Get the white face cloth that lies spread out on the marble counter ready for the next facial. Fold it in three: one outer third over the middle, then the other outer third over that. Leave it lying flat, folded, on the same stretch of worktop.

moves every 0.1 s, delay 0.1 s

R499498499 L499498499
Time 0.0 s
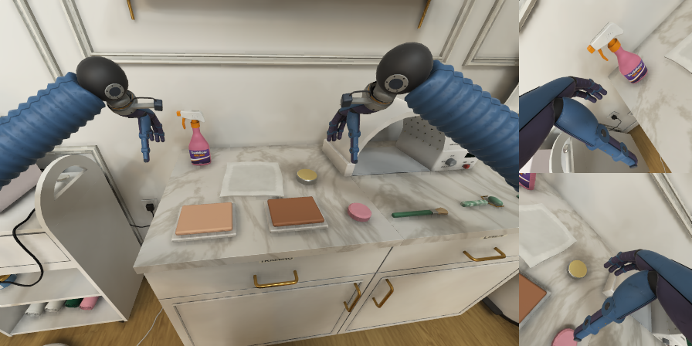C534 R562566378500600500489500599117t515473639i523611642m506611642r489611637e664570308 L420575391500600500511500401116t515527639i523389642m506389642r490388637e340579297

Lm500502500
Li497500500m499521499r500512501
Li495500500m499554482r499551491
Li493500500m500566458r500572464
Lm501548444r502559437
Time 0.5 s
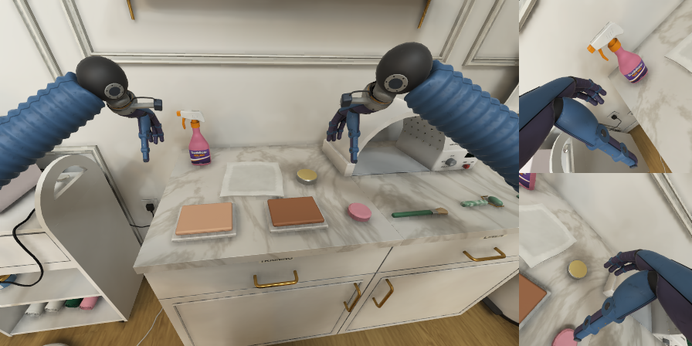C534 R562566378500600500489500599117t515473639i523611642m506611642r489611637e664570308 L420575391500600500512500401108t515527639i520389642m505418638r489411637e340579297

Lr502526447
L500499499
Lm500501495r501500492
hold
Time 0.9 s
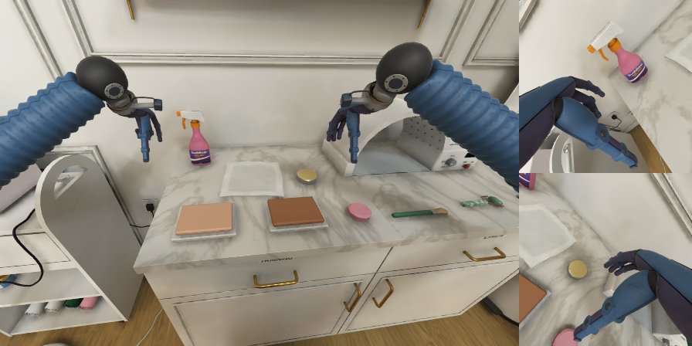C534 R562566378500600500489500599117t515473639i523611642m506611642r489611637e664570308 L420575391500600500512500401085t515527639i515389642m506466582r491469572e340579297

Ri499500500m500498500
Ri497500500m499475498r500488501
Ri495500500m499442479r499450491
Ri494500500m500434453r500428464
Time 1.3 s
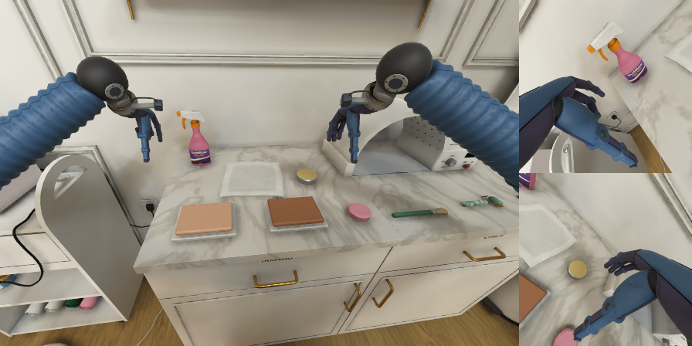C534 R562566378500600500489500599117t515473639i522611642m506603642r489608638e664570308 L420575391500600500512500401084t515527639i515389642m506466581r492469571e340579297

Ri495500500m501456450r502441437
Rm502483464r502474447
Rm501496485
Rm500499493r501500492
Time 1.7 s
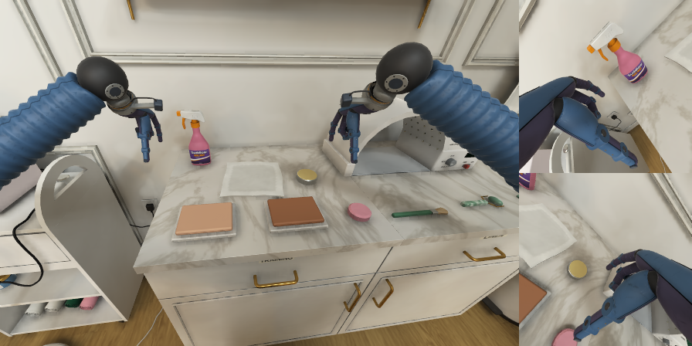C534 R562566378500600500489500599085t515473639i515611642m506535588r491531578e664570308 L420575391500600500512500401084t515527639i515389642m506466581r492469571e340579297

Rm500500497
Re500496500
Re503488497
Re506482494
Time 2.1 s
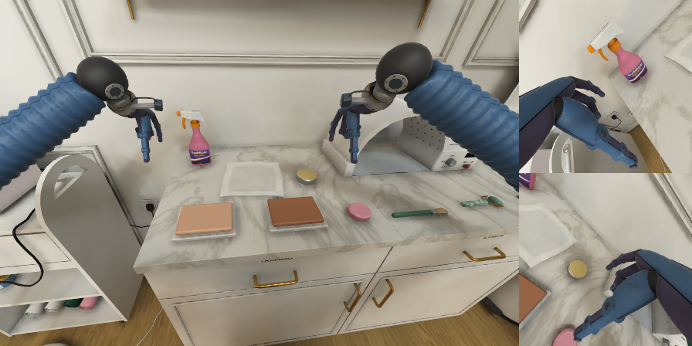C534 R562566378500600500489500599085t515473639i515611642m507534580r491531571e664569308 L420575391500600500512500401084t515527639i515389642m506466581r492469571e340579297

Re507482493
Re506484494
Re504484495
Re504484495
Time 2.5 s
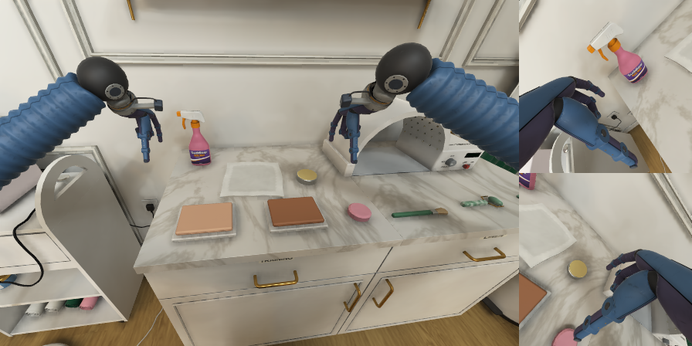C534 R562566378500600500489500599085t515473639i515611642m507534580r491531570e668559304 L420575391500600500512500401084t515527639i515389642m506466581r492469571e340579297

Re505484494
hold
hold
hold
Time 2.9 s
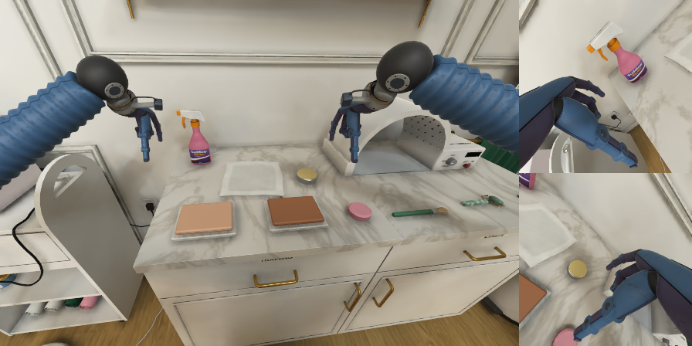C535 R562565378500600500489500599085t515473639i515611642m507534580r491531570e669555302 L420574391500600500511500401084t515527639i515389642m506466581r492469571e340579297

hold
hold
R491500499500501502500t500503501i500497500 L511500498500501499500t500497501i500503500
R481504499500502505500t500506502i500494500 L524502498501502499500t500494502i500507500
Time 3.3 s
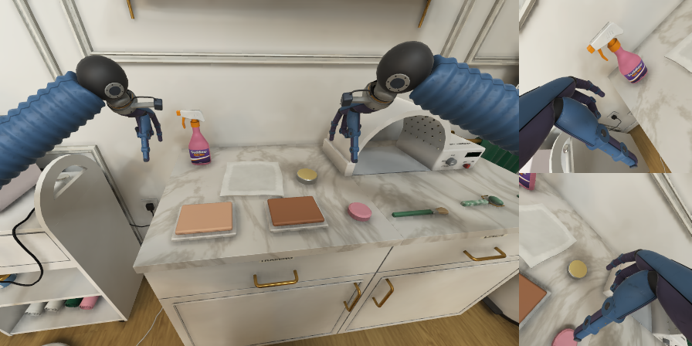C535 R562566378500600500489500599085t515473639i515611642m507534580r491531570e669555302 L420574391500600500511500401084t515527639i515389642m506466581r492469571e340579297

R471509501500503507500t500509502i500491500e489505515 L538507499501503499500t500491502i500509500
R465514502500504509500t500510502i500490500e487506517 L547510498501504498500t500490502i500510500
R462518503501504510500t500510503i500490500e484511519 L551514497501505498500t500491503i500510500
R461523503501504509500t500509502i500490500e484518520 L551518496501504498500t500491502i500510500
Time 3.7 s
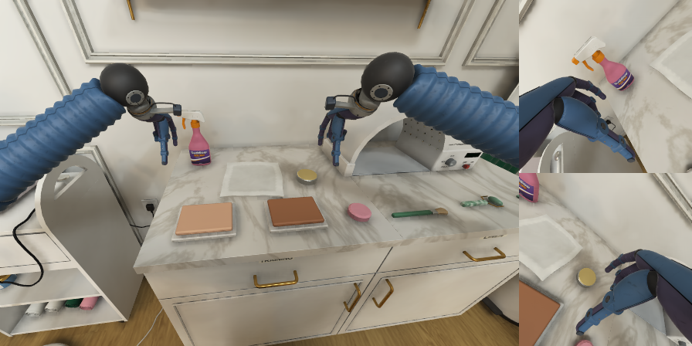C534 R549571379488599500494499600069t515483641i515599642m507534580r491531570e664558309 L438579391502600501506501400068t515517641i515401642m506466581r492469571e349584305

R461527504500503508500t500511500i500490500e481518521 L550521495501503498500t500489500i500510500
R461530505500502507500t500510499i500489500e480519521 L549522495501503498500t500489499i500510500
R462534505501502505500t500507499i500489500e478520521 L547526494t500497498i500511500
R464537506t500502500i500490500e478522521 L545528493500502499500t500498500i500511500
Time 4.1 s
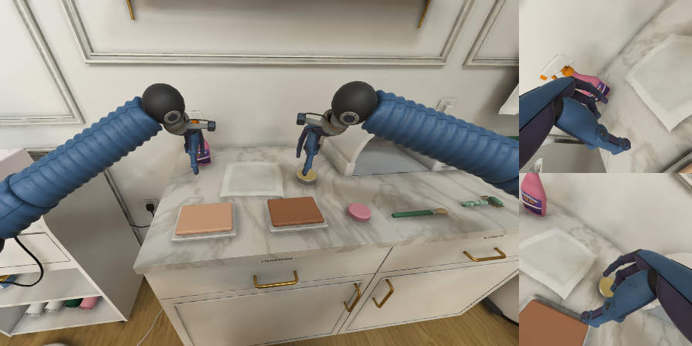C534 R532584382478597501498499600048t515497643i515585642m507534580r491531570e656565318 L460588389504600502502502400048t515503643i515415642m506466581r492469571e360590313

R468537507500501501500t500504498i500490500e479521519 L539528493t500495498i500511500
R473537506500500501500t500505499i500490500 L532528493t500493499i500510500
R480529505t500505500i500495500 L523522493t500494500i500505500
R488520503t500507501i500495500 L515515494t500493501i500505500
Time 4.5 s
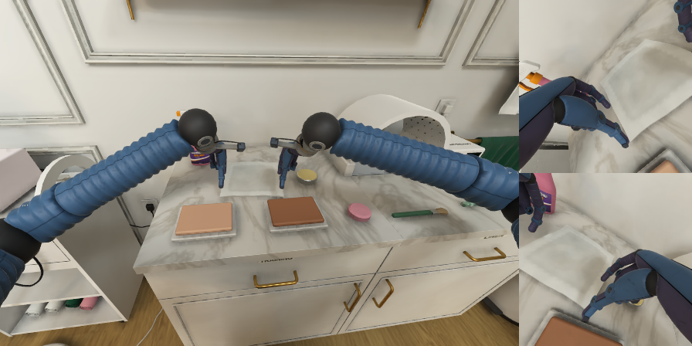C535 R520598385476597501499499600040t515500643i515573642m507534580r491531570e649572324 L474600386505600501500501400039t515500643i515427642m506466581r492469571e367595316

R494510500t500510501 L506507497t500491501
Rt499511501 Lt499489501
R499498499t499501500i500497499 L499499499t499498500i500503499m501500499
Rt499501500i500495499m500499497r500501497 Lt499497501i500504499m501500497r500499497
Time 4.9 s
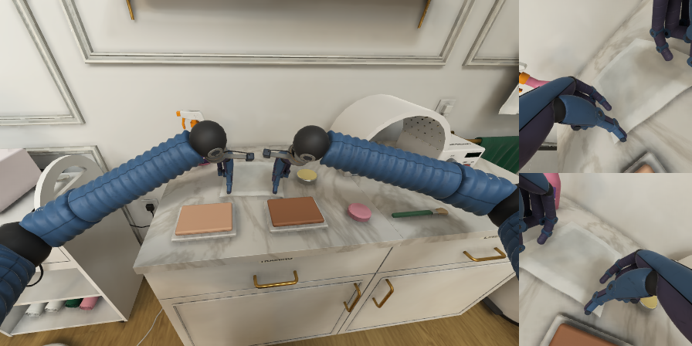C534 R517605386476597502499498600028t516509644i515568642m506535580r491531570e647575325 L478604385505600502500502400027t516491644i515432642m506465580r492469571e369598317

Rt499502500i500501500m500499500r499500500 Lt499497500i499499500m500501500r500499500
Rt499504500i500502501m500499501r500500501 Lt499499500i500499500r500500501
R499497499t499504500 L499497499t499497500i500502500m500501498r500500499
R499496498t499505500 L499496498t499498500i500499501m500501500r500500501
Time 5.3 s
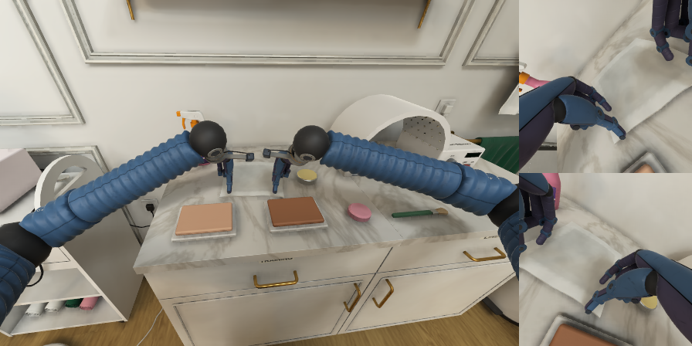C534 R517604386476597502499498600027t516509644i515568642m506536580r491532570e647575325 L478605385505600501500501400025t516489644i515433642m506465580r492468570e369598317

Rt499503500i500497499m500499500r500500499 Lt499498500i500499500r500500501
Rt499501500i500500499r500499500 Lt499496500i500502499m501501498r500500499
Rt499501500 Lt499497500i500499500m501501501r500501500
Rt499503500i500502501m500498501r500500501
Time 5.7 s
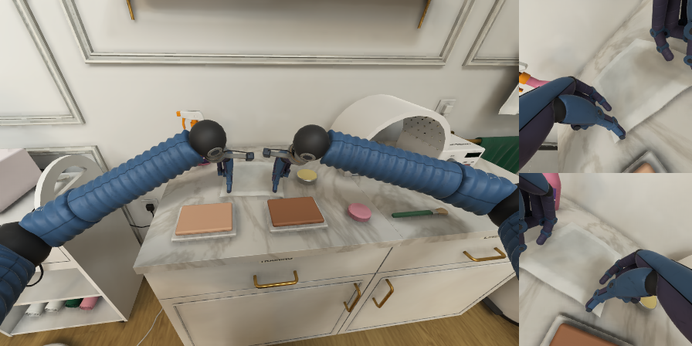C534 R517604386476597502499498600025t516512644i515566642m506536580r491531570e647575325 L478604385505600501500501400024t516488644i515434642m506465580r492468570e369598317

R499500499t499503500 L499500499m500501501r500500501
R500504498 L500504498
R500508497 L500508497
R501509498 L500509498
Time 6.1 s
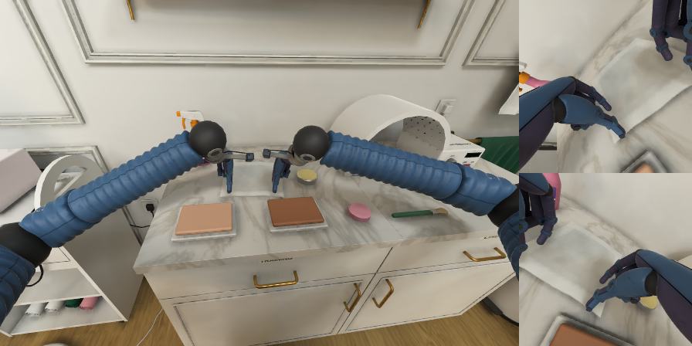C534 R517605386476597502499498600024t516513644i515568643m506535580r491531571e647576325 L478605385505600501500501400024t516487644i515432642m506465580r492469570e369599317

R500509498 L500508498
R500508499 L500508499
R499507499e499502500 L499508499e498503497
R499506499 L499507499
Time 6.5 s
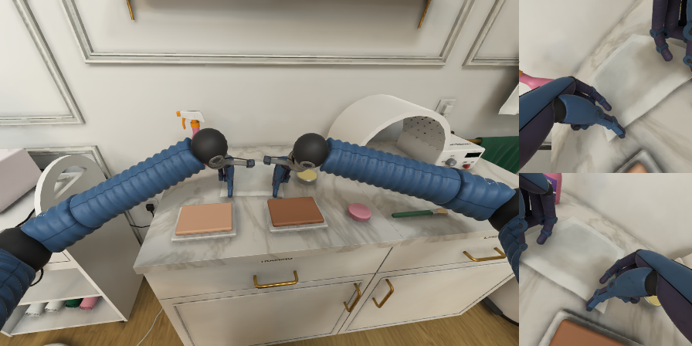C534 R517610385476597502499498600024t516513644i515568643m506535580r491531571e648578324 L479610385505600501500501400024t516487644i515432642m506465580r492469570e369601315

R499505499 L499505499
R499505499 L499505499t498497500
Rt498502500 Li500502500
Rt498503500 Lt499493501i501506499m500501498r500500498
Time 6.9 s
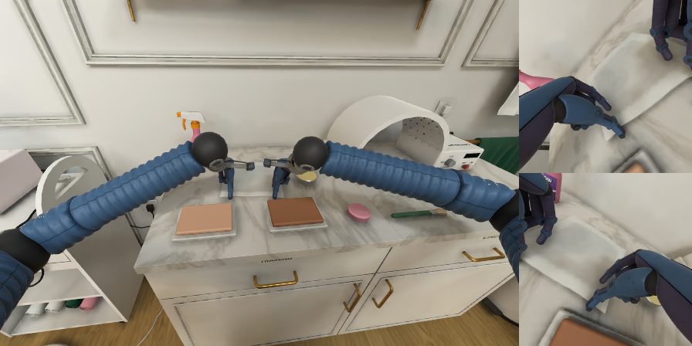C534 R517611386475597502499498600024t516513644i515569642m506535580r491531571e648578325 L478611385505600502500502400024t516487644i515432642m506465580r492469570e368602316

Ri500497499m501499500r500500499 Lt499488501i501511498m500500496r500500496
R499503499t499512501i500489497m501499498r500500497 L499503500t500478501i502518495
R499501500t500526501i502477493m500500496r500500496 L499500501t500464499i502526490m501500496r500500496
R499499502t501540498i503469487m500500496r500500496 L499499502t501459497i502526488m501500496r500499496
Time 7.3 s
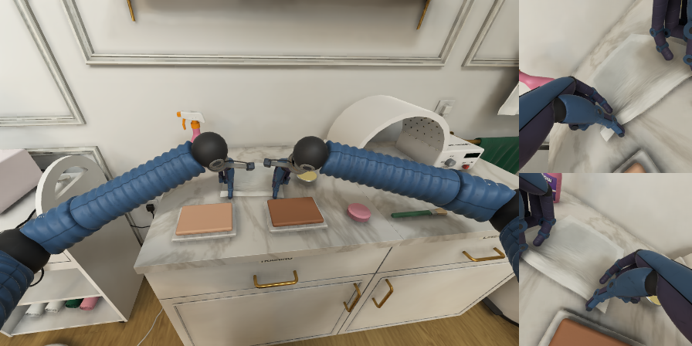C534 R518611386475597502499498600018t516516645i515561640m507536579r491531569e648578324 L478611385505600501500501400008t516478645i517447638m506463577r492469566e369601316

R499498502t500539495i503474488m500500496r500501496 L499499502t501464494i502521491m500500496
R499499502t501535494i503479491m500500496r500501496 L499499502t501465493i499521490m500500496r500499497
R499499502t501535494i503478491m500500496r500501496 L499500502r500499497
R499499502t501535493i503477490m500500496r500501497 Lt504465493i500523488m501500496r500499497
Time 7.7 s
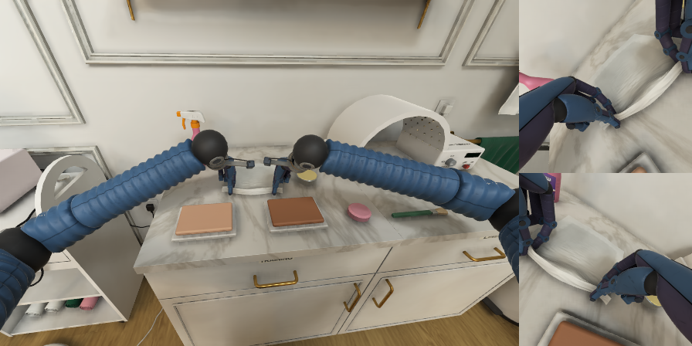C534 R518611386476597501499498600000t517531645i517549636m506537576r491532564e648578324 L478610386505600501500501400000t514468645i520452637m506461575r492467562e369601316

R499499502t501535492i503476488m501500496r500501497 L499499501i501524488r500499497
R499499502t501536492r500501497 L499499502m501500496r499499498
R499499502t501538493i503475487m500500496r500501497 L500499502t506464493i503524488r499498498
R499499502i503474487m500500496r500502498 L500499501
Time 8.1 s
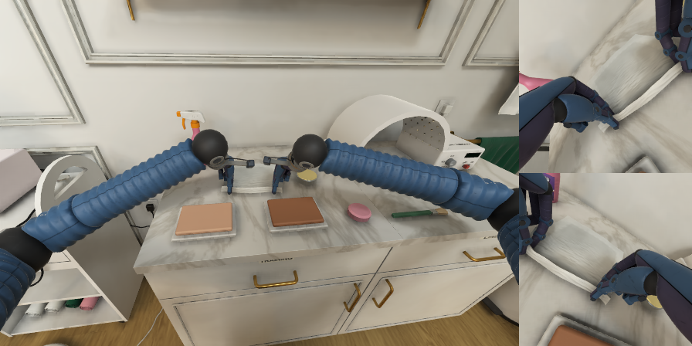C534 R517611387476597501499498600000t517531644i517548638m507539573r491534559e647578325 L478610387505600501500501400000t512469645i517452637m506460575r491466558e369601316

L499499501
R499499501i503474486m500500496 L499499502
R499499502t502538492 L499499502i503524487
R499499502 L499499502
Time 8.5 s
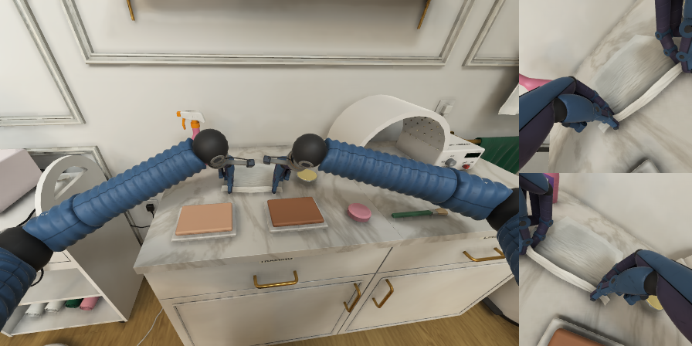C534 R517611388476597502499498600000t516531645i516548638m506539572r491536558e647578325 L478610388505600501500501400000t512469645i517453637m506460574r491464557e369601316

R499499502 L499499502t505463493
R499496502 L499497502
R499491503499500500500m501499497 L500491502499500500500t505463493
R499486504497500500500 L500486504497500500500
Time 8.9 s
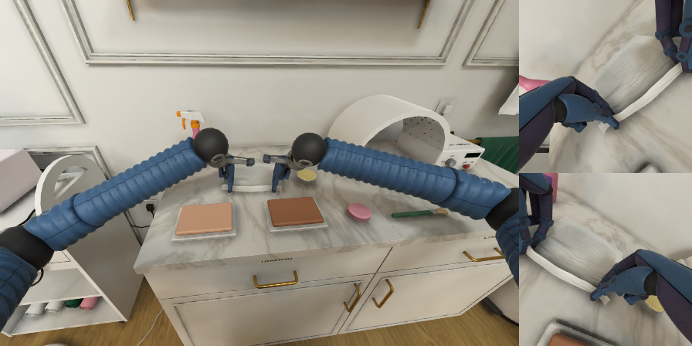C534 R517610389476597501499498600000t516531645i517548638m506539570r491536558e647578325 L478610389505600501500501400000t512469645i517453638m506460574r491464557e370601317

R499483507494500500500t501531495i502479490r499501499 L499483507495500500500
R499485510492500499500t500522497i501486494m500500497 L499485510492500499500
R499488513489500499500t499515498i500491497 L499488513489500499500
R499491512490500500500e489493510 L499491512490500500500
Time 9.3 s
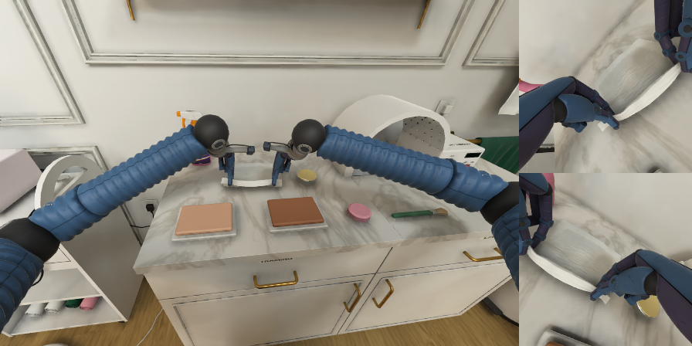C534 R517604393476597492499508600000t516531645i516549639m506539569r490536557e643574329 L478604392505599491500491400000t512469645i517453638m506460574r491464557e374596321

R499494506
Ri502489495m500499497 L499497500499500500500
hold
Ri501489496r500499501
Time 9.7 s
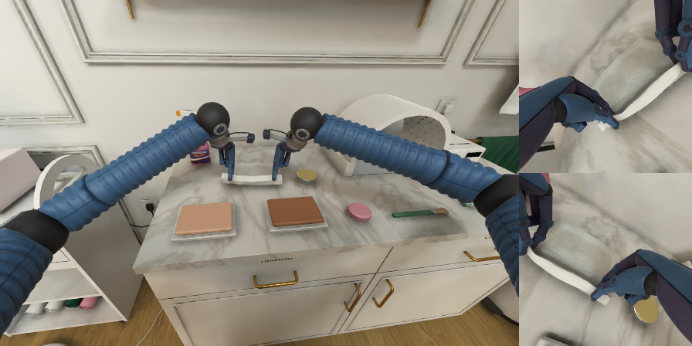C535 R517603395476596485499515599000t516531645i516549640m506539569r490537557e642572330 L478603394505599484500484401000t512469645i517453638m506460574r491464557e376595322

hold
hold
Rm501499498
R500498501497500499500t500514499 L499498501498500500500
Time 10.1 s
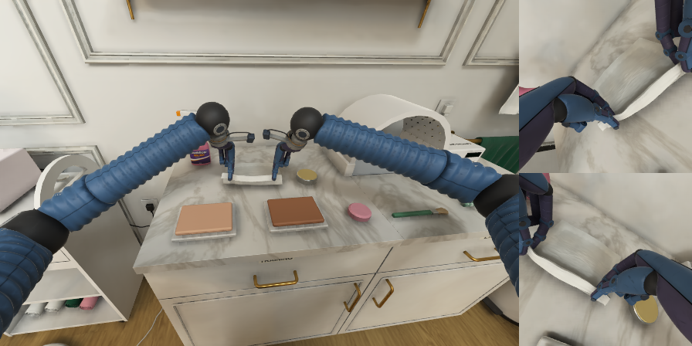C535 R517603395476596485499515599000t516531645i516549640m506538569r490536558e642572330 L478602394505599485500484401000t512469645i517453638m506460574r491464557e376595323

R499498507492500499500i501490496 L499498506492500500500
R499498512487500500500 L499499511487500500500e515492511
R499499516485500500500 L499500514485500500500e517488513
R499501516486500500500t500513498 L499501513486500499500e514485512
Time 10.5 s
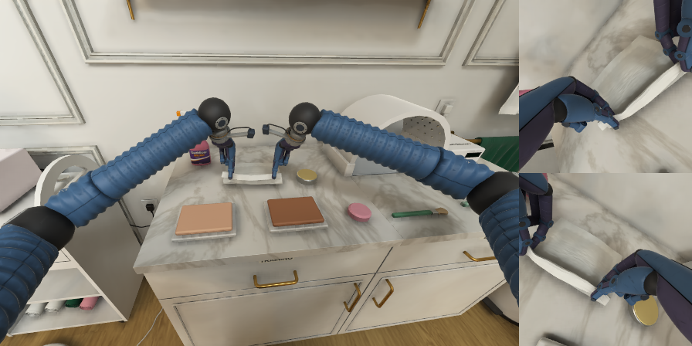C535 R518602398476593472499529596000t515532645i515549640m507538569r490536558e637572334 L478602397505596472500471404000t512469645i517453638m506460574r491464557e381591326

R499504514489500499500i502491496 L499504511489500499500e510486509
R499506511493500499500t500513499 L498506510493500500500e507490506
R499506509496500500500i501491497 L499506508496500500500
R499505506498500500500t500512499 L500505505498500500500
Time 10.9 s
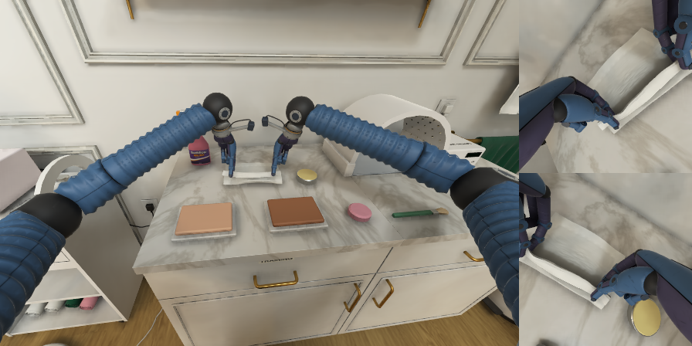C535 R517605403476588459499542591000t516531644i516549640m507539568r490536558e632573337 L478605402505590458500457409000t512469645i517452638m506460574r491464557e384586329

R499502502i501492497 L500502502
R499499500t500511499m500499498 L499499500
Ri501492497
Rt499510499i501493497
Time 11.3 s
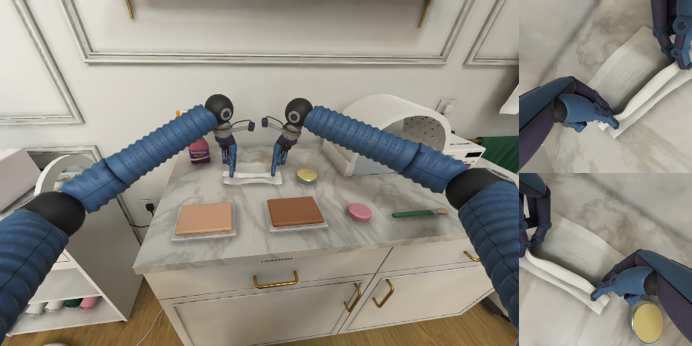C535 R517606405476587458499544590000t516531644i516549641m507538568r490536558e631573337 L478606403505590456500456410000t512469645i517452638m506460574r491464557e385587329

Ri501493498
Rt499507500i500495498m500498499r501500501 L499498500501500500500t505468494i502521489m501500497r500500501
R499497500503500500500t499498501i500505500m500497504r501498505 L499497500503500500500t504487499i500505498m501502500r501502505
R499497500505500500500t499487501i500515501m500496509r501496508 L499497500504500500500t503509500i498487503m501505504r501504509
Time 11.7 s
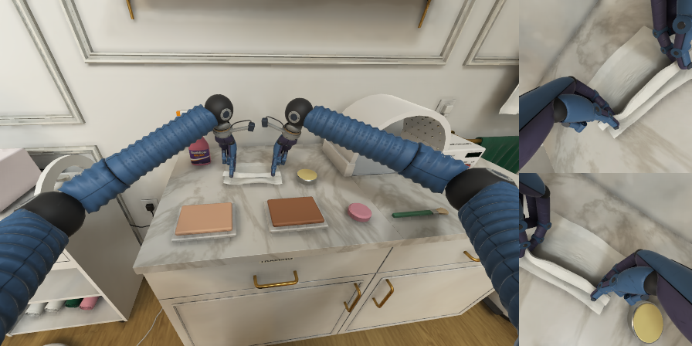C535 R517606405476587458499543590000t516531644i515550641m506538568r491536558e631573337 L478606403505590457500457410000t512469645i517452638m506460574r491464558e385587329

R499496500505500500500t499484500i500517501m500498506r500498507 L499497500504500500500t502516500i498480504m501504503r500502507
R499497503506500500500t498487499r500499507 L500497503506500500500t500518499i498480503r500501507
R499497508509500500500m501500503r500499505 L500497508510500500500t498509499i499490501m500501501r500501505
R499497513512500500500 L499497513512500500500i500498500m500501502
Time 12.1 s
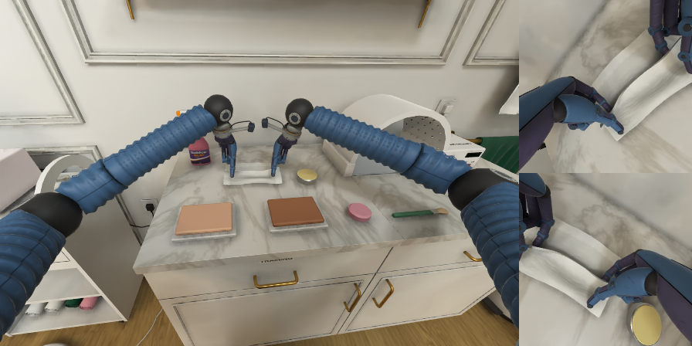C535 R517606407476591466499535594020t516516644i515567642m506535574r491532568e633573336 L479605405505594465500465406022t517484644i515431642m507464577r491468568e383587328

R499496517513500500500m500500503 L498497517513500500500t498501500i500502500
R498496520513500501500m500500503 L498496520513500500500
R497496522512501501500e497501502 L497496522512500500500m500501502
R497497523509501500500m500500503 L497497523509500500500
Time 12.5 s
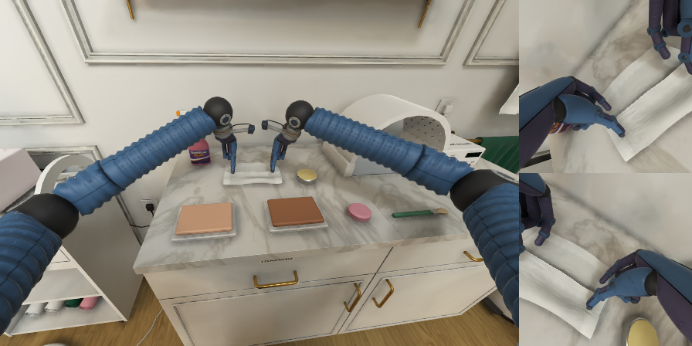C535 R517605415476595481499519598021t516515644i515568642m506534576r492531570e633574336 L478605413505598481500481402022t516486644i515432642m506464578r491469570e382587328

R497497525506500500500 L497498524506500500500e506497504
R498499524504500500500 L498499523504500500500e508496505
R499500520m501500503 L498499520
R500500512 L499499513
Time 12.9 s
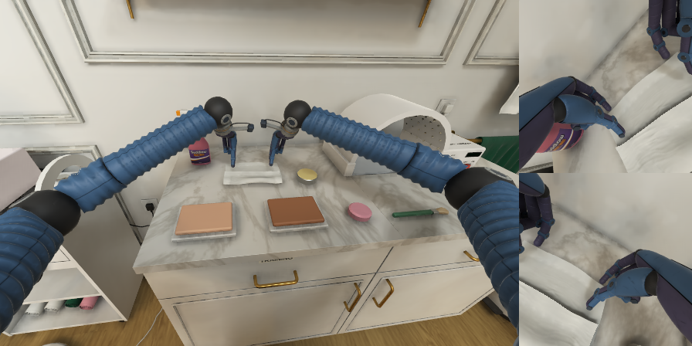C535 R516605426476597490499510600021t516515644i515568642m506534577r492531570e630573338 L478605424505599490500490401022t516486644i515432642m506465578r491469570e383585329

R499499505501500500500 L500498505
Rm500500503
L499498499501500500500
hold
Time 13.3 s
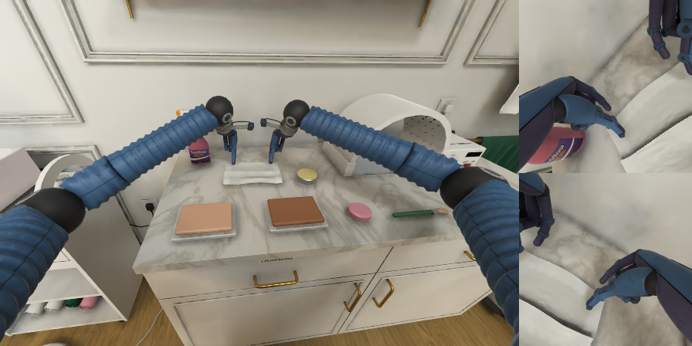C535 R517605429476597491499509600021t516515644i515568642m506535577r492531570e629573338 L478605427505599491500490400022t516486644i515432642m506465578r491469570e385585330

hold
R500501497 L501501497
R501504495 L502505495
R501507495 L501507495
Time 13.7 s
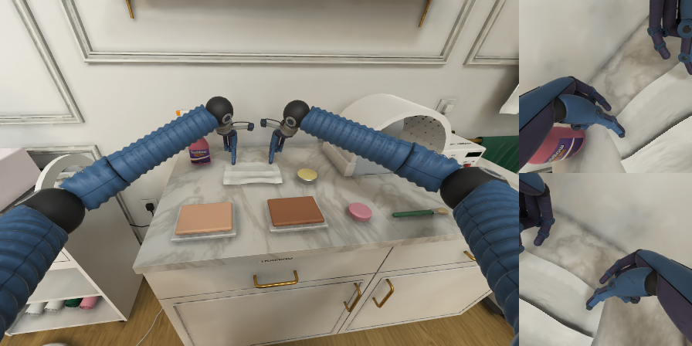C535 R517606429476597491499509600022t516515644i515568642m506535578r492531570e629574338 L478606427505599491500491400022t516486644i515432642m506465578r491469570e385586329

R500507497 L500507497
R500506498 L500507498
R500504499 L499506499
R500502499 L499502499
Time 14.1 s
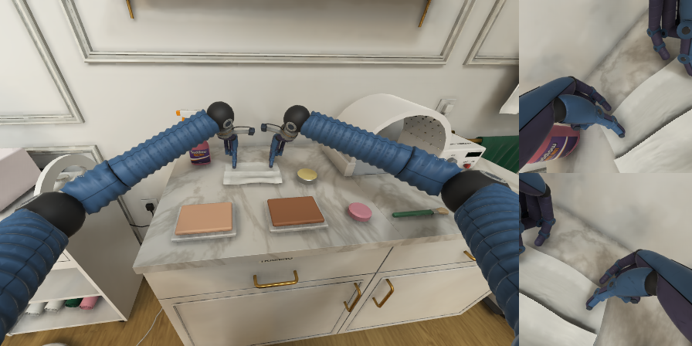C535 R517609428476597491499509600022t516515644i515568642m506535578r492531570e630575337 L478609426505599491500491400022t516486644i515432642m506465578r491469570e385587329

hold
Lt498499500
hold
Rt498502500i500499500 Lt498498500i500501500m500501502
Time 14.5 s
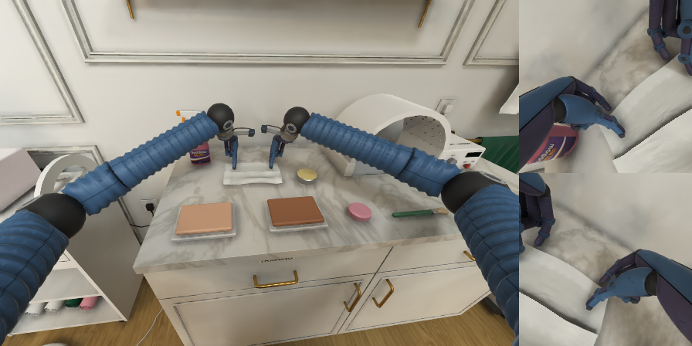C535 R517610428476597491499509600022t516515644i515568642m506535578r492531570e630576337 L478610426505599491500491400022t516486644i515432642m506465578r491469570e385588329

R499499498t498505500i499496500 L499500498t498495500i500505500
Rt498509500i499492500 L499500497t499491500i500508500
R499499497t498512500i500490500 L499500497t499488500i500510500
R499499497499500500500t498512499i500489500 L499500497t499488500i500511500
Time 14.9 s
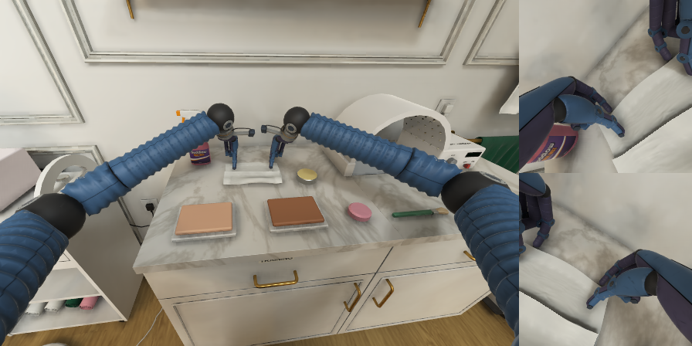C535 R517610428476597491499509600015t516519644i515562642m506535578r492531570e630576337 L478610426505599491500491400016t516482644i515438642m506465579r491469570e385588329

R500499497t499508500i501493498 L499500498499500500500t499489500i500505500
Rt500523499i503480492m500499498r500501497 L499500498t499495500i500505500
R499499498t501538495i505470484m500500496r500500496 L499500498t499495500
R499499497t501538493i504473485r500500496 L499500497t499495500
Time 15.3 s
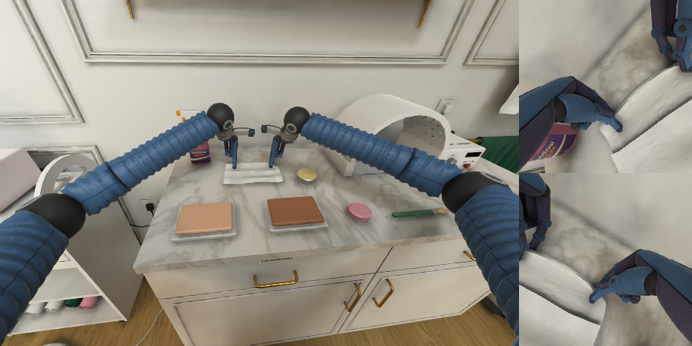C535 R517610427476596490499510600000t517529645i516550639m506535578r491531570e630576337 L478610425505599490500490401006t516476644i515445643m506465579r491469570e385588329

R499500497499500500500t501534494i503477488m501500496r500501496 L499500497
R500500497t501529495i504480490r500501496 L499500497499500500500t499495500
R500500497t500525496i502483492m500500496r500501497 L499500497
R499500496t500521497i503485494r500501497 L500500497t499494500i501508497
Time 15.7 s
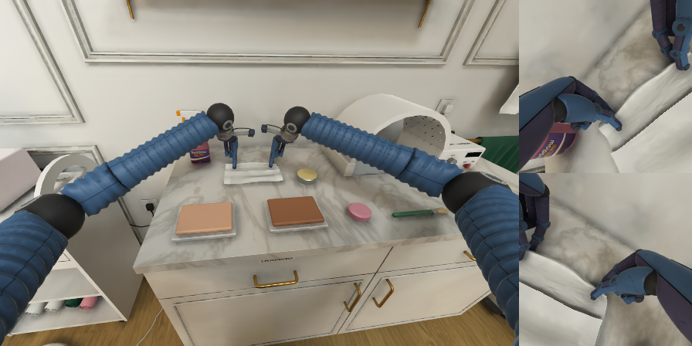C535 R517610426475596489499511599000t516533645i516547639m506536575r491532564e630576337 L478610424505599489500489401003t516474644i515447643m506465579r491469570e384588329

R499500496499500499500t500518497i503487495r500501497 L500500497t500482499i503519492m501501497r500499497
R499500496t500516498i502489496m500500496r500501497 L499500496t501472497i504525487m501500496r500500496
Rt498514498i500490496r500501497 L499500496499500499500t500477498i502519491r500500496
R499498496t498513499i500492497m501500496r499502498 L499499496t500481499i502516493m500500496r500499496
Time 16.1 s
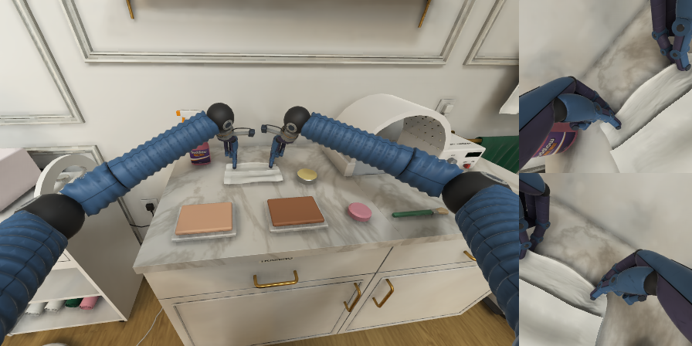C535 R517610425476596489500512599000t517532644i516547639m506537573r491534559e630576337 L478610423505599489500489401000t516471645i515451641m506465578r491468567e384588329

R500493495502500500500t499511499i501494498e502497499 L499494495502499500500t501485499i503513495r500499496
R500487493505500500500t499508499i501496499 L500488493505499500500t500489499i502510496r500499497
R499482489510500500500t499506500i501497500m500500496 L500483489509500500500t500490499i501509496m501500496r500499497
R498482486513500500500t499504500i500498500r500500501 L499483486513500501500t499491500i500508497r500499497
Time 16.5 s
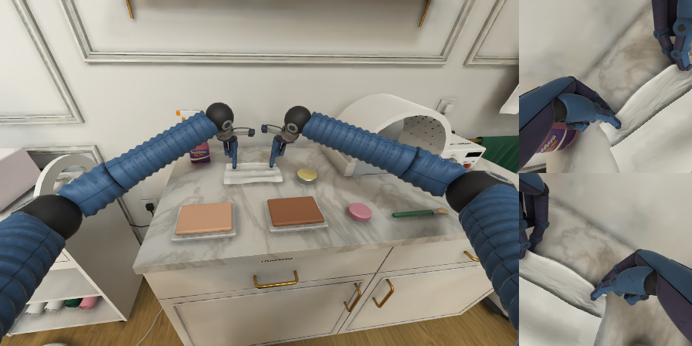C535 R517607423476597493500507600000t517532644i516549640m507537572r490536558e633574335 L479607422506600493501493400000t516471645i516451641m506464576r491467563e381588327

R499487484515500500500t499503500i500498500m500499497r501499502 L499487484516500501500t500492500i501507498r500499497e482504489
R500491485515500501500t499502500i500499500m500498500r501498504 L500491485516500500500t500494500i501505498m500500496r500499498e482506488
R499495490510500501500i500499500m500498501r500498504 L499495491510500500500t499496499
R499498496504500500500t499501500m500498503r500498504 Lt499497500i500503499r500500501
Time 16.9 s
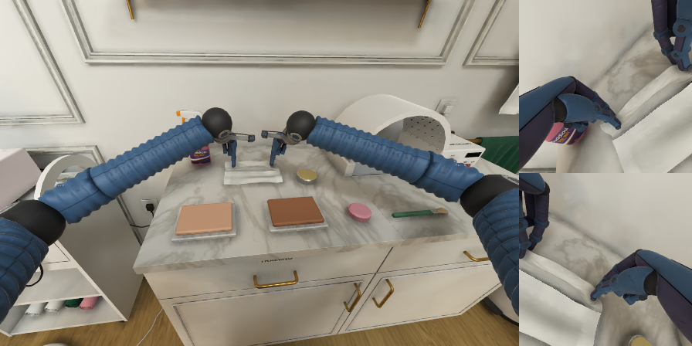C535 R517603419476596512500488599000t517532644i516550642m506537571r491534560e638575332 L478603418505599513501513401000t516471645i516451642m506464576r491466559e375589324

R499499500t498501500i499500500m500499503r500499504 Lm501500496r500501503
Rm500499503r500499504 Lt499498500m501501497r500501504
Rm500499503 Li500502499m500501499r500501504
Rt498500500m500499503r500500502 Lt499499500m500501500r500501503
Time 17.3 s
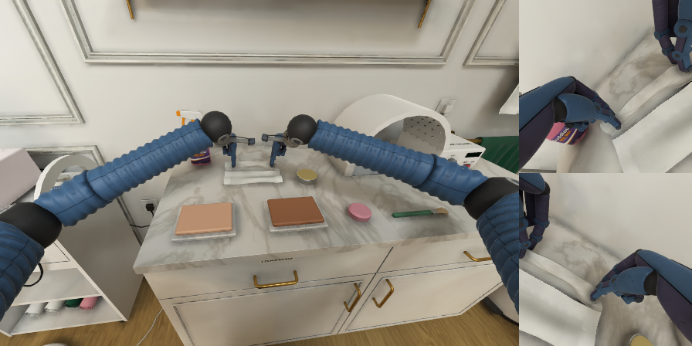C535 R517603419476596515500484599000t516531644i515551642m506535574r491532566e639576331 L478603417505599516501516401000t516472644i515451642m506464575r491467563e374589323

R499498496501500500500m500499503 L499498496501500500500i500501500m500501501r500501503
R499498489507500500500m500500503r500500501 L500499488507500500500m500501501r500501503
R500498480513500500500i500499500 L500499480512500500500m500501501
R500499475513500500500t499502499e513509488 L500498475514500500500m500501501r500500502
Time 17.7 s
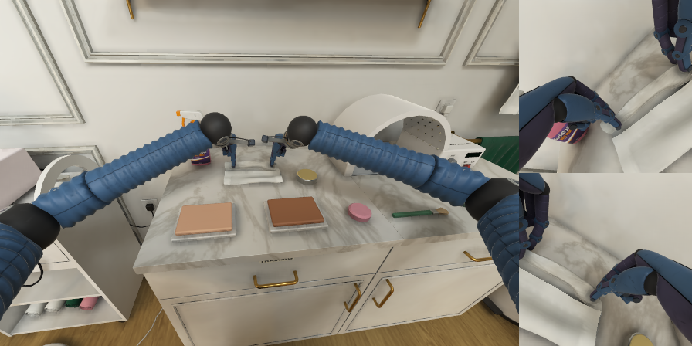C535 R517602416476595522500478597000t516531645i515551642m506535575r491532568e642577329 L478603414505597522501522402000t516472645i515450643m506465576r491468567e371592320

R500500475511500500500i501498499e512509489 L499499475512500500500m500501502
R499501478509500500500i500498499m501500501r500500499e510508491 L500503477508501500500i500501499
R499505481506500500500 L499506481506500500500
R499506485504500500500i500499500m500499502 L500505486505500500500
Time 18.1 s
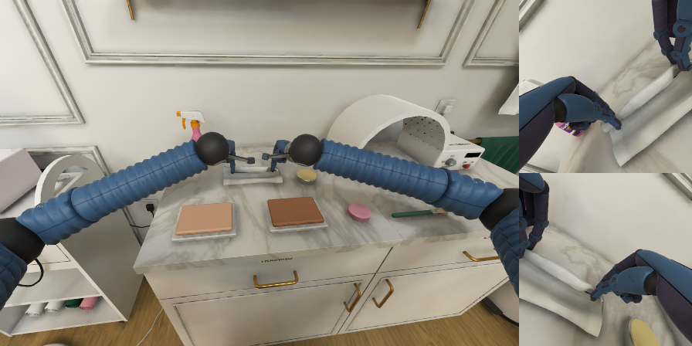C534 R517603408476590536500463593000t517532644i515551642m507535575r491532567e646580325 L478603406505593537500537407000t516472645i515450642m506465578r491468568e366596315

R499506489503500500500r500500501 L500505489503500500500i500502499
R500502494 L499502493t499497500i500504499m501500499r500500499
R500500497 Lt499496500m501500498r500500498
Rm500499502 L499499499m500500497r500499497
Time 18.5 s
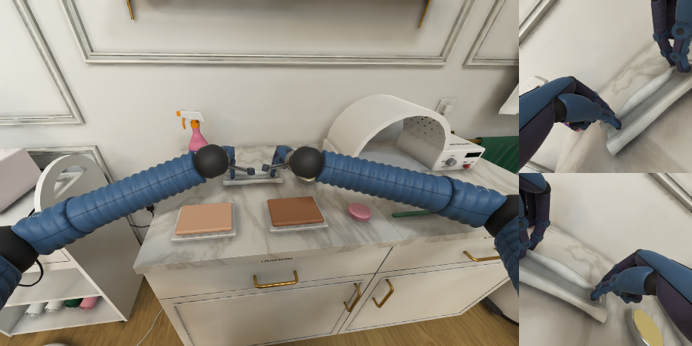C534 R517605404476589539500459591000t517532644i515551642m506535576r491532568e647582323 L478605402505591541501541409000t516472645i515451642m506465577r491468568e365598314

Lm500500497
R499498499t498500500i500499500m500500502r500500501 Lt498497500i500502499r500500499
R499497499498500500500t498497500i500503500m500500503 L499497499498500500500t499500500i500498500m501500500r500501501
R499495498496500500500t498492500i499508500r500499502 L499496499496500500500t499505500i500491500m500500502r500501504
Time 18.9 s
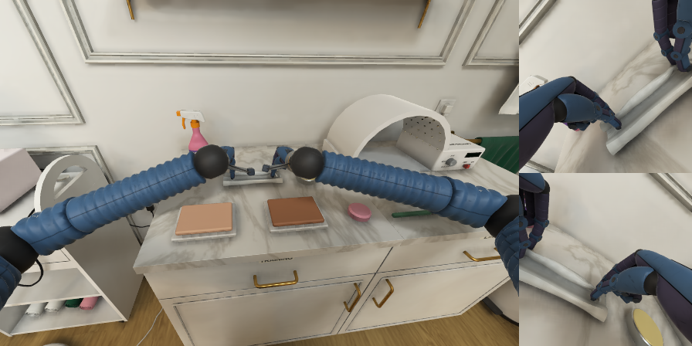C534 R517605404476589539500460591000t517531644i515551642m506535576r491532568e647582323 L478605403505591540500541409000t516472645i515451642m506465576r491467565e365598314

R499495498496500500500t498490500i499511500 L499495498496500500500t499508500i500487500m500500503r500501505
R499495498495500500500i500509500m500500503 L499495497495500499500e502493504
R499494495490500500500t499494500 L499493495490500499500m500500502
R500492492487500499500 L499492492487500500500m500500502
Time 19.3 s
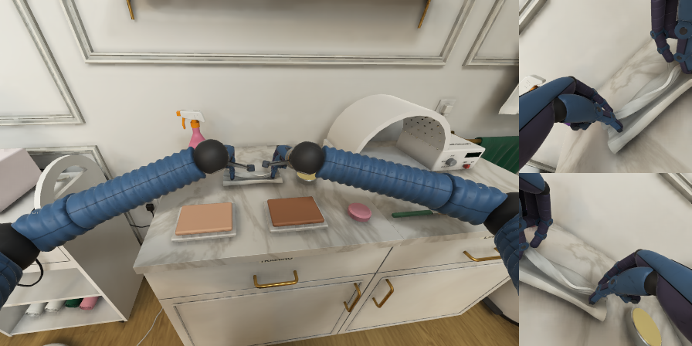C535 R517604404476591534500465594010t516524644i515562642m506534578r491531570e647580324 L478604402505594535501535406010t517478645i515439642m506466578r491469570e365596315

R500490488487499499500e495486506 L500491488487500500500
R499489485488500500500 L500489486488500500500
R499486483491500500500 L500486483491500500500
R499486481493500500500 L500486481493500500500
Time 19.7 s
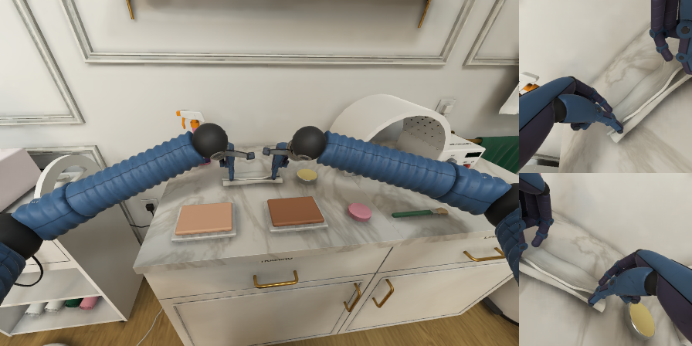C535 R517601398476596516500483599013t516521644i515563642m506534579r491531570e646575326 L478601397505598517501517401012t516479645i515437642m506466579r491469570e367592318

R500484480495500499500 L500485480495500500500
R500485482497500499500 L499485482497500500500
R499490489 L499490488
hold
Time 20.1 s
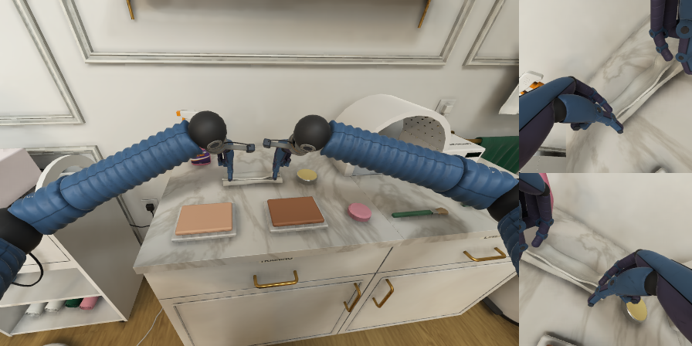C534 R517596390476597509500491600013t516521644i515563642m506534579r491531570e646572326 L478596388505599509501509400012t516479645i515437642m506466579r491469570e367589319

R499498499
Rm500500502
R501496497t499497499i500502500 L498496497t498503500i500498500
R504488490t499493499i500505500 L495488490t498506500i500495500
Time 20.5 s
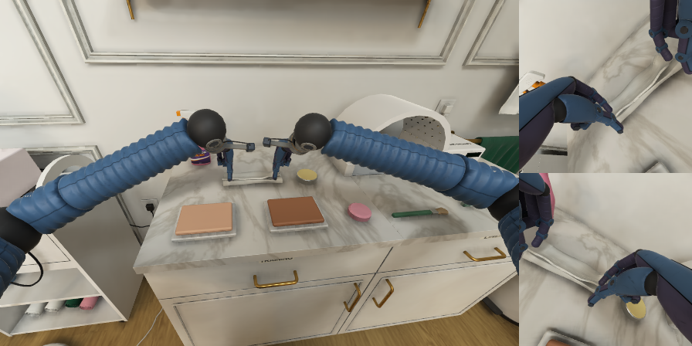C535 R517595390476597509500491600013t516521644i515563642m506534579r491531570e646572326 L479595388505599509501509400012t516479645i515437642m506466579r491469570e367589319

R507479481499500500500t499490499i500508500m500501502e509490494 L492480482499500500500t499510499i500492500m500500502e492490497
R510472474t499487498i500510500e512486491 L489472474t499511498i500490500e489486496
R513468470499500500500t499486498i500510500e513485490 L486467469499500500500t499512498i500489500e486486494
R514466469t499486498i500511500e513485489 L485466468t499513498i500489500e488486494
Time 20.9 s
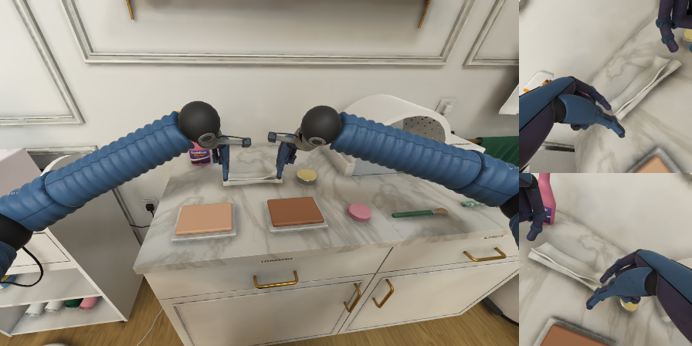C534 R521587381476597508500492600026t517513644i515573642m506534581r491531570e651566322 L475587380505600508501508400026t516488644i515427642m506466581r491469570e362583317

R514466469498500500500t499486497i500511500 L486466468498500500500t499514498i500489500m501499500e489485495
R513466469t499487498i500511500m501500499 L486467469t499513498i500490500e484471493
R513470471t499487498i500510500 L487469471498500500500t499512498i500490500e481463491
R510473475499499500500t499488501i500510500 L489473475t500510502i500490500e481463489
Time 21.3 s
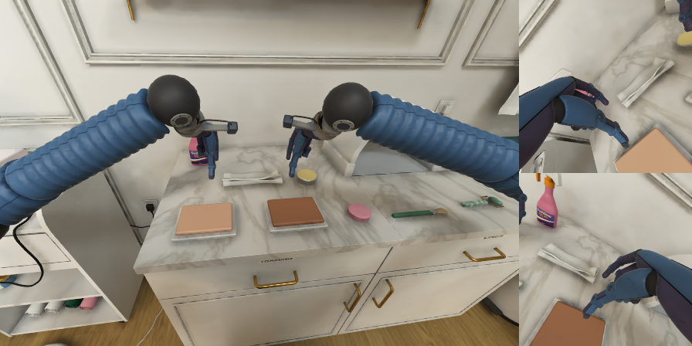C534 R527573368475597507500493600049t515497642i515588642m506535581r491531570e657559317 L469573367505600507501507400050t515504642i515413642m507466581r491469570e355571314

R508480482t500490500i500510500 L492479481t500509500i500489500e485470490
R503488490499500499500t500487498i500511500 L495489490t500513498i500489500e492483494
Rt500488497i500511500 Lt500512496i500490499
R499499500t500489497i500510500 Lt500511497i500490500
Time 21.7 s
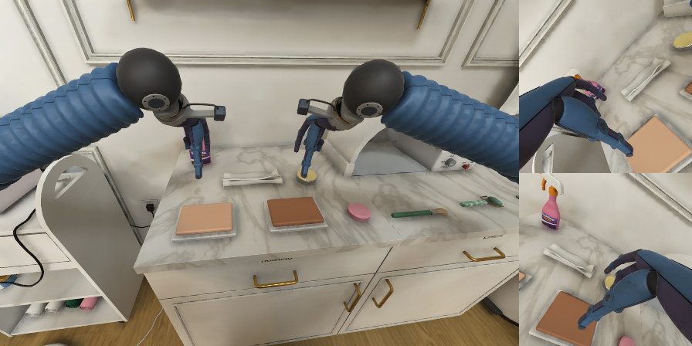C534 R530567362476597506500494600071t515482642i515602642m507534580r491531570e658557316 L466567361505600506501506400071t515518642i515398643m507466581r491469570e351563312

Ri500507500 L499498499t500507497i500492500
Li500496500
L499498498
R499498498t500499500 L499498498
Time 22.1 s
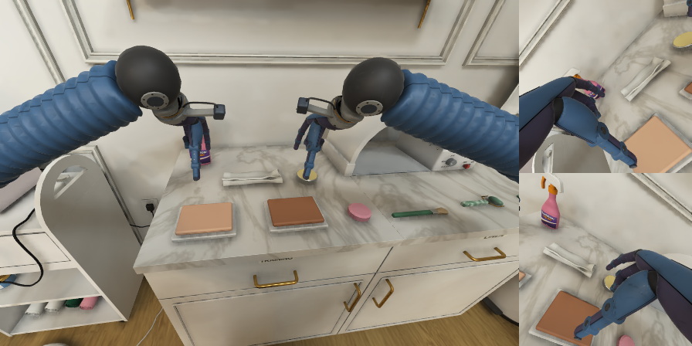C534 R530567362476597505500495600084t515474639i515611642m507534580r491531570e658557316 L466567360505600506501506400084t515527638i515389642m507466581r491469570e351562311

R499498498
L499498498
hold
hold
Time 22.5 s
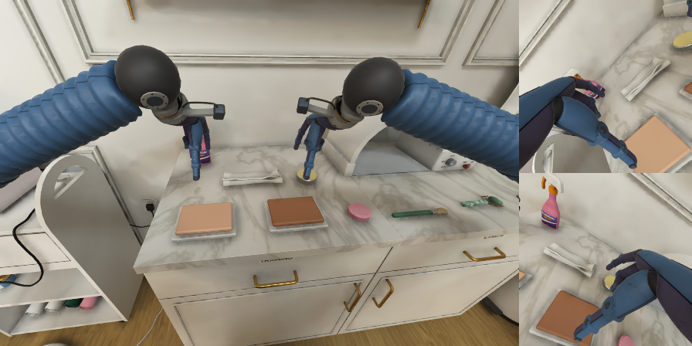C534 R530567362476597505500495600085t515473639i515611642m507534580r491531570e658556316 L466566360505600506501506400084t515527638i515389642m507466581r491469570e351562311

hold
hold
hold
hold
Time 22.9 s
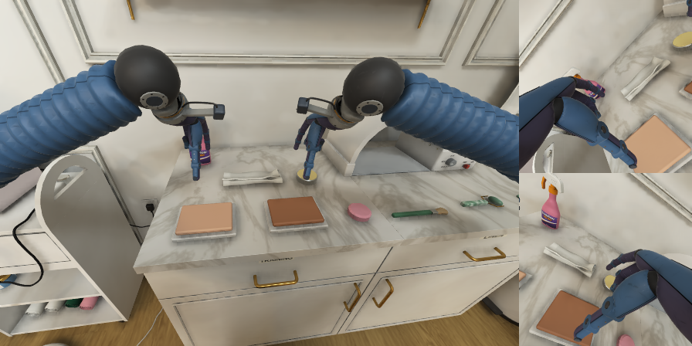C534 R530567362476597505500495600085t515473639i515611642m507534580r491531570e658556316 L466566360505600506501506400084t515527638i515389642m507466581r491469570e351562311

hold
hold
hold
hold
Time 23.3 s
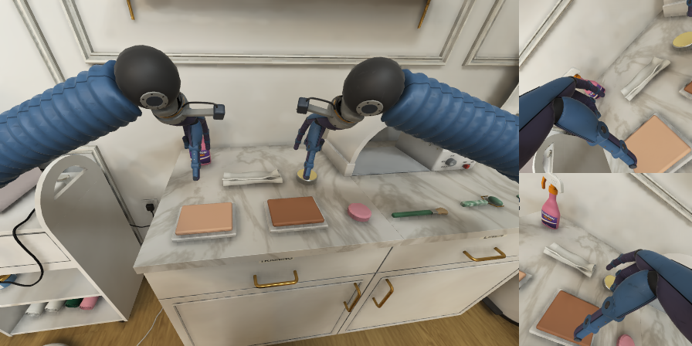C534 R530567362476597505500495600085t515473639i515611642m507534580r491531570e658556316 L466566360505600506501506400084t515527638i515389642m507466581r491469570e351562311

hold
hold
hold
hold
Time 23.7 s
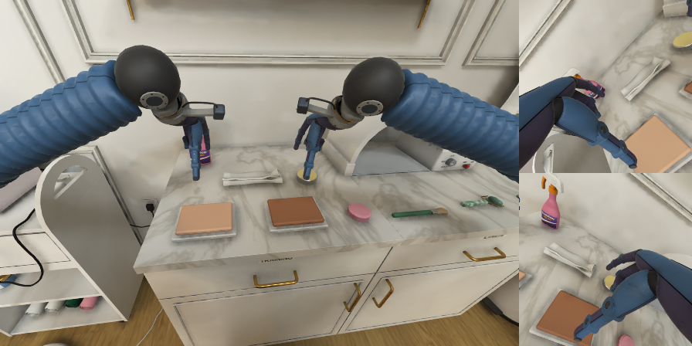C534 R530567362476597505500495600085t515473639i515611642m507534580r491531570e658556316 L466566360505600506501506400084t515527638i515389642m507466581r491469570e351562311

hold
hold
hold
hold
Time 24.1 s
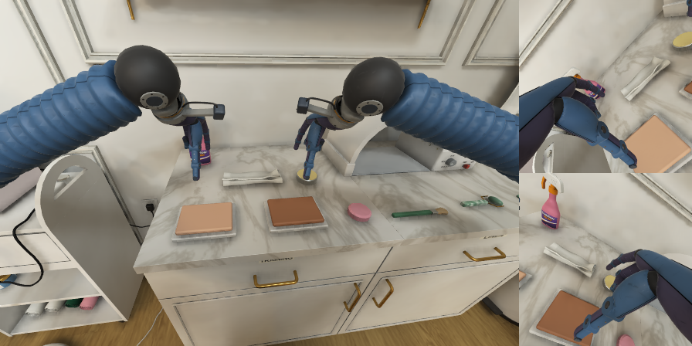C534 R530567362476597505500495600085t515473639i515611642m507534580r491531570e658556316 L466566360505600506501506400084t515527638i515389642m507466581r491469570e351562311

hold
hold
hold
hold
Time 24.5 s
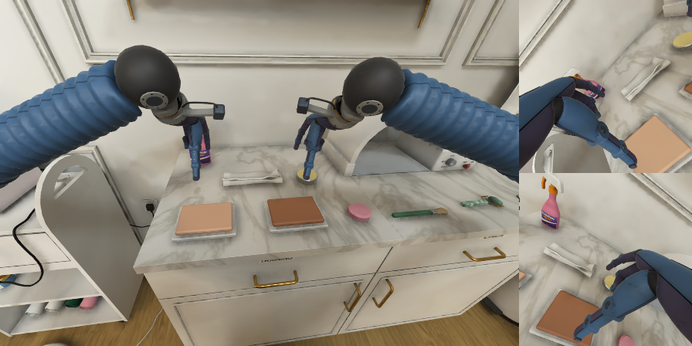C534 R530567362476597505500495600085t515473639i515611642m507534580r491531570e658556316 L466566360505600506501506400084t515527638i515389642m507466581r491469570e351562311

hold
hold
hold
hold
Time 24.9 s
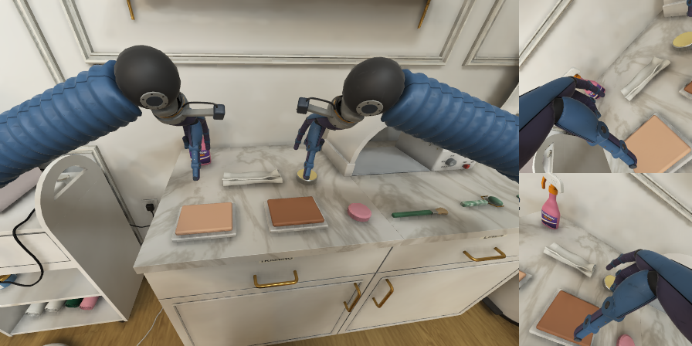C534 R530567362476597505500495600085t515473639i515611642m507534580r491531570e658556316 L466566360505600506501506400084t515527638i515389642m507466581r491469570e351562311

hold
hold
hold
hold
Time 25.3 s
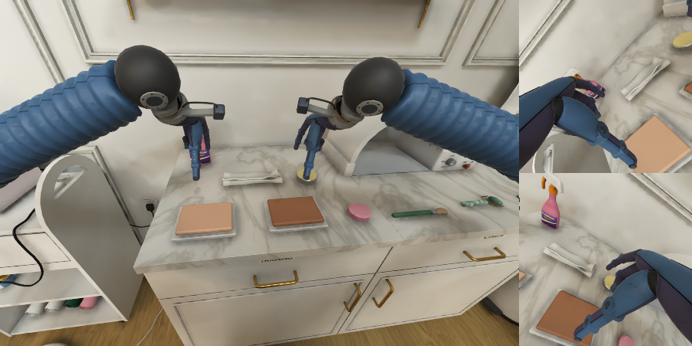C534 R530567362476597505500495600085t515473639i515611642m507534580r491531570e658556316 L466566360505600506501506400084t515527638i515389642m507466581r491469570e351562311

hold
hold
hold
hold
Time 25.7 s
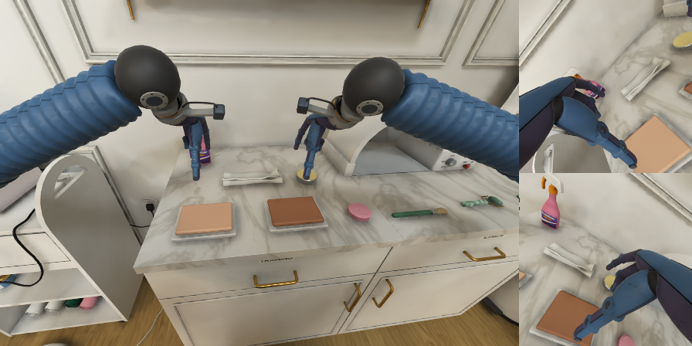C534 R530567362476597505500495600085t515473639i515611642m507534580r491531570e658556316 L466566360505600506501506400084t515527638i515389642m507466581r491469570e351562311

hold
hold
hold
hold
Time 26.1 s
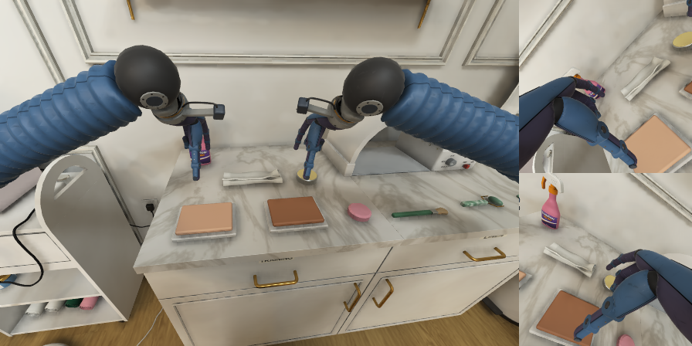C534 R530567362476597505500495600085t515473639i515611642m507534580r491531570e658556316 L466566360505600506501506400084t515527638i515389642m507466581r491469570e351562311

hold
hold
hold
hold
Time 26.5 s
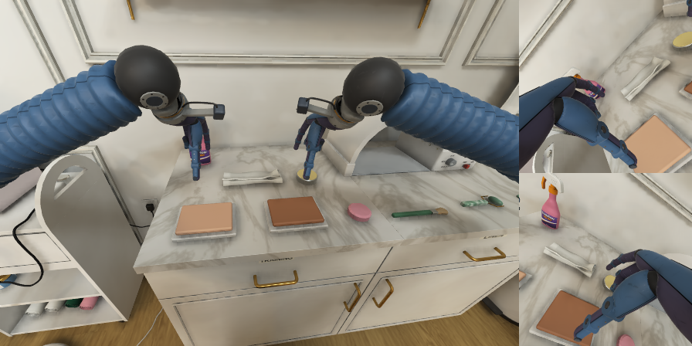C534 R530567362476597505500495600085t515473639i515611642m507534580r491531570e658556316 L466566360505600506501506400084t515527638i515389642m507466581r491469570e351562311

hold
hold
hold
hold
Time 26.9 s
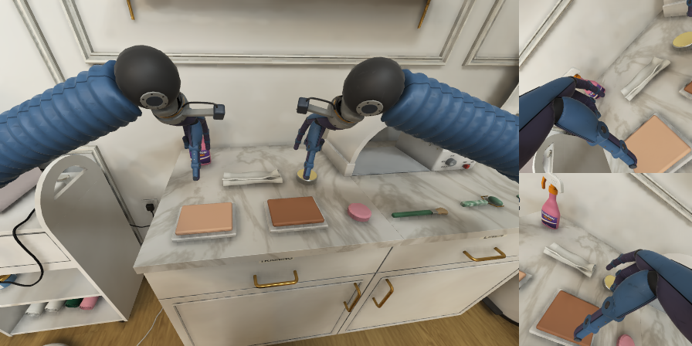C534 R530567362476597505500495600085t515473639i515611642m507534580r491531570e658556316 L466566360505600506501506400084t515527638i515389642m507466581r491469570e351562311

hold
hold
hold
hold
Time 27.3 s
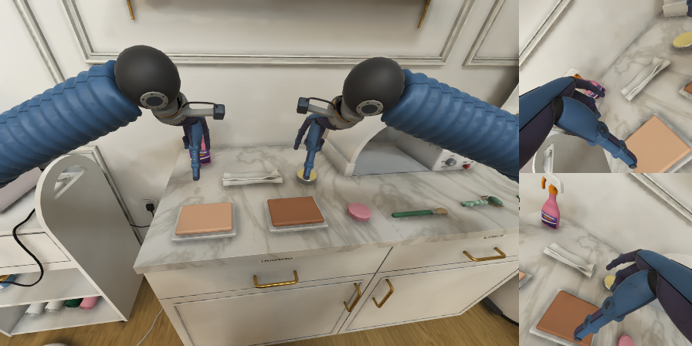C534 R530567362476597505500495600085t515473639i515611642m507534580r491531570e658556316 L466566360505600506501506400084t515527638i515389642m507466581r491469570e351562311

hold
hold
hold
hold
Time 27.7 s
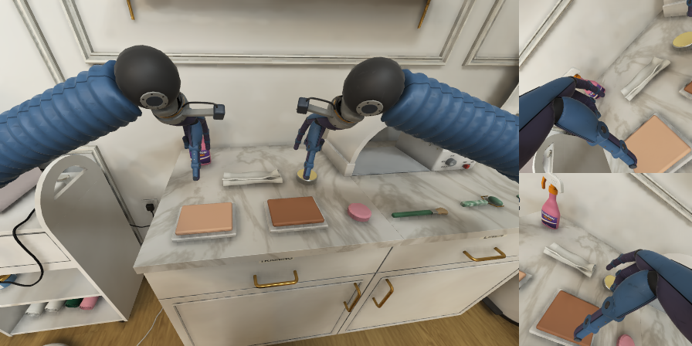C534 R530567362476597505500495600085t515473639i515611642m507534580r491531570e658556316 L466566360505600506501506400084t515527638i515389642m507466581r491469570e351562311

done
